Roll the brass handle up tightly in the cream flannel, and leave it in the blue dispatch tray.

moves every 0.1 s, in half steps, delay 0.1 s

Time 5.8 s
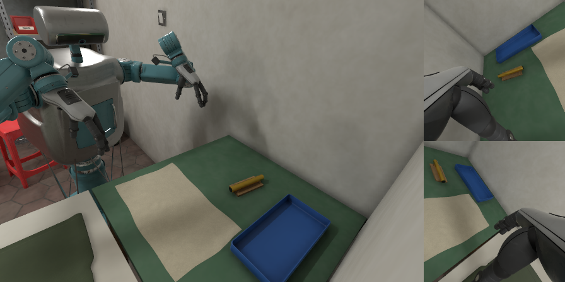C532 R425580365500600500588500453096t515488623i521606624m504606625e357576342 L483580452500600500412500547096t515512623i521394624m504394625e472576521

hold
B501502495
B504509483
B508517467
B512524452
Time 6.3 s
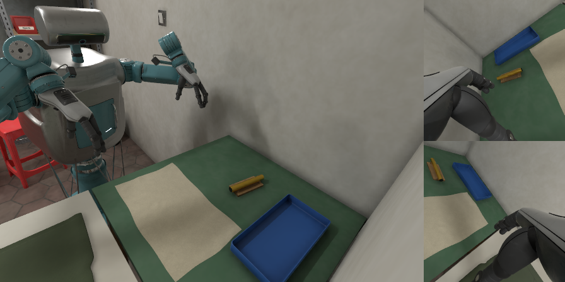C532 R422580364500600500586500449096t515488623i521606624m504606625e353576344 L484580447500600500414500552096t515512623i521394624m504394625e477576516

B515529441
B516532434
B517533432
B516531435
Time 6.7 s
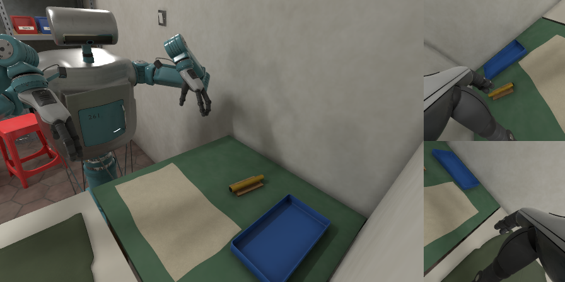C532 R410580359500600500574500433096t515488623i521606624m504606625e339576353 L488580429499600500426500567096t515512623i521394624m504394625e494576498

B514527443
B511522455
B507515470
B503507486
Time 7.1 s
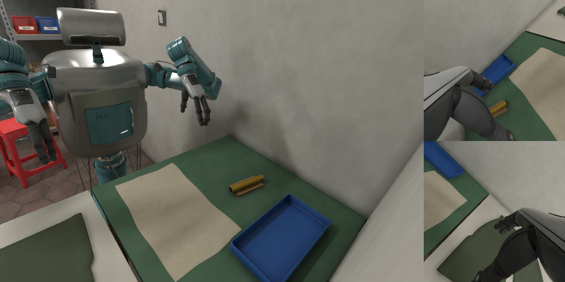C532 R402580357500600500564500423096t515488623i521606624m504606625e330576362 L488580416499600500436499577096t515512623i521394624m504394625e504576483

hold
hold
hold
hold
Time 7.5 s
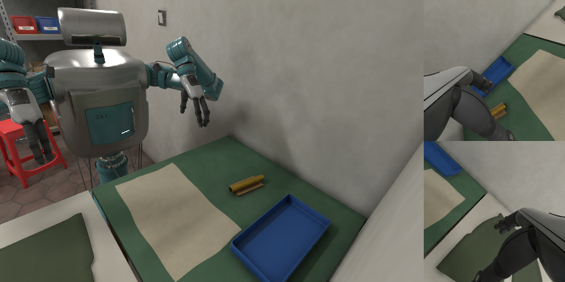C532 R401580357500600500564500423096t515488623i521606624m504606625e330576362 L488580415499600500437500577096t515512623i521394624m504394625e504576482

R526502528520504485500t500501500i500499500m500498500e496492500 L514510498t500499500i500501500m500502500e506498514
R552502558542506469500t500507501i500493501m500493500e493488501 L529520494500502500500t500493501i500507501m500507500e514494531
R564496578557510461500t500511501i500488501m500488500e500502500 L551534491500504500500t500489501i500509501m500512500e518492546
R565488587566512461500t500514501i500486501m500488500 L566546488500504500500t500492501m500511500e517506548
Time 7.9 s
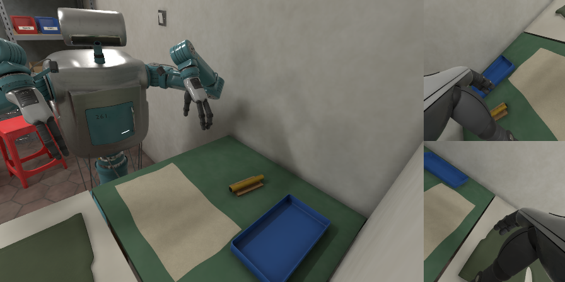C532 R410579368517596524561509421090t515494624i521599625m504600625e329575362 L494584414500600500438499578091t515506624i521401625m504400625e507575488

R563478595577512464500t500513500i500488500m500488500 L578554487500506500500t500494500i500505500m500505500
R558468601586512469500t500512500i500489500m500488500 L583558485500506500500t500496500
R549454601596514476500t500513500i500489500m500488500 L585558486498504499500t500488501i500508501m500502500
R540444602602514483500t500514500i500488500m500488500e538542500 L583558485498504499500t500499500i500501500m500501500
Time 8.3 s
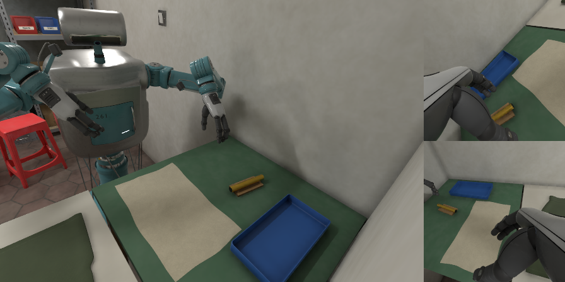C532 R423571391540560570559542431060t515509624i521584626m504585625e335581362 L511596411499600500441499580077t515498624i521407625m504406625e508581495

R527434595607512494500t500512500i500488500m500488500 L583560485498506499500
R518430587611508505500t500504500i500497500m500498500 L584560483500506500500
R509426573614506517500t501516497i500489498m500494499 L583558485501506498500
R502428561613502528500t500501500i500498500m500497500 L581558484499506497500
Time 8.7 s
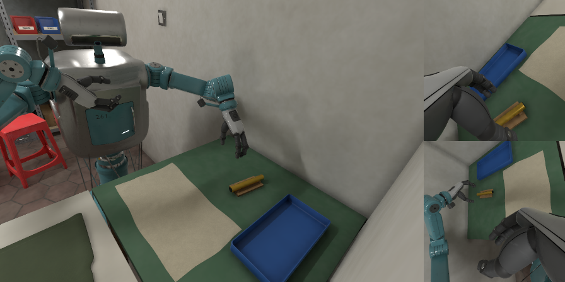C532 R427555410546496589552583477039t515521624i521574625m504577625e343589362 L529608408499600501444499583077t515499624i521407625m504407625e508585496

R499432544610498538500t500507499i500493499m500495499 L581562484498506499500t500501500
R496440531604494546500t501516495i499488497m500491498 L576566486498504499500
R497448521597492552500t500497500i500502500m500499500 L559572489498504499500
R497456514589490554500t500493501m500501501 L537576492
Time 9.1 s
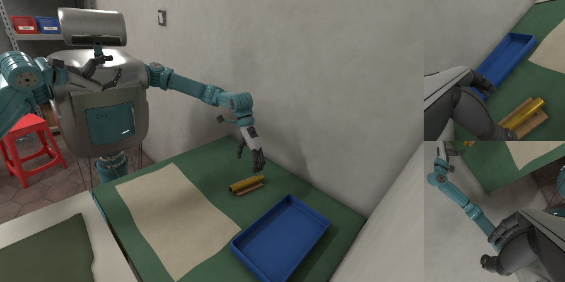C532 R427540417554451568522586546016t516534621i520563623m504568624e346593363 L544622406499600500447499585078t515500624i521406625m504407625e507589492

R501468507579488556500 L519562494
R504476502569488551500 L506544496
R503488499541492531500m500501500 L500522500
R500496500514498511500
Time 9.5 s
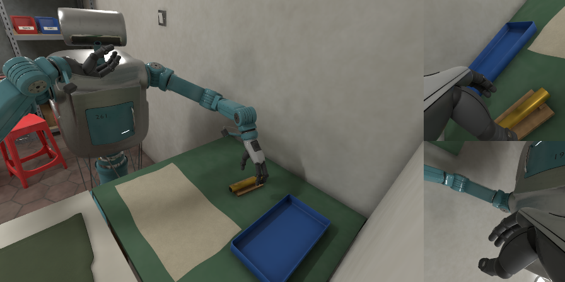C532 R428534417569445547491558581035t515522624i521572625m504572625e346594363 L547632405500600500447500585078t515500624i521406625m504407625e505594491

hold
hold
hold
R503496499520496519500 L500510500t500494500i500506500m500506500
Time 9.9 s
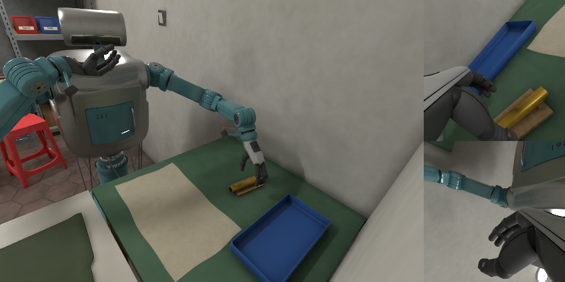C532 R428534417569445547491557581036t515521624i521572625m504572625e346594363 L547632405500600500447500585078t515500624i521406625m504407625e505594492

R505492498543490539500 L500522500t500489500i500511500m500511500
R511492496555488551500 L498536499t500488500i500512500m500512500
R514494494558488555500 L498542499t500488500i500512500m500512500
R514494494556488554500 L500536500t500489500i500512500m500512500
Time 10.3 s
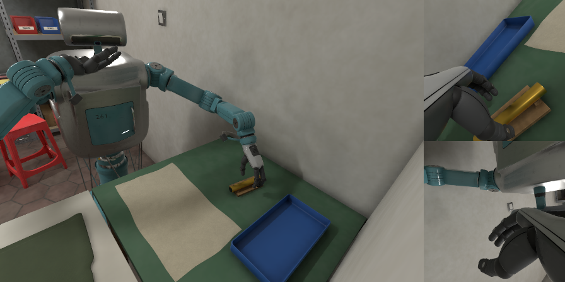C532 R430533416583457535471519594036t515521624i521572625m504572625e345593363 L546639405500600500447500585054t515488624i521419625m504419625e505596492

R512496494549488546500 L500526500t500490500i500512500m500512500
R506498496529492527500 Lt500491500i500512500m500512500
R502500496511498510500 L500504500t500491500i500512500m500512500
Lt500490500i500512500m500512500
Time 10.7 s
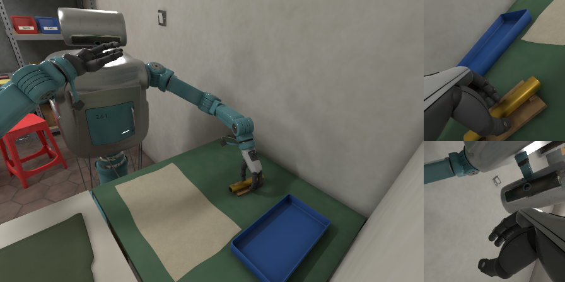C532 R432533414590469531465489593036t515521624i521572625m504572625e344592363 L546642405500600500447500585029t515477625i521433626m504434626e504598492

R500500500 Lt500489500i500506500m500506500
Lt500500499i500502500m500501500
Lt500495498i500504498m500501498
R504498497514496509500 Lt501489497i499508497m500504498
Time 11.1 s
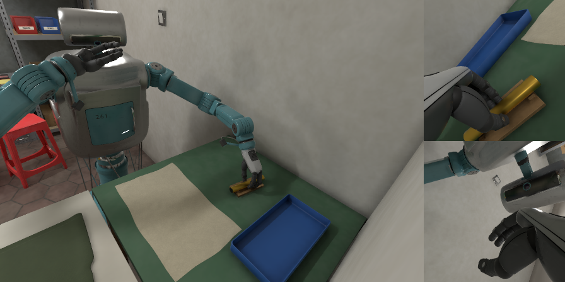C532 R432533414590469531465490593036t515521624i521572625m504572625e344592363 L546642405500600500447500585020t515474624i521439626m504438626e504598492

R509494495537490529500 Lt501485496i499510497m500505498
R513488491557486543500 Li499508497
R516484485566482548500 Lt501484496i500510497m500506498
R519484480572480548500 L500490500i500511497
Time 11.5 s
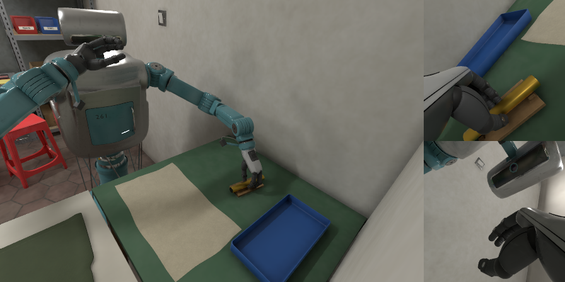C532 R435531413594483531465449578036t515521624i521572625m504572625e344592363 L546642405500600500447500585018t515472624i521440625m504439625e504598492

R524484474579480547500 L500476500
R528486465585484546500 L488456497
R533490456588486543500 L468442493500498500500
R539500448587492540500 L443450490503496499500
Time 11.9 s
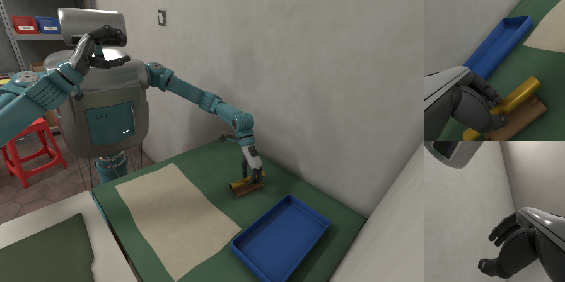C532 R441529406593495537484406529036t515521624i521572625m504572625e346595364 L543634404500600500447500585018t515472624i521440626m504440625e505595492

R547516440582502537500 L418476487502496501500
R552540439576510539500 L401496483500496500500
R554562439570516543500 L397504483500496500500e496510498
R550586447561520548500 L397502483500496500500
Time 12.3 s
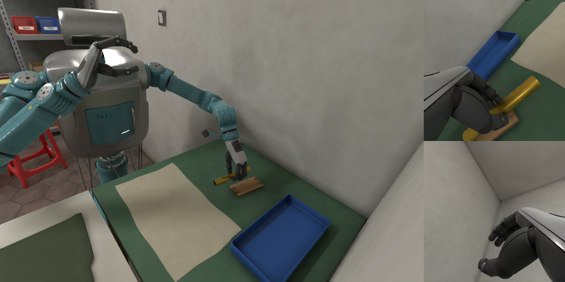C532 R451537393594504533514405473036t515521624i521572625m504572625e350604367 L524632401501600500444500583018t515472624i521440626m504440625e505597493

R546606456552522552500 L397502483499494502500
R534624466544524557500 L395504482501494503500
R522636477535524561500 L397504483502496501500
R507644486527524564500e488494497 L398502482500496500500
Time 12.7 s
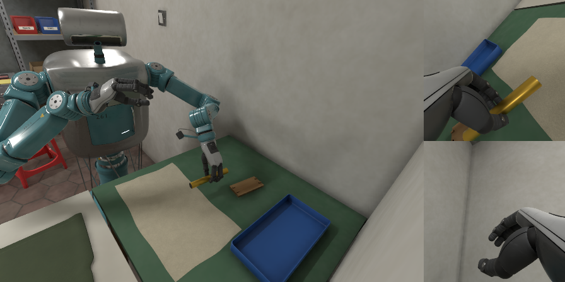C532 R459563385591533523540431441036t515521624i521572625m504572625e350609370 L503632397500600500441500581018t515472624i521440626m504440625e502600487

R492648494519522567500 L397502483500496500500
R474646499513520569500 L397502483500496500500
R460642505509518569500 L398502482500496500500e467508449
R445632509503516568500 L400508482502494501500e464508447
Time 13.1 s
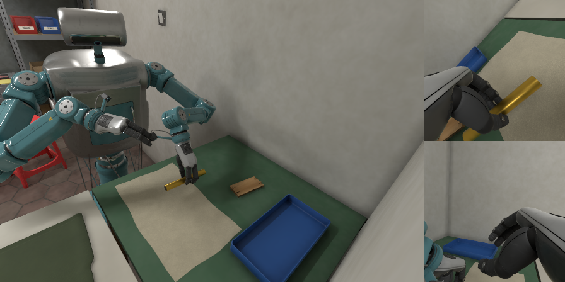C532 R454595385569571517557462427036t515521624i521572625m504572625e348608369 L481633393501600500438500579018t515472624i521440626m504440625e496603477

R433624510498514568500 L401514483e458512449
R424610510494510568500 L424528487499496502500e464520465
R418594509488508565500 L461544494
R416578508486504562500 L489550499
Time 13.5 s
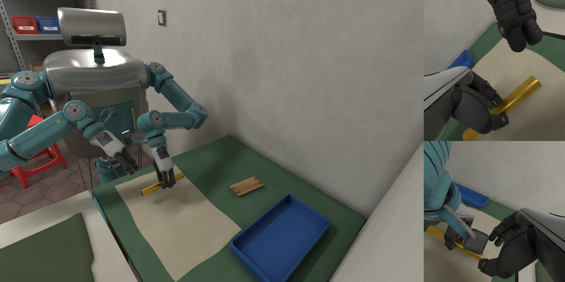C532 R436620386530595508563487423036t515521624i521572625m504572625e347606368 L466638390500600500436500577018t515472624i521440626m504440625e489607470

R418564505485502557500 L500540500
R436542500490502544500 L500524500
R467520499e504488497 L500510500
R493504501498500508500
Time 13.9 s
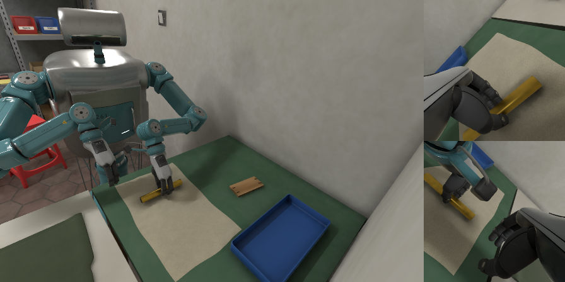C532 R422630386501600500563500423036t515521624i521572625m504572625e348604367 L466644390500600500436500577018t515472624i521440626m504440625e488610471

hold
R502500501500500500500 L500500500
Lt502488497i499508497m500504499
R504504502 L500500500t500496499i500503499m500501500
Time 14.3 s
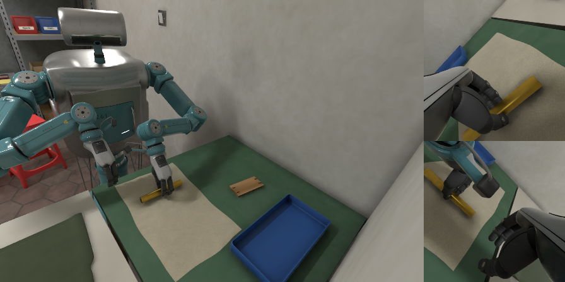C532 R422630387500600500563500423036t515521624i521572625m504572625e348603367 L466644390500600500436500577018t515472624i521440626m504439625e488610471

R507508503 Lt500501500i500499500m500499500
R510512507 Lt500501500i500499500
R512514508 L500498500t500502500i500498500m500498500
R516518512 L500484500t500502500i500498500m500497500
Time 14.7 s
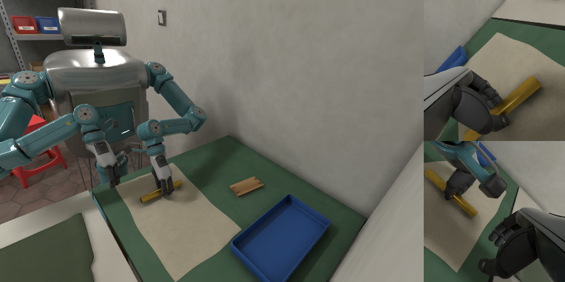C532 R424632388500600500563500423036t515521624i521572625m504572625e350605368 L466644390500600500436500577021t515475625i521438626m504438626e488610471

R518522513 L501470503t500505500i500493500m500493500
R521526517 L503460521t500506500i500489500m500491500
R522528515 L507462546t500503500i500491500m500492500
R518530513 L510478571502500501500
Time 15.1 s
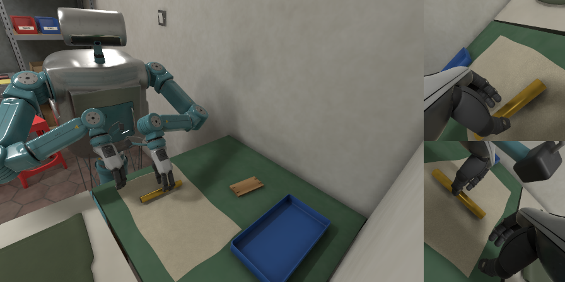C532 R428637391500600500563500423036t515521624i521572625m504572625e354608370 L466637395500600500436500577036t515480625i521429626m504429626e491607473

R512530508 L512498590e538504563
R506526505 L513508597
R503522504 L515512598
R500518500 L514516591
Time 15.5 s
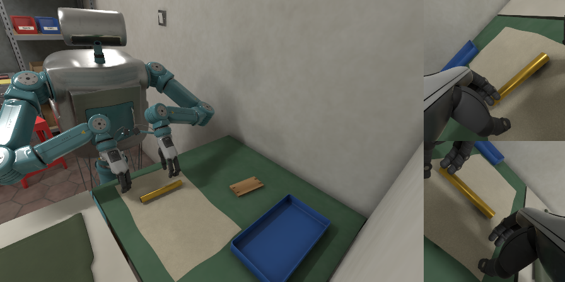C532 R430643392500600500563500423036t515521624i521572625m504572625e355611371 L469638414500600500436500577037t515479625i521428626m504427626e498609488

R498514499 L511520579
R500512500 L505530549
R500510500 L502536519
R500508500 L501532503
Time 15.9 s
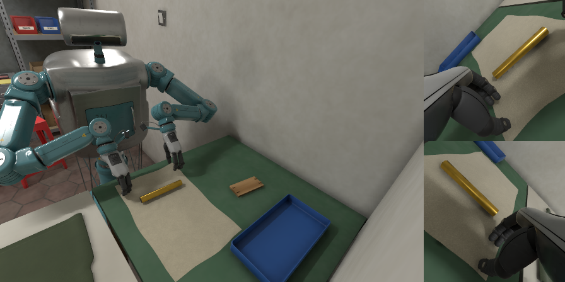C532 R430645392500600500563500423036t515521624i521572625m504572625e354612372 L470643425500600500436500577037t515479625i521428626m504427626e500612499

R500508500 L500522500
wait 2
Rt500500501 L500506500t500499500
Rm500501501
Li500500499m501500500
Rt500505500i500496500m500496500 Lt500494500i500506500m500505500
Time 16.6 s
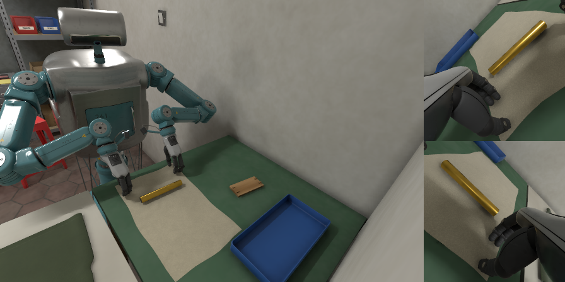C532 R430645392500600500563500423036t515521625i521572625m504572625e354612372 L470645425500600500436500577037t515479625i521428626m504428625e500613500

Rt500506500m500495500 L500508500
R498506499 Lm500505500
Rt500506499i500496500m500495500 Lt500494500i500506500m500505500
R499506497500500500500t500506499i500496500m500495500 Lt500495500i500507500m500505500
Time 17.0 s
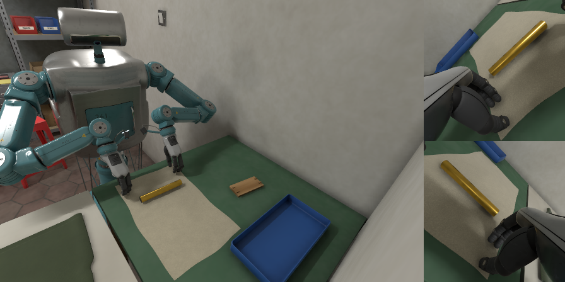C532 R430645392500600500563500423028t515525625i521568625m504567625e354612372 L470645425500600500436500577026t515474625i521433626m504433625e500613500

Rt500506499m500495500 Lt500495500m500505500
R500506500t500504500i500496500m500496500 Lt500494500i500507500m500505500
Rt500503500i500496500m500496500 Lt500494500i500507500m500505500
Rt500503500m500496500 Lt500494500i500507500m500505500
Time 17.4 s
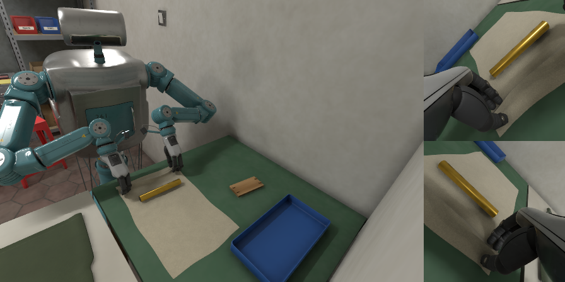C532 R430645392500600500564500423018t515529624i521563625m504562625e354612372 L470645425500600500436500577014t515469625i521441626m504439625e500613500

Rt500504500i500496500m500496500 Lt500494499i500508499m500505500
Ri500496500m500496500 Lt500494500i500508499m500505500
Rt500504500i500496500m500496500 Lt500494500i500508499m500505500
Rt500505500i500496500m500496500 Li500507499m500506500
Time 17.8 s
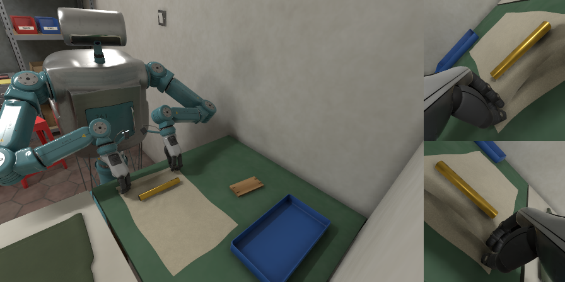C532 R430645392500600500564500423011t515532624i521558625m504557625e354612372 L470645425500600500436500577003t515464625i521447626m504445626e500613500

Rt500505500i500496500m500496500 Lt500498499m500506499
Rt500505500i500496500m500496500 Lm500506499
Rt500506500i500496500m500495500 Lt500494498i499502499m500501499
Rt500506499i500496500m500495500 Lt501490498i499503499m500501499
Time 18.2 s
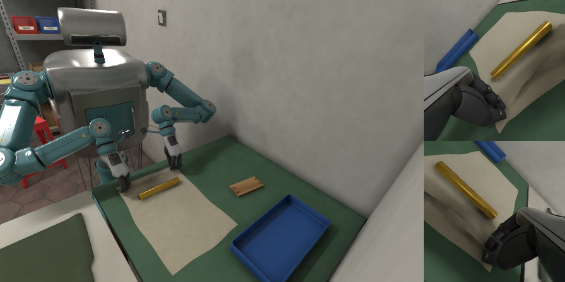C532 R430645392500600501564500423003t515535625i521554625m504553625e354612372 L470645425500600500436500577000t515463625i521452625m504450625e500613500

Rt500507499i500495500m500495500 Lt501487497i499504499m500501499
Rt500508499i500495499m500495499
Rt500502500i500494499m500498500
Rt500508498m500497499 Li500505498m501503499
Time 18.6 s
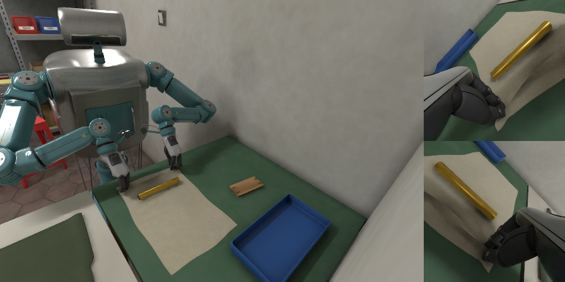C532 R430645392500600500564500423000t515536626i521551626m504550626e354612372 L470645425500600500436500577000t515460625i521452625m504449625e500613500

Rt501512496i499493497m500495498
Rt501513496
hold
Rm501496498 Lt501489497
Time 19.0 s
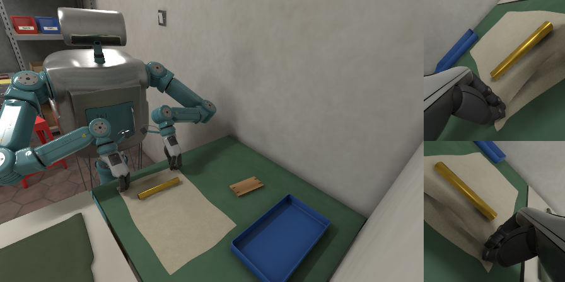C532 R430645392501600500564500423000t515537625i521551625m503549626e354612372 L470645425500600500436500577000t515460625i522453625m504449625e500613500

hold
hold
R498504499 L502504501m500504498
R499498497 L502498501
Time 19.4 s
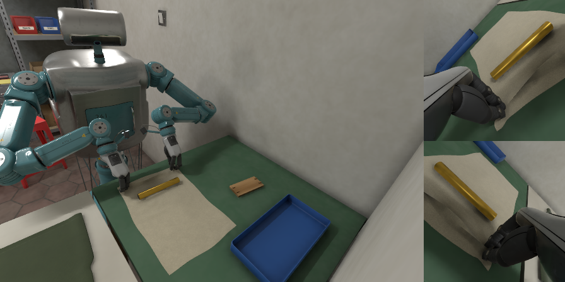C532 R430645392500600500564500423000t516537625i521551625m504549626e354612372 L470645425499600500436499577000t515460625i522453625m504449626e500613500

R502488496 L505488498
R503480493 L507478495
R504476491 L508474493e507482490
R503480493 L505478494m500503499
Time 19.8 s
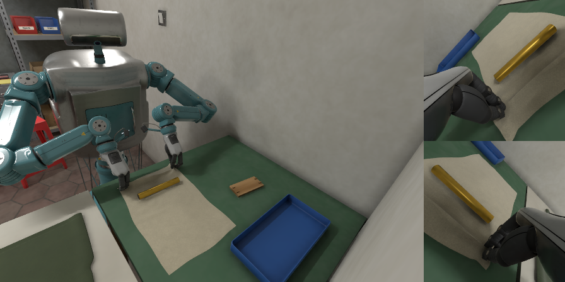C532 R431642391500600500563500423000t516538625i521551625m504549626e355611371 L471641425499600501436499577000t514460625i522453624m504450625e500611499

R503488495 L504486497
hold
R500500500
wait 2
R500500500
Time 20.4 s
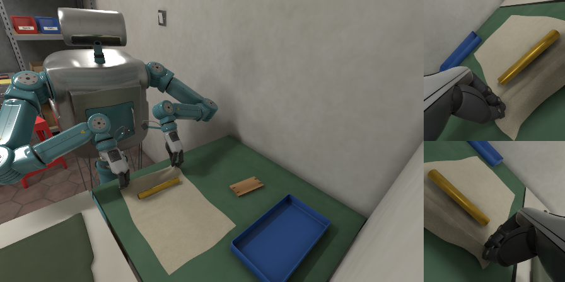C532 R431640391500600500563500423000t516538625i521551625m504549626e355610371 L471640424500600501436499577000t513460625i522453624m504450625e501609498

L498500499t502492497i499502499m500501499
L496498498t502503499i500490502m500491500
L496494500t502515500i501480502m500486500
L496492500t502519500i501477502m500482500
L496500500t501516500i500481499m500484500
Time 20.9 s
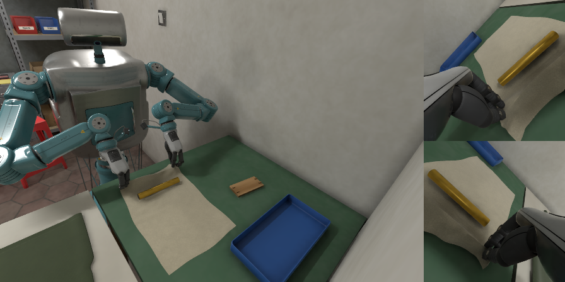C532 R431640390500600500564500423000t516538625i521551625m504549626e355610371 L471639424500600501436499577017t515470625i522439627m504438625e501609497

L497516501
L499528502i499495499
L499532502
L500528500
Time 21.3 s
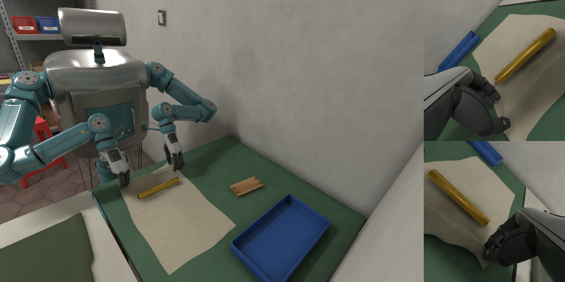C532 R431640391500600500564500423000t516538625i521551625m504549626e355610371 L470643424500600501436499577036t515479624i521428625m504428625e500611498

L500522500
L500514500
hold
hold
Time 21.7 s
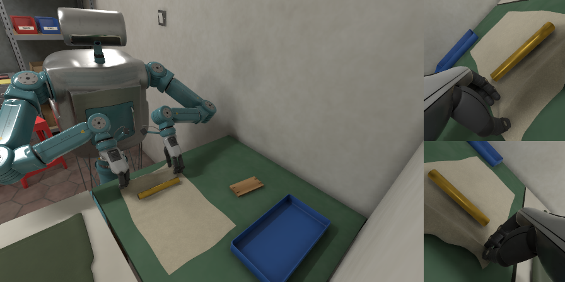C532 R431640391500600500564500423000t516538625i521551625m504549626e355610371 L470645424500600500436500577036t515479624i521428625m504428625e499612499

L499494502
L496484503
L486482506
L476490513
L479504512
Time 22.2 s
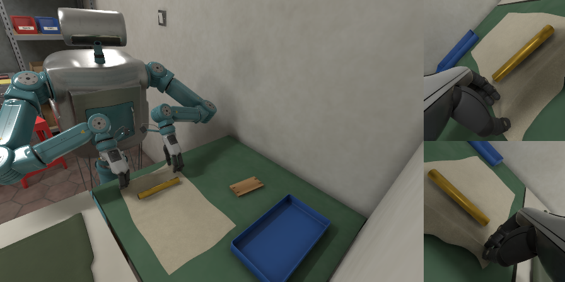C532 R431640390500600500563500423000t516538625i521551625m504549626e355610371 L468643425500600500436499577036t515479624i521428625m504428625e499612498

L486512506
L494516504
L497516501e500500504
L500512500
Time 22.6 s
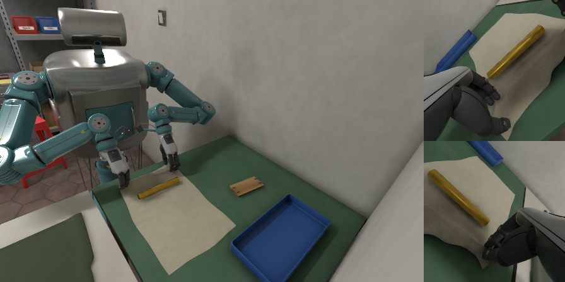C532 R431640390500600500563500423000t516538625i521551625m504549626e355610371 L466645427500600501436499577036t515479624i521428625m504428625e498614498

hold
hold
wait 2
Lt500495500i500504500m500504500
L503508499
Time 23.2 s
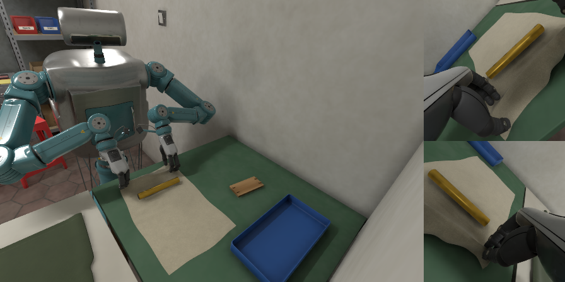C532 R431640391500600500563500423000t516538625i521551625m504549626e355610371 L466645426500600500436500577035t515479624i521428625m504428625e499613498

Li500505500m500504500
L505508498t500495500i500505500m500504500
L505508498i500505500m500504500
L505508498t500496500i500505500m500504500
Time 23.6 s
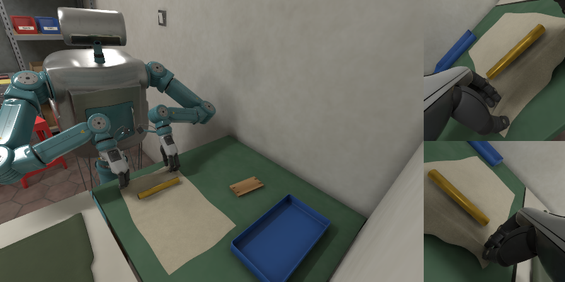C532 R431640391500600500563500423000t516538625i521551625m504549626e355610371 L466645426500600500436500577026t515474624i521434625m504434625e499613498

L505508498t500495500i500505500m500504500
L505508498t500495500i500505500m500504500
L505508498t500495500i500505500m500504500
L508508497t500495500i500505500m500505500
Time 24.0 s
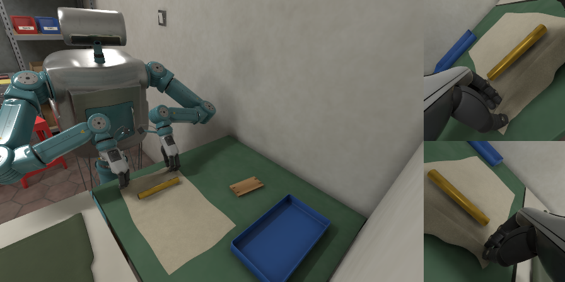C532 R431640391500600500563500423000t516538625i521551625m504549626e355610371 L467645425499600500436499577017t515471625i521439625m504438625e499613498

L508508497t500494500i500505500m500505500
Lt500494500i500505500m500505500
L505508498t500493499i500506500m500505500
L505508498t500492499i500506500m500505500
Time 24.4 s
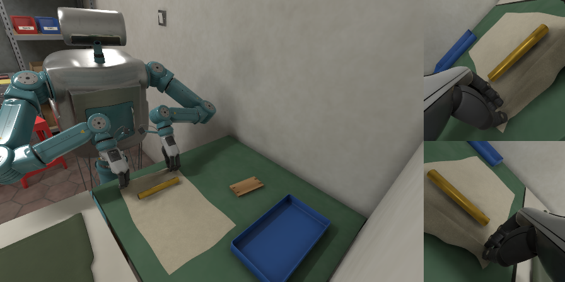C532 R431640391500600500564500423000t516538625i521551625m504549626e355610371 L468645425499600500436499577008t515467625i521445626m504444625e499613498

Lt500493499i500506499m500505500
L502508501t500495500i500506499m500505500
Lt500495500i500502500m500505500
Lm500505500
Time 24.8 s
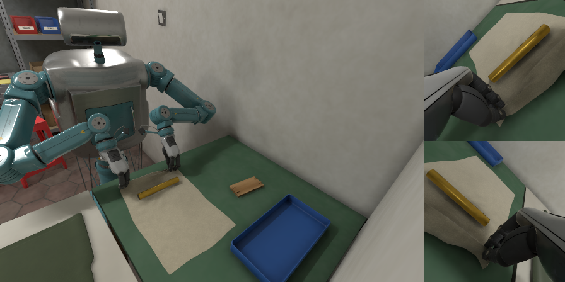C532 R431640391500600500564500423000t516538625i521551625m504549626e355610371 L468645424500600500436500577000t515462625i522449626m504449626e499613498

Lt501494498i499505498m500502499
Lt501489496i499508497m501504498
Lt501488496i499509497
hold
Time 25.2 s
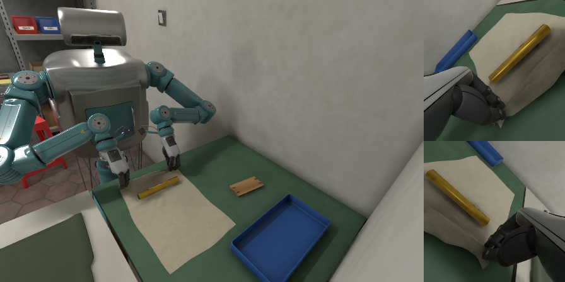C532 R431640391500600500564500423000t516538625i521551625m504549626e355610371 L468645424500600500436500577000t515463625i521451625m504450626e499613498

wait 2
L501504503
L502498501
L508484497
R502498496 L515470492
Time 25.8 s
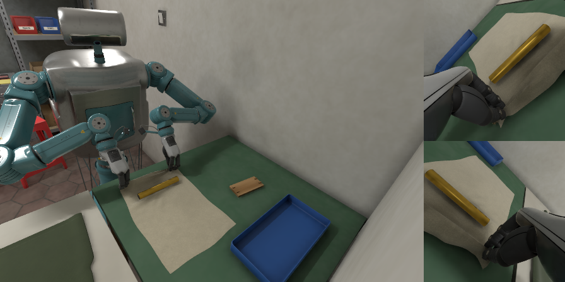C532 R431640390500600500563500423000t516538625i521551625m504549626e355610371 L469645424499600501436499577000t515462625i522450626m505450626e499612498

R513492482 L526464479
R526486466e507480490 L536468466
R534488452 L544480455
R540494446 L547490449
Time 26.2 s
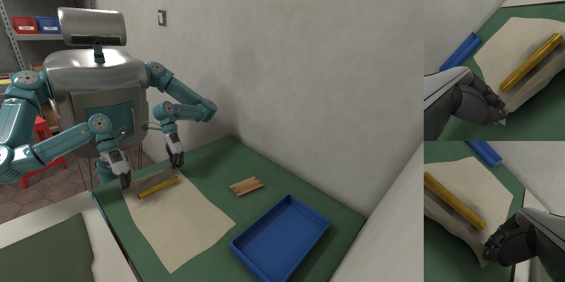C532 R435638386500600500564500423000t516538625i521551625m504549626e357607370 L474638419499600501436499577000t515462625i522450626m505450626e501608495

R541498442 L548498448e502484481
R542500440 L549500446e502484479
R540504446 L546506451
R534510452 L541510457
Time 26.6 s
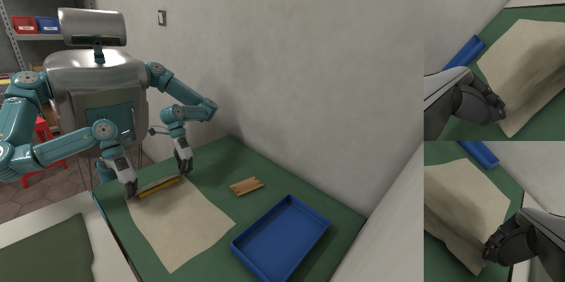C532 R444638375500600501564501423000t516538625i521551625m504549626e361604369 L484637408499600501436499577000t515462625i522450626m505450626e501605490

R523522467 L527522473
R508532484 L512532488
R491530505 L496528509
R478518523 L482518527
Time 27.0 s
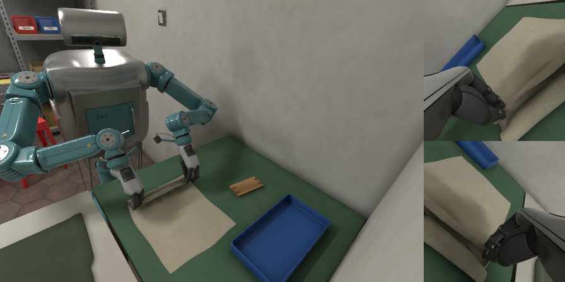C532 R448642370500600501564501423000t516538625i521551626m504548626e361606370 L488642403499600501436499577000t515462625i522450626m505450626e500607489

R469508532e479506498 L475508537
R467504535e479504497 L472506540
R466502537e480506499 L471504541
R466504537e482508500 L471504541
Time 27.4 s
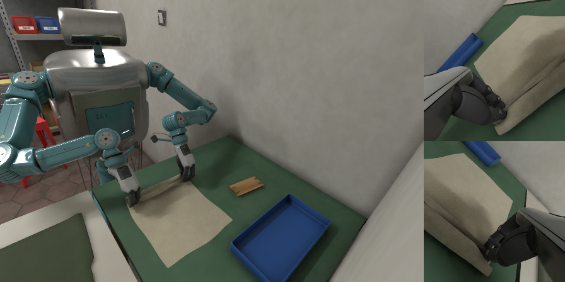C532 R442643377501600500564500423000t516538625i521551626m504548626e358608370 L482643410499600500436500577000t515462625i522450626m505450626e500609494

R468502533 L475502539
R473502527 L480504532
R484502515 L488504521
hold
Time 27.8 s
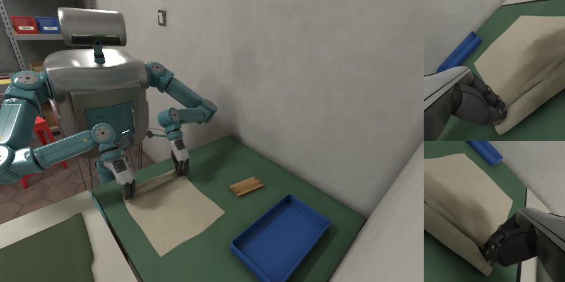C532 R437643383501600500564500423000t516538625i521551626m504548626e356609370 L477643416499600500436500577000t515462625i522450626m505450626e500610497

hold
R496502498
hold
hold
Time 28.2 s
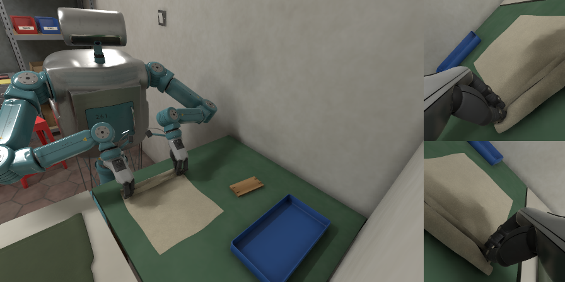C532 R437643384500600501564500423000t516538625i521551626m504548626e356609371 L477643417499600500436499577000t515462625i522450626m505450626e500610497

hold
R500500500500500500500 L500500500500500500500
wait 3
R500500500 L500500500
hold
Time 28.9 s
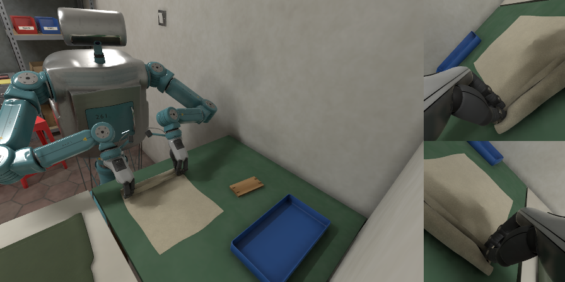C532 R437643384500600501564500423000t516538625i521551626m504548626e356609371 L477643417499600500436499577000t515462625i522450626m505450626e500610496

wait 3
R498500499t499509497i499494498m500498499 Lt501490497i499506498m500502499
R496502498t499502499i500501500m500505500 L501504503t501497498i500498499m499496499
R495502496t499495499i500509500m500512500 L503504504501500498500t500505499i500490500m499489499
Rt499492500i500512500m500514500 Lt500507500i500487500m500487500
Rt499491500i500512499m500511500 Lt500508500i499486499
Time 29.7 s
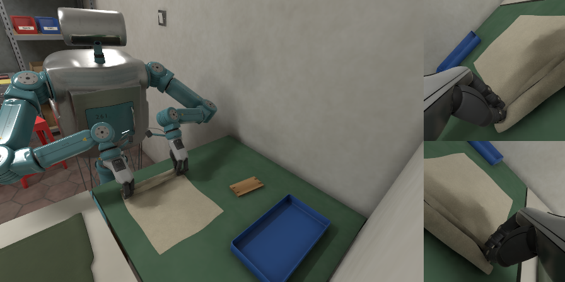C532 R436644383500600500564500423003t516537624i521555626m504555625e355609370 L477643417500600501436500577003t515463624i521446626m504444625e500610497

Rt499495500i500506500 Lt500505500i500492499
hold
hold
Li500501500
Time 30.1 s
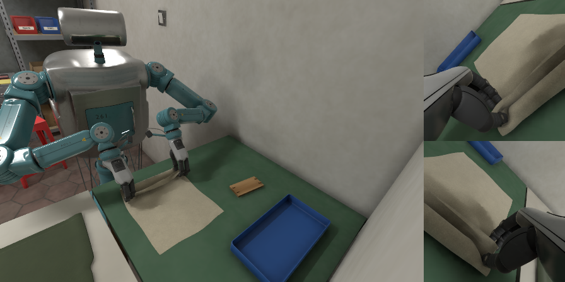C532 R436644383500600500564500423018t515530624i521564625m504563625e355609370 L477643417500600501436500577018t515470624i521436625m504437626e500610497

hold
R500492500 L498492499
R499478502 L498478499
R499470506500498496500 L495470502495502502500
R501472516500496487500 L487472505488504503500
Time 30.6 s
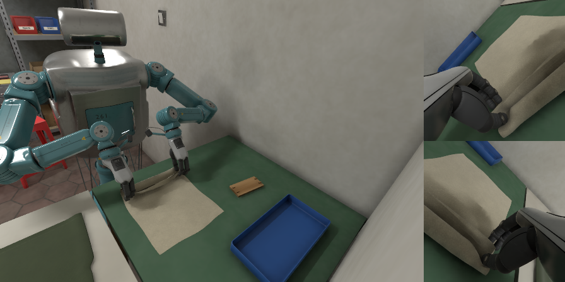C532 R436641383501600500564500423018t515530624i521564625m504563625e355608370 L477641417500600500436500577018t515470624i521437625m504437626e501609496

R499480524500496478500 L478480505478506505500
R499490533499494470500 L473490505471506506500
R499496535498492468500 L469494505468506507500
R500498538498492468500 L468496507468508507500
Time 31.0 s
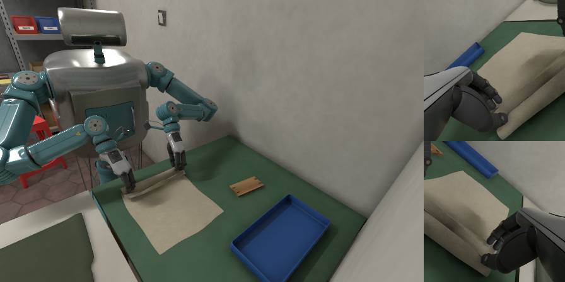C532 R437637389518598500566488426018t515530624i521564625m504563625e349611371 L472637417497598483439511578018t515470624i521437625m504437626e501612504

R500498538499492466500 L468498507466508506500
R500498538499492466500 L468498507466508506500
R499498535499494466500e459524516 L467498504466508506500
R500498536499494466500 L467498504468508507500
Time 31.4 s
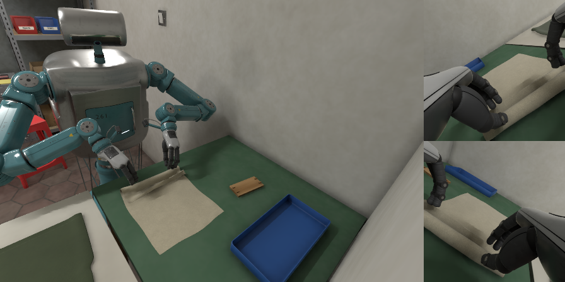C532 R438636397541591501565471429018t515530624i521563625m504564625e341617374 L465636417491591460443528577018t515470624i521437625m504437626e498617514

R499500533500492469500 L471498506471506506500
R499500529501492476500 L476500504476506504500e490512535
R500500518499496484500 L484500501483504503500e494506522
hold
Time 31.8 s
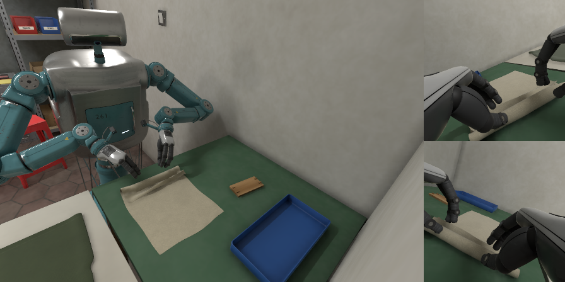C532 R438635403558581503561459433018t515530624i521563625m504564625e335621377 L459635417486582444445541573018t515470624i521437625m504437626e496619521

R499500502501500498500 L499500502
R500500500
hold
hold
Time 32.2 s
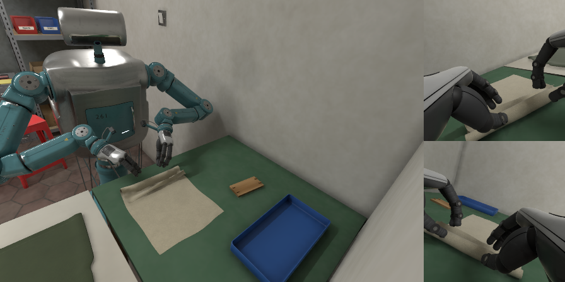C532 R438635404560580503560458433018t515530624i521563625m504564625e335622378 L459635418486580442445542572018t515470624i521437625m504437626e496620521

hold
Lt504498500i500495501m500499500
Lt527487497i501476502m499488504
Lt546469485i503446492m499457503
Lt547452469i504435480m500428490
Lt524443457i504447474m501431479
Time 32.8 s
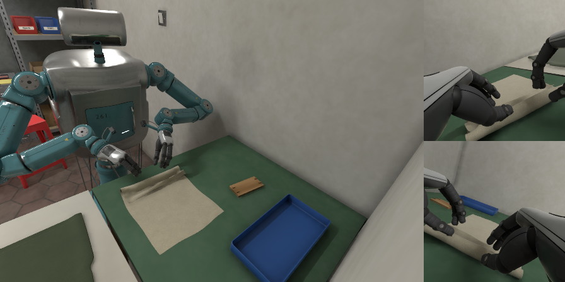C532 R438635404560580503560458433018t515530624i521563625m504564625e335622378 L459635418486580442445542572032t550453619i523401625m503411631e496620521

Lt500452461i503470479m501456479
Lt486469475i501487488m501482487
Lt488487491i501493493m500490491
Lt492496499m500492492
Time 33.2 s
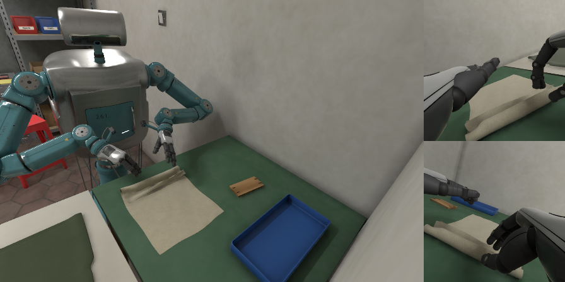C532 R438635404560580503560458433018t515530624i521563625m504564625e335622378 L459635418486580442445542572027t560398574i526359600m504353609e496620521

Rt505502500i500504501m500501500
Rt527513497i502526501m500512504
Rt546531485i504555491m500543504
Rt547548469i504564480m500572490
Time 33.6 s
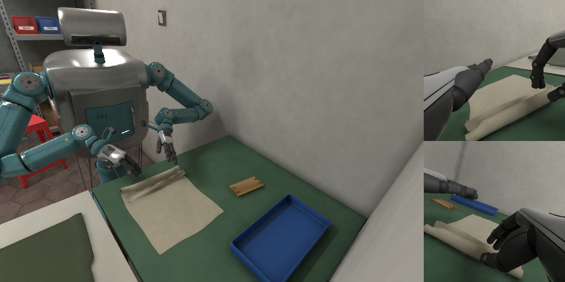C532 R438635404560580503560458433023t530536624i522577627m504570628e335622378 L459635418486580442445542572030t555396575i527357597m504346602e496620521

Rt524557457i504554472m500569479
Rt499548460m501544478
Rt486530476i501513488m501518487
Rt488512491i500505494m500510491
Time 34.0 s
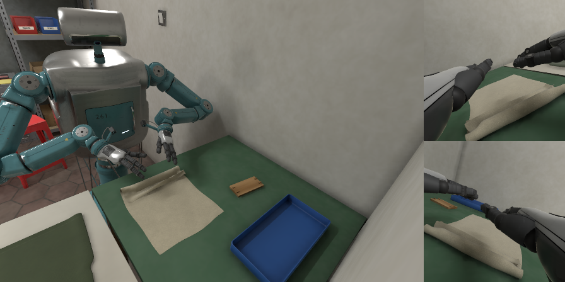C532 R438635404560580503560458433031t565596579i527640601m504644611e335622378 L459635418486580442445542572030t555396575i527357597m504346602e496620521

Rt493504498m500508492
R498510508 L492510503
R494526522t499501500 L479526512
R490546535 L462546524
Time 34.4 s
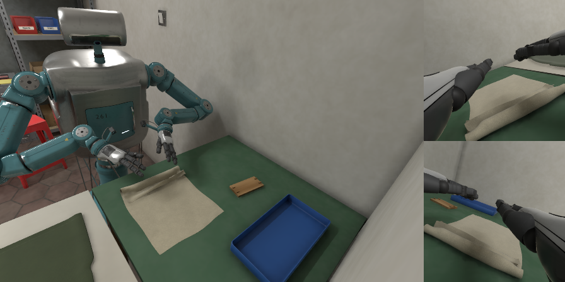C532 R438637405560580503560458433029t555604574i526643597m504653602e334623379 L458637418486580442445542572030t555396575i527357597m504346602e494621522

R487564549e491538536 L449562533
R486568551e491538538 L449564531
R490558539e491530533 L459558525
R494546522t501500500e491518522 L474548516
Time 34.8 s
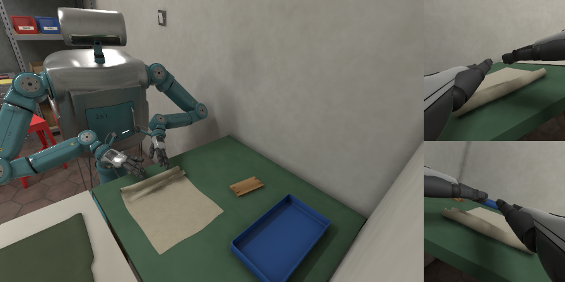C532 R435649414560580503560457433029t556604574i526643597m504654602e332631387 L448649424486580442445542572030t555396575i527357597m504346602e486629527

R497540510e491510514 L488540507
R508528493e498502504 L504530491
R522516473t497501500e509494491 L523518471
R532510458e515488483 L533510458
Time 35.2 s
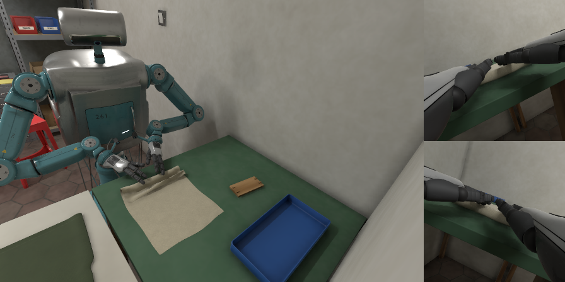C532 R436656415560580503560457433030t557603574i526643597m505655600e332631388 L446656424486580442445542572030t555396575i527357597m505346601e485630527

R536506453m499498502e519486480 L538506454m500501501
R538504454t501500500m499497503e520486481 L538504454m499502502
R538506454t501499500e521488484 L538506454
R536506453m498498503e520488485 L539506452m498503502
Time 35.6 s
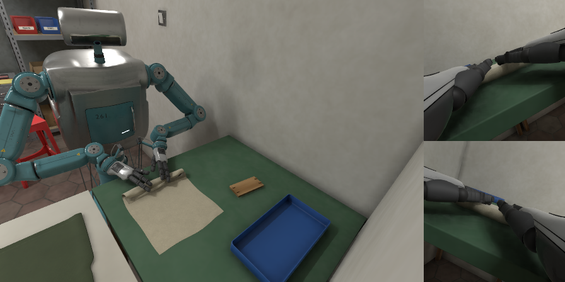C532 R444657405560580503560457433029t555604574i526643597m505654601e336629384 L454657415486580442446543572030t555396575i527357597m506345601e488629521

R535506455t498500500m498498503e520488485 L538506454t501500500
R535506455t494502500e522488486 L538506454m498502502
R535508455t501500500e523488489 L538504454
R536506453t502499500e523490489 L539502452
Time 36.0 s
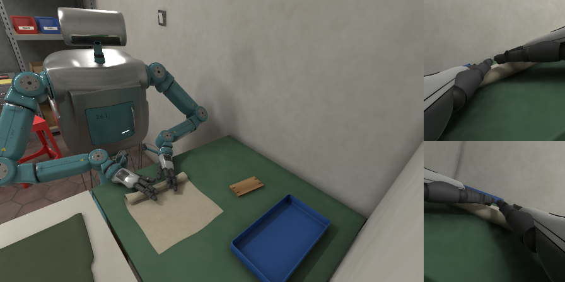C532 R451658396560580503560457433028t553605574i526643597m505654601e341626381 L462658405486580442445543572029t556396575i527357597m504347602e490627515

R537504456m498498503e525490490 L537502451t501500500m500500501
R533504460m499499502e522490491 L533504460m500499500
R523502471m499499501e516492494 L525500472
R513498482m500499500e509494495 L512496484t498499500
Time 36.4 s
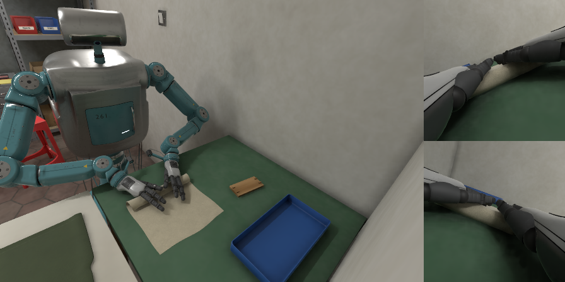C532 R459658387560580503560457433029t555604574i526643597m504653603e346624379 L470658396486580442445542572030t557397575i527357597m504346602e491625509

R500502500500500500500m500500499 L500502500500500500500t499499500
Rm501499500 L497506507m500499499
Rm501504495 Lt501500500
Rm501504495 Lt500500499m500501500
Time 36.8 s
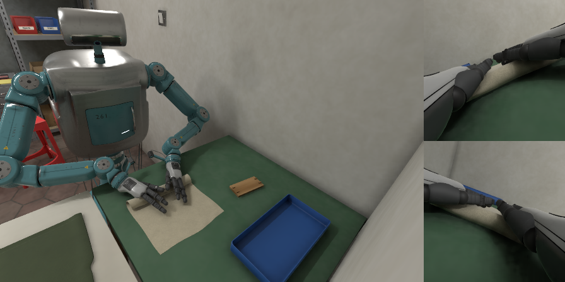C532 R459657386560580502561456434027t556604574i526643597m504649608e346624379 L470659396486581443445542573030t555396574i527357597m504346601e491625509

Rm500505494 Lt499500500m500501501
hold
R500490500502500501500m500499500 L501490498t494498501
R500478500 L500478500499500502500t496498500
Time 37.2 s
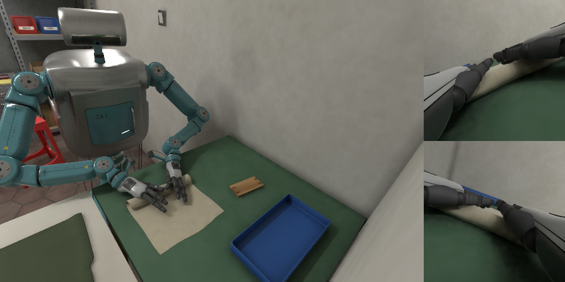C532 R459657387560580502560456433028t556604574i526643597m504651605e346624379 L470658396486581443445542572030t556396574i527357597m504346602e492625509

R483472521502500501500 L482468523t498499500
R457478552m500505493e472504502 L457470552499500502500
R444492569e466512510 L445482567t504501500
R449504564 L448498561t502501500
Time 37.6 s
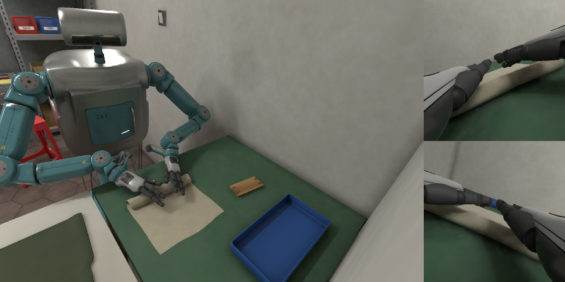C532 R454652393560580503560457433027t556604574i526643597m505648608e342624379 L465652402485580442445542572029t553395574i527357597m504346602e492625515

R467508542 L467508542
R485506517 L485506517500500500500t501500500
L496502503t499500500
Lt501500500
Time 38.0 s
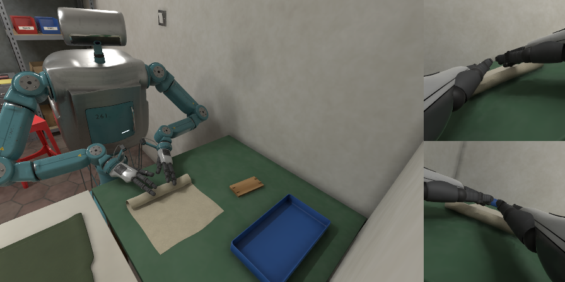C532 R448653400560580503560457433028t556604574i526643597m505650606e339626381 L459653409486580442445542572030t556396574i527357597m504346602e490627518

Rm500499500
R499500502m500503496 L499502502
R494506508 L494506508t501500500e501500503
R489512513 L489512513e498502508
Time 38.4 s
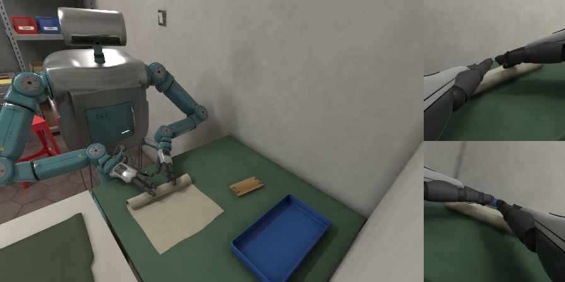C532 R447653401560580503560457433027t556604574i526643597m505649607e338626381 L458653410485580442445542572030t556396574i527357597m504346602e490627519

R491518509 L493518510
R500520500m499500500 L501520498t497499500
R520518477502500501500m498500499 L518514476
R537514456m497500498 L535508455
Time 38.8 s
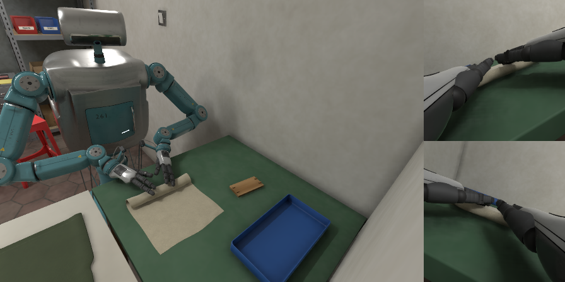C532 R448656400561579502560456433030t556604574i526643597m507654602e338627382 L459656409486580442445543572030t555396574i527357597m505345600e489628519

R544512446m496499500e528482483 L543506448t501500500m500502502
R541512447m496499500e531480482 L543508448t501500500
R541512447m496502496 L543510448
R544514446m496502496 L544508446t501500500m498502502e511488459
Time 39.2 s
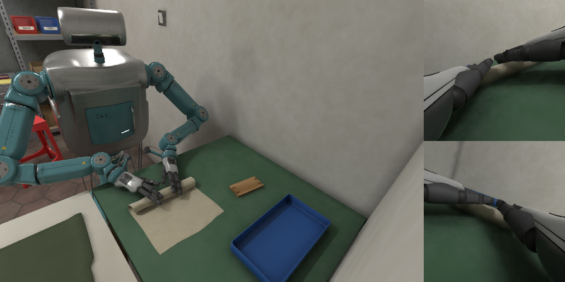C532 R457657389561579502560456434030t556604574i526643597m506655601e344624379 L468657398486580442445543572030t556396574i527356597m506345600e491626511

R544512446m496501495 L544506446t500501500m498502503e511486459
R540508450m497500496 L541504451t501501500e508488461
R529506463m498500497 L531502464t497499500m498502502e502490472
R520496477m500498500 L518498477t493497500
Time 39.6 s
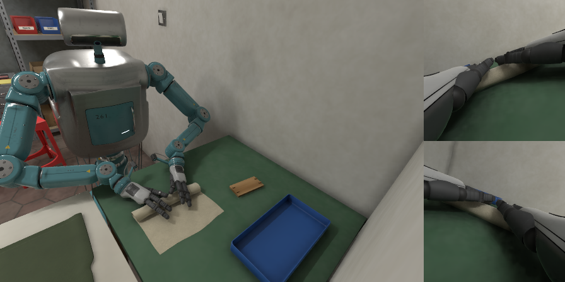C532 R465658380560580503561457433031t556604574i526643597m502656596e350622378 L476658389486580442445542572030t557397574i527356597m504347602e493623503

R510482489m500502497 L507486490t502500500
R498472504m501501499 L498474504t500499500
R475468528m502499505 L477466529t503501500m501499499
R459474549m502497507e470500497 L460472550
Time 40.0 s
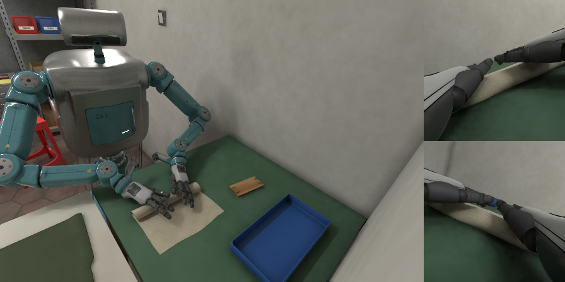C532 R464654381560580503560457433031t556604574i526643597m503657595e349620377 L475654390485580442445542572029t556396574i527356597m503348603e494622504

R457490552e470506501 L457490552m501499499
R467504542 L467504542
R484506523 L482506523t501501500m500499499
Lt501500500
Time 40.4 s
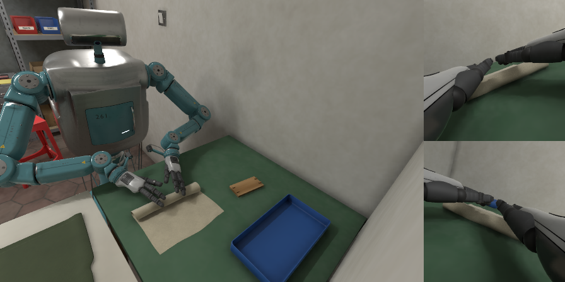C532 R457653389560580503560457433030t556604574i526643597m504654602e345622377 L468653398486580442445542572029t556396574i527356597m504347602e493624510

Lt499500500
hold
L498500499
hold
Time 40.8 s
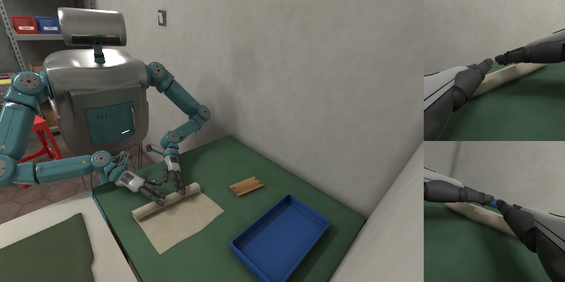C532 R457653389560580503560457433030t556604574i526643597m504654602e345622377 L468653398485580442445542572030t555396574i527356597m504346602e493624510

hold
R497500501 L499502502
R489502513 L493506510
R482504523 L488510516
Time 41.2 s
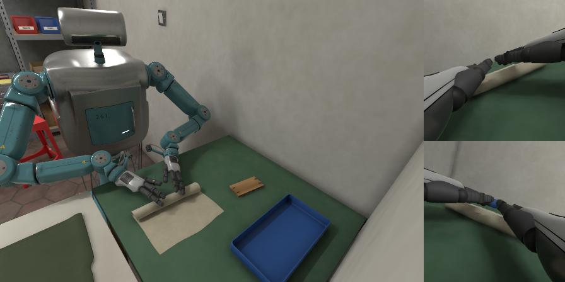C532 R456653390560580503560457433030t556604574i526643597m504654602e344622378 L467653399485580442445542572030t555396574i527356597m504346602e492624511

R484514519 L488516516
R496524505 L495518506
R517522479 L513516482e503496486
R536512458 L531508459
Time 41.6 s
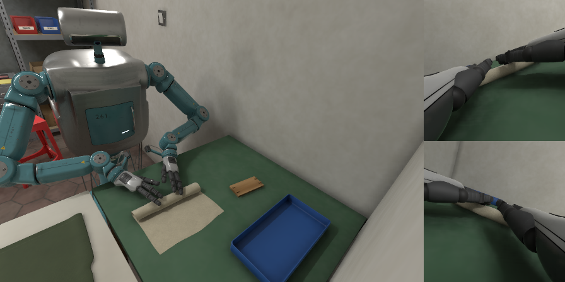C532 R455656391560580503560457433030t556604574i526643597m505655601e343624379 L467656400486580442445542572030t555396574i527356597m504346601e491625512

R544508446e533482487 L542506449m500501501
R544508446m499498502 L543506448
R542508445m499497503 L543508448
R542506445m499497503 L543508448m499502502
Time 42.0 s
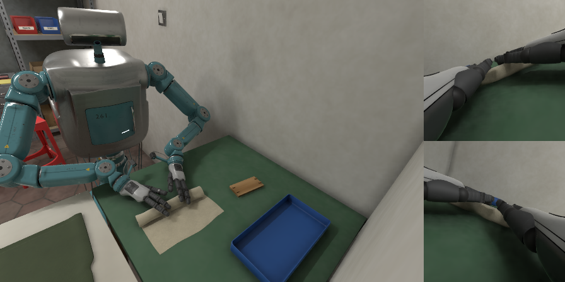C532 R465657380560580503561457433030t556604574i526643597m505654601e350621377 L476657389486580442445543572030t555396574i527356597m505346600e492623504

R544504446m499498503 L543506448m499502503
R542504449 L541504449
R533502460m499499502e531484495 L530502461m499501502e503484466
R519500474 L518500476
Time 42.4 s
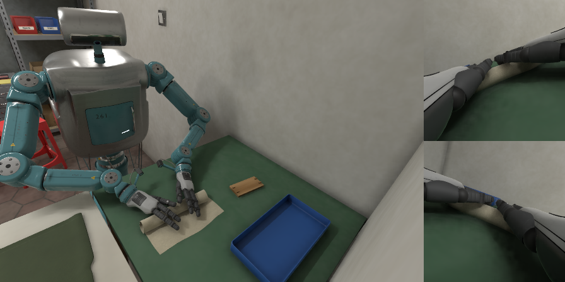C532 R473658370560580503561457433029t556604574i526643597m505653602e358618377 L484658379485580442445542572030t555396574i527356597m505347602e493621495

R509492486 L511490487m499501501
R500478500 L501478498
R481468526 L482468524
R461470548m500501499 L461468548m500499499
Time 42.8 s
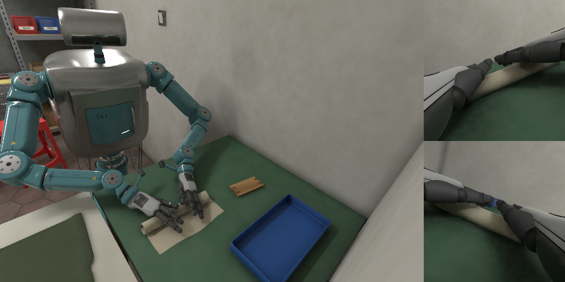C532 R473654370560580503561457433029t556604574i526643597m504652604e357616375 L484654379485580442445542572029t555396574i527356597m504348603e494618495

R456486554m500501498e461506497 L458486555
R462502546 L465502545
R480506528 L480506523
R493504510 L492504507
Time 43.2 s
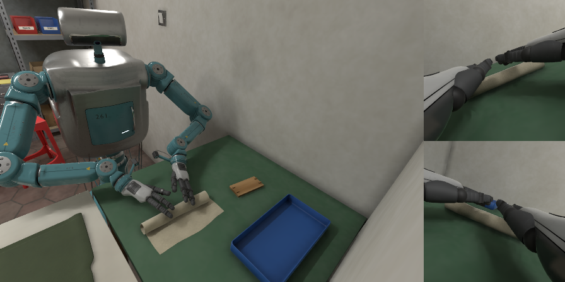C532 R465653379560580503560457433029t556604574i526643597m504653602e351618375 L476653388486580442445542572030t555396574i527356597m504347602e494621503

hold
hold
hold
R496506505 L496506505
R493514510 L491512509
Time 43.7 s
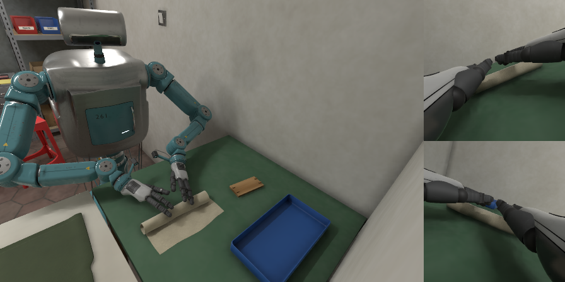C532 R465653379560580503560457433029t556604574i526643597m504653602e351619375 L476653388485580442445542572030t555396574i527356597m504347602e494621503

R493518510 L493516510
R499518502 L499518502
R517512479 L517514479e502496483
R533508458m500500501 L533510458e503486466
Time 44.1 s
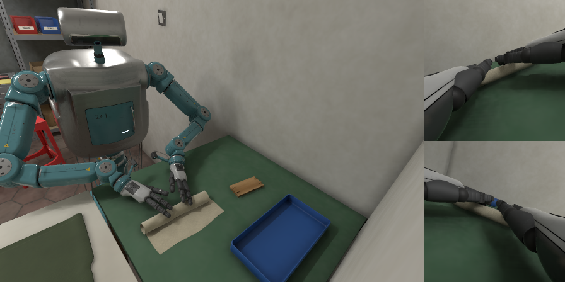C532 R465656380560580503560457433030t556604574i526643597m504654600e351620377 L475656389486580441445543572030t555396574i527356597m505345601e493622503

R541508447m500499502 L543508448
R541508447m500498503 L543508448m499503503
R541506447m499497504e542482496 L543508448
R544506446m499497504 L544508446m498503503
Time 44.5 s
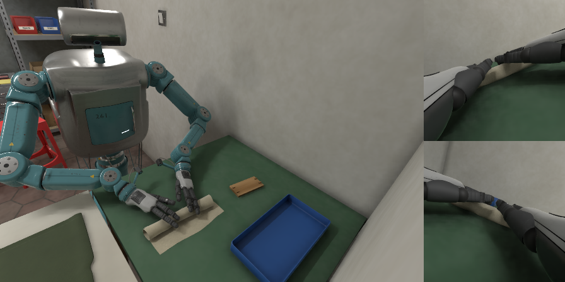C532 R473657370560580503561457433030t556604574i526643597m505655600e359617376 L484657379486580442445543572030t555396574i527356597m505346601e493619494

R544506446m499496504 L544504446
R540506450m499498502 L541504449
R530508461m499498502 L532506462
R519506474m499499501 L521504475
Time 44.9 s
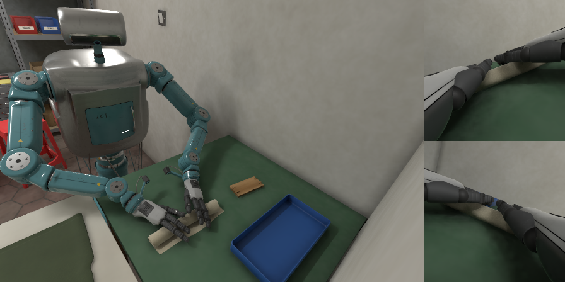C532 R482657359560580503561457433029t556604574i526643597m505653603e368614377 L493657368486580441445543572029t555396574i527356597m504347602e491616484

R511492487 L511494487m499501501
R503480499m499499501 L501480498
R482470524e472488480 L481470526e523488527
R461468548m500501499 L461468548m501499499
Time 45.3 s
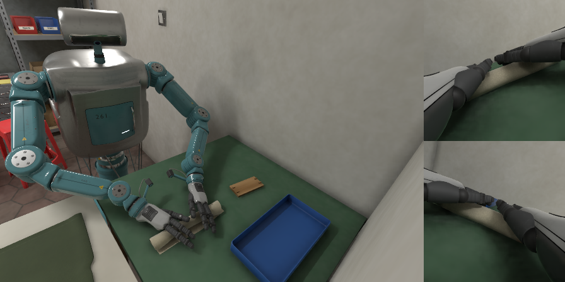C532 R484655357560580503561457433029t556604574i526643597m504652604e368611375 L494655366485580442445542572029t555396574i527356597m503348603e494614484

R456484554m500501498 L456484554
R464502547 L463500544
R478508527 L481506526
L491504509
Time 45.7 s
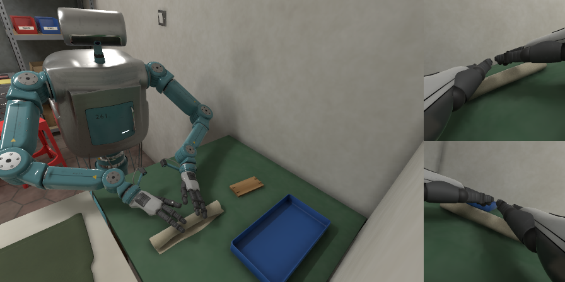C532 R475652367560580503560457433029t556604574i526643597m504653602e359614374 L486652376486580442445542572029t555396574i527356597m504347602e495616493

hold
hold
hold
R499508502 L499508502
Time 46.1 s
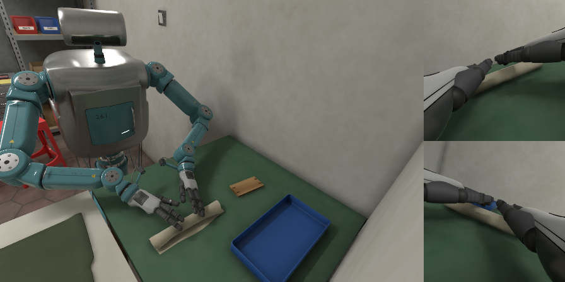C532 R475652368560580503560457433029t556604574i526643597m504653602e359614374 L486652376485580442445542572029t555396574i527356597m504347602e495616493

R498516504 L498516504
R498520504 L498520504
R501518498 L502516496
R517514479 L515512478
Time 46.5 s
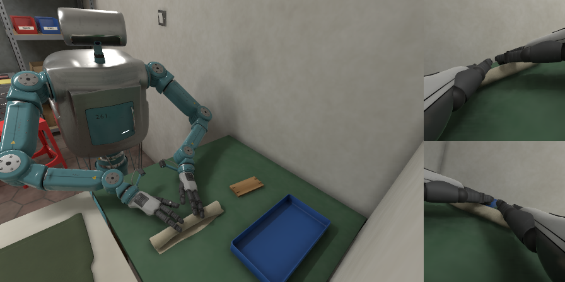C532 R475656368560580503560457433030t556604574i526643597m504654601e359616376 L486655377486580441445543572030t555396574i527356597m505346601e494618493

R533510460e537484502 L533510460
R542508449m500499503 L542510449
R543506448 L541506447
R541506449m500498503 L541506449m498502503
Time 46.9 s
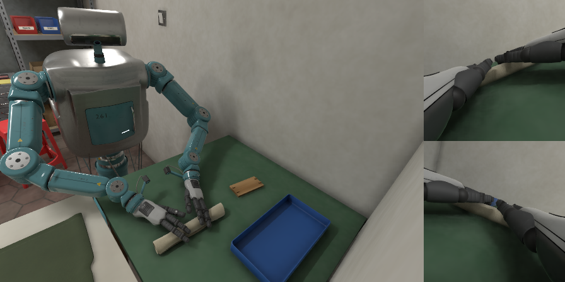C532 R483657358560580503561457433031t556604574i526643597m505656599e368613377 L493657367485580442445543572030t555396574i527356597m505346601e492616484

R540508450 L540506450
R530510461m498496504 L532506462m498502503
R518506476 L520504477
R506488492 L508492493m498503503
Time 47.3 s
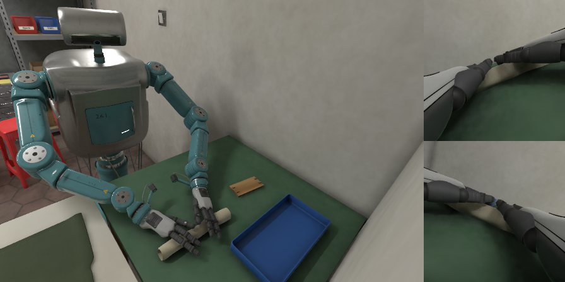C532 R489657350560580503561457433029t556604574i526643597m505653603e377610380 L500657359486580441445543572030t555396574i527356597m504346602e489611475

R494468504 L497474505502500501500
R467448513 L486454515504498500500e533466518
R442440519m500501499e422470449 L473440523510496498500m501499499
R415450519e403474453 L464446529520494496500m501498498
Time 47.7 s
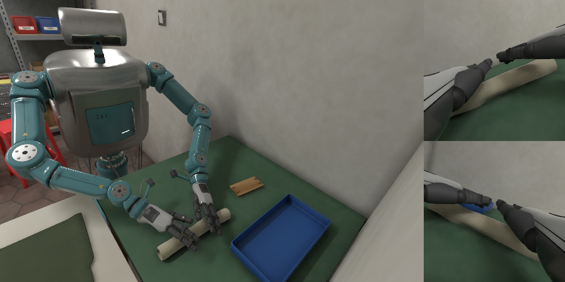C532 R483648352560580503560457433029t556604574i526643597m504652604e368605372 L498649362487582444444541572029t555396574i527356597m503348604e495605478

R401464516m501502498e391482463 L457458535529494494500
R393472515e389484473 L453462537533492492500
R390474516 L450464538536492491500
R390474516 L450466538535492492500
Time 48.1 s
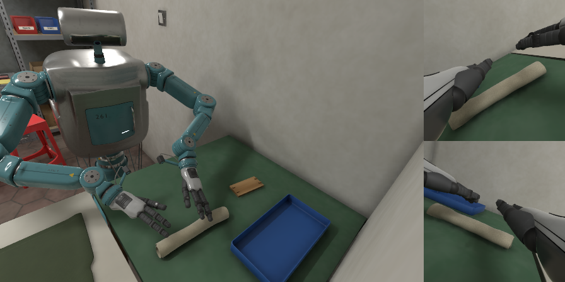C532 R461641355560580503560457433030t556604574i526643597m505654602e346602366 L488641370494592462441527576030t555396574i527356597m504347602e499594477

R393472515 L449466537535492492500
R393472515 L450466538536492491500
R393474515 L451466536536492491500
R396476514e398458517 L459472529529494494500
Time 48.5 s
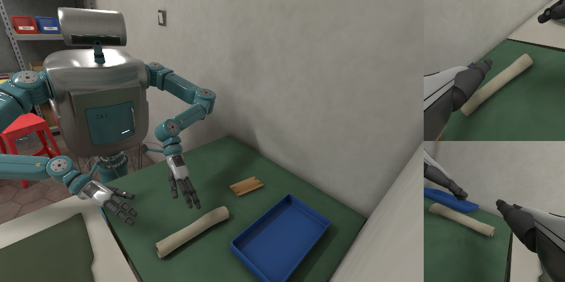C532 R439635358560580503560457433030t556604574i526643597m505654602e323597367 L478634379501599486438512577030t555396574i527356597m504347602e497586470

R404476514 L470480521522494495500
R426480511 L483490512
R450488507
R476494504
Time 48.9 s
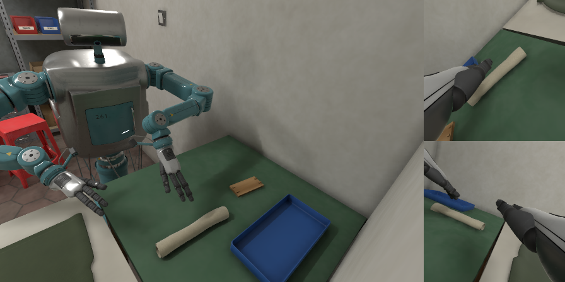C532 R423631360560580503560457433030t556604574i526643597m505654602e307590371 L474631382503600496436506576030t555396574i527356597m504347602e495583467

R493498501 L501500498
hold
hold
hold
B504500500
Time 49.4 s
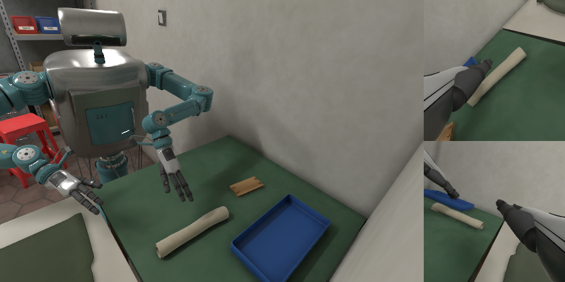C532 R422631360560580503560457433030t556604574i526643597m505654602e306589372 L474631382503600496436505577030t555396574i527356597m504347602e494583467

B515499500
B530498500
B543498500
B552498500
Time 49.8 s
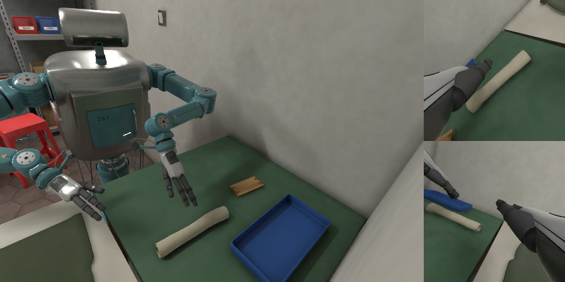C532 R428631351560580503560457433030t556604574i526643597m505654602e313589362 L481631373503600496436506577030t555396574i527356597m504347602e501583457

B555498499
B553497499
B547497500
B536498500
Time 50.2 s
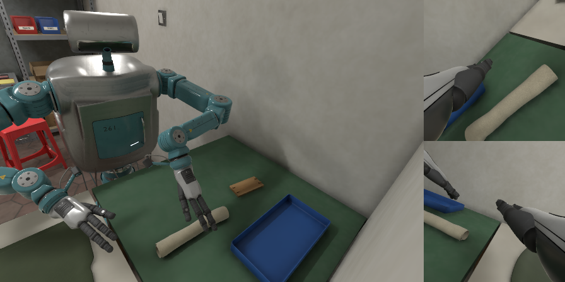C532 R442631332560580503560457433030t556604574i526643597m505654602e327589344 L495631354503600496436505577030t555396574i527356597m504347602e515583438

B520499500
hold
hold
hold
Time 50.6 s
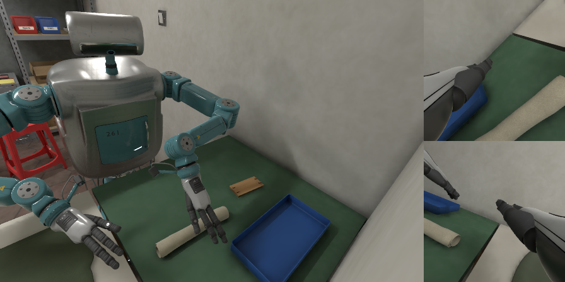C532 R445631328560580503560457433030t556604574i526643597m505654602e330589339 L498631350503600496436505577030t555396574i527356597m504347602e518583434

hold
hold
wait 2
Lt508505503i499503504m500501501
Lt522527517i497513514m500510509
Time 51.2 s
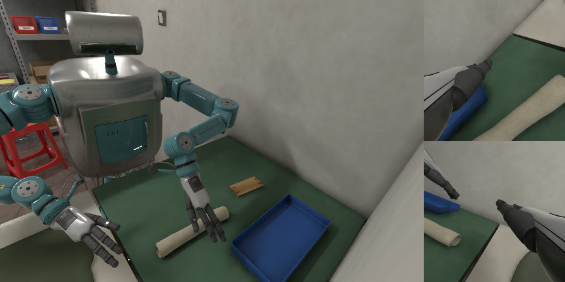C532 R445631328560580503560457433030t556604574i526643597m505654602e330589340 L498631350503600496436505577030t555396574i527357597m504347602e518583435

Lt518557535i496525521m500522516
Lt490583546i495533523m500537520
Lt444593535m500536515
Lt447565519i498516508m500525508
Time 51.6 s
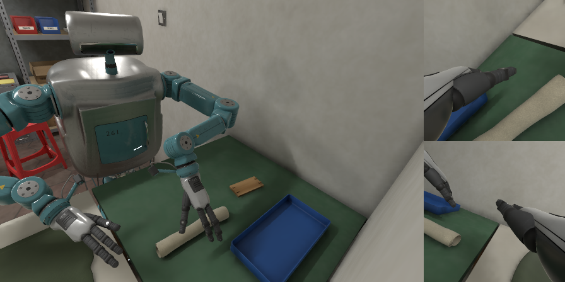C532 R445631328560580503560457433030t556604574i526643597m505654602e330589340 L498631350503600496436505577064t569458614i522384619m504375621e518583434

Lt459538502m500512502
Lt484515496
Lt492501499i500502501m500503500
L500512504t496492500i500507501m500508500
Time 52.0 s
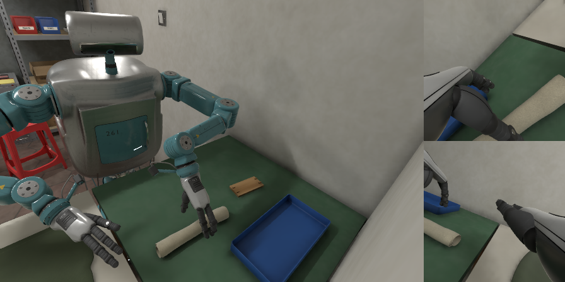C532 R445631328560580503560457433030t556604574i526643597m505654602e330589340 L498631350503600496436505577096t518510624i521395624m504393625e518583434

L500526509t498486501i500511501m500512500
L499542511500502500500t499486500i500511500m500512500
L500552509t499488500m500512500
L501550507t499488500i500507499m500512500
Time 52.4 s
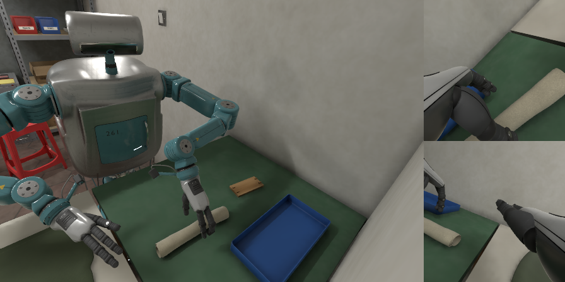C532 R445631328560580503560457433030t556604574i526643597m505654602e330589340 L498637351503600496437506577074t516496624i521407626m504406625e519588436

L501538503t500486500i500511500m500512500
L502522501t500486500i500512500m500512500
Lt500489500i500512500m500512500
L500502500t500491500i500512500m500512500
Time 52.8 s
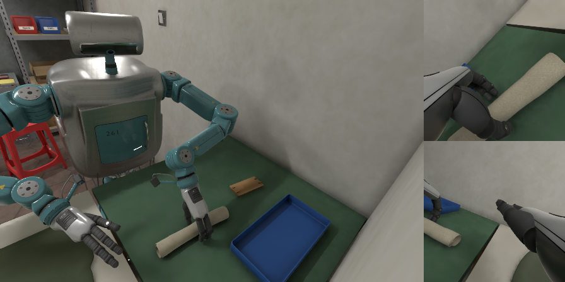C532 R445631328560580503560457433030t556604574i526643597m505654602e330589340 L498644352503600496437506577046t515481624i521419625m504420625e518591437

Lt500492500i500512500m500512500
Lt500491500i500512500m500512500
Lt500490500i500513500m500512500
Lt500498499i500502499m500502499
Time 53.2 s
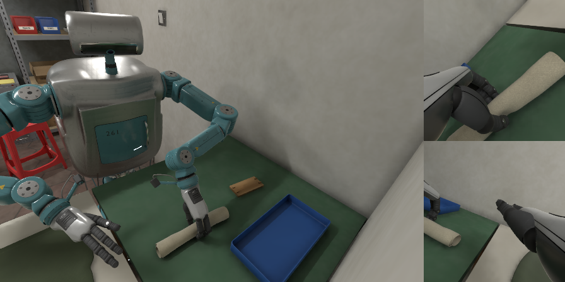C532 R445631328560580503560457433030t556604574i526643597m505654602e330589340 L498644352503600496437506577025t515473625i521433626m504433626e518591437

Lt501489497i500507498m500505498
Lt502480494i500512496m500508497
Lt502479495i500513497m500509498
hold
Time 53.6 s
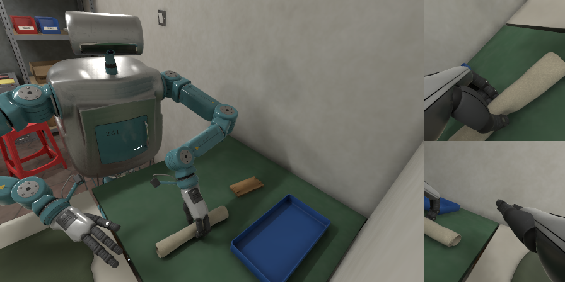C532 R445631328560580503560457433030t556604574i526643597m505654602e330589340 L498644352503600496437506577024t515473625i521435625m504434626e518591437

L500500500t502479494m500509497
L500488500
L500472500e504478497
L504446500
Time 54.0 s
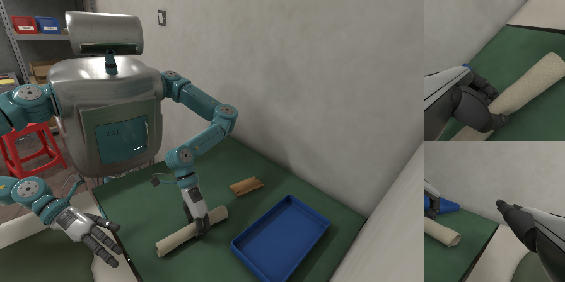C532 R445631328560580503560457433030t556604574i526643597m505654602e330590340 L498642352503600496437505577024t515473625i522435626m504434626e519589436

L513424500i499513496
L540432499
L570454498
L592478498502498501500
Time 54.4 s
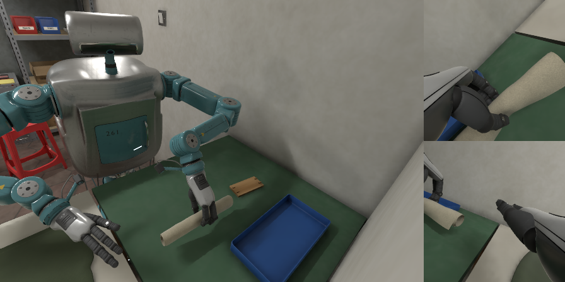C532 R445631328560580503560457433030t556604574i526643597m505654602e330589340 L506629352503600496437505577024t515473625i521435626m504434626e522582439

L601492498
L604500497500498500500e516492526
L604502497
L601500498498498499500
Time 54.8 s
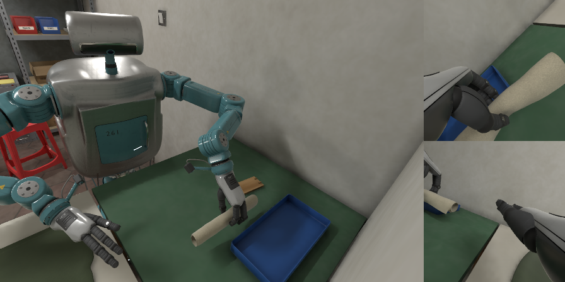C532 R445631328560580503560457433030t556604574i526643597m505654602e330589340 L527628352503600496436505576024t515473625i521435626m504434626e525581445

L601502498
L601500498501498498500
L601500498
L595500497498498499500
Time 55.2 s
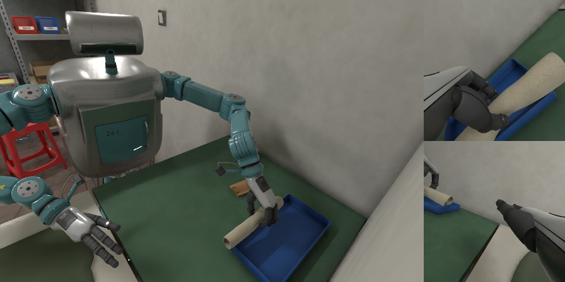C532 R445631328560580503560457433030t556604574i526643597m505654602e330589340 L549628352503600497435505576024t515473625i521435626m504434626e525581445

L590500497498498499500
L570500498
L547500498
L525500499
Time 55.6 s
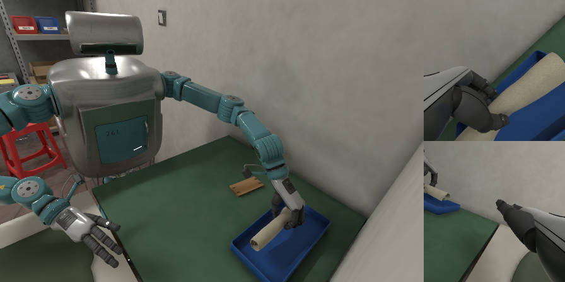C532 R445631328560580503560457433030t556604574i526643597m505654602e330589340 L564629352503600496434505575024t515473625i521435626m504434626e523582441

hold
hold
hold
hold
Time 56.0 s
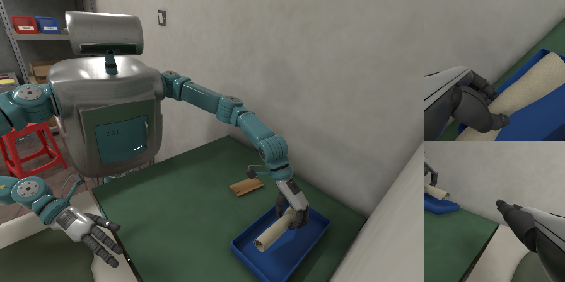C532 R445631328560580503560457433030t556604574i526643597m505654602e330589340 L565629351504600496434505575024t515473625i521435626m504434626e522582440

hold
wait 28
L498518499
L498538499
L498554499
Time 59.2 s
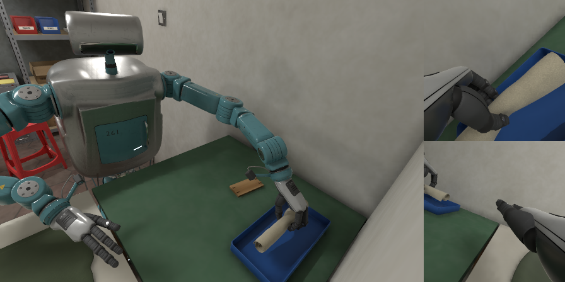C532 R445631328560580503560457433030t556604574i526643597m505654602e330589340 L565633351504600496434505575024t515473625i521435626m504434626e522584440

L500556500e495520493
L500548500
L500532500
L500516500
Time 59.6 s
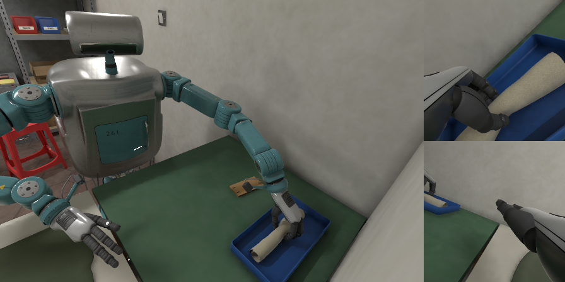C532 R445631328560580503560457433030t556604574i526643597m505654602e330589340 L565642351504600496434505575024t515473625i521435626m504434626e521587439

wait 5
Lt501486496i499507498m500504498
Lt500500499i500496499m500495499
Lt500511499i500488499m500487499
Lt500514499i500486499m501486499
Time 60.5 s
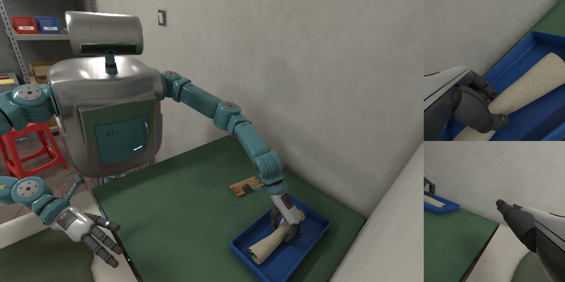C532 R445631328560580503560457433030t556604574i526643597m505654602e330589340 L565643351504600496434505575026t515473625i521432625m504432625e520588439

L500500500t500513500
Lt500506500i500495500m500496500
hold
hold
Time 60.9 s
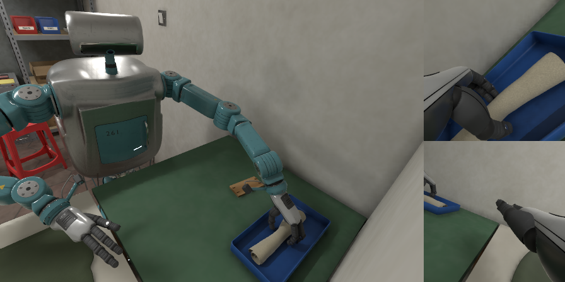C532 R445631328560580503560457433030t556604574i526643597m505654602e330589340 L565643351504600496434505575051t515486624i521420625m504420625e520588439

Li500501500
hold
L500494500
L500484500
L500468500
L498454499
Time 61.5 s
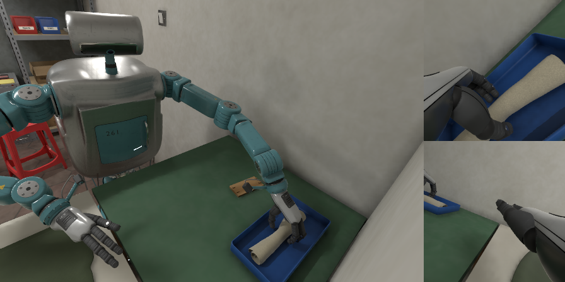C532 R445631328560580503560457433030t556604574i526643597m505654602e330589340 L565640351504600496434506575051t515486624i521421625m504420625e521586439

L496434505
L491418514
L475422534
L459438553e540468573
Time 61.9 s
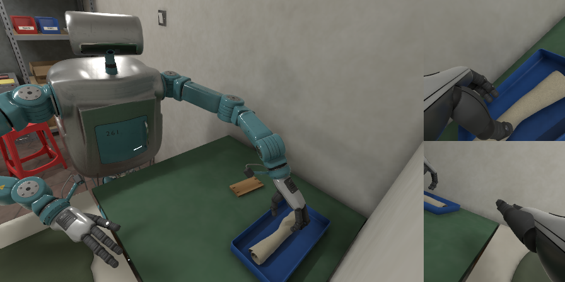C532 R445631328560580503560457433030t556604574i526643597m505654602e330589340 L562625354504600496434506575051t515486624i521421625m504420625e526580446

L452454563e538474578
L450466562e528482571
L459478549
L473484533
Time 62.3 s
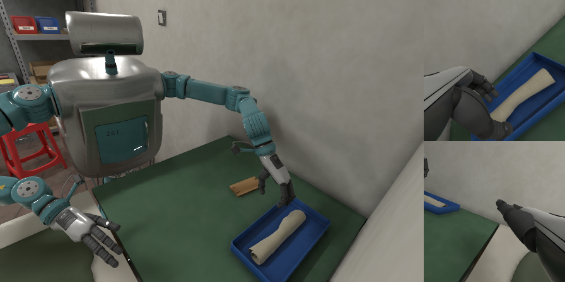C532 R445631328560580503560457433030t556604574i526643597m505654602e330589340 L552617366504600495434506575051t515486624i521421625m504420625e532576460

L487494518
L497498507
hold
hold
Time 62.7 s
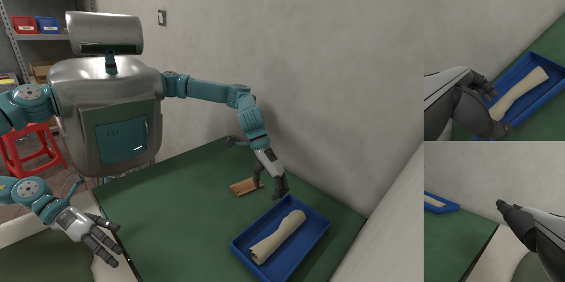C532 R445631328560580503560457433030t556604574i526643597m505654602e330589340 L550616369504600496434506575051t515486624i521421625m504420625e532575462

hold
hold
hold
hold
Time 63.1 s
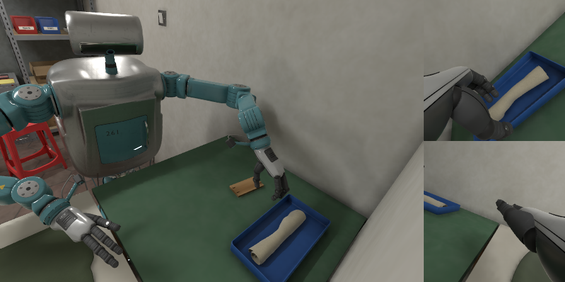C532 R445631328560580503560457433030t556604574i526643597m505654602e330589340 L550616369504600496434505575051t515486624i521421625m504420625e532575462

hold
hold
hold
hold
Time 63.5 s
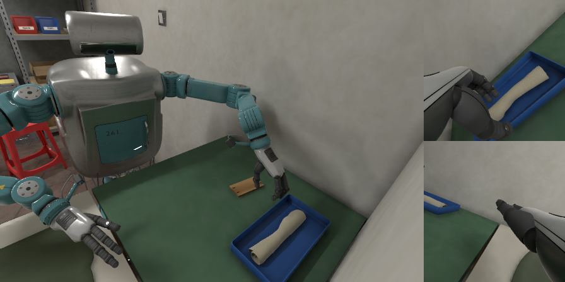C532 R445631328560580503560457433030t556604574i526643597m505654602e330589340 L550616369504600496434505575051t515486624i521421625m504420625e532575462

done
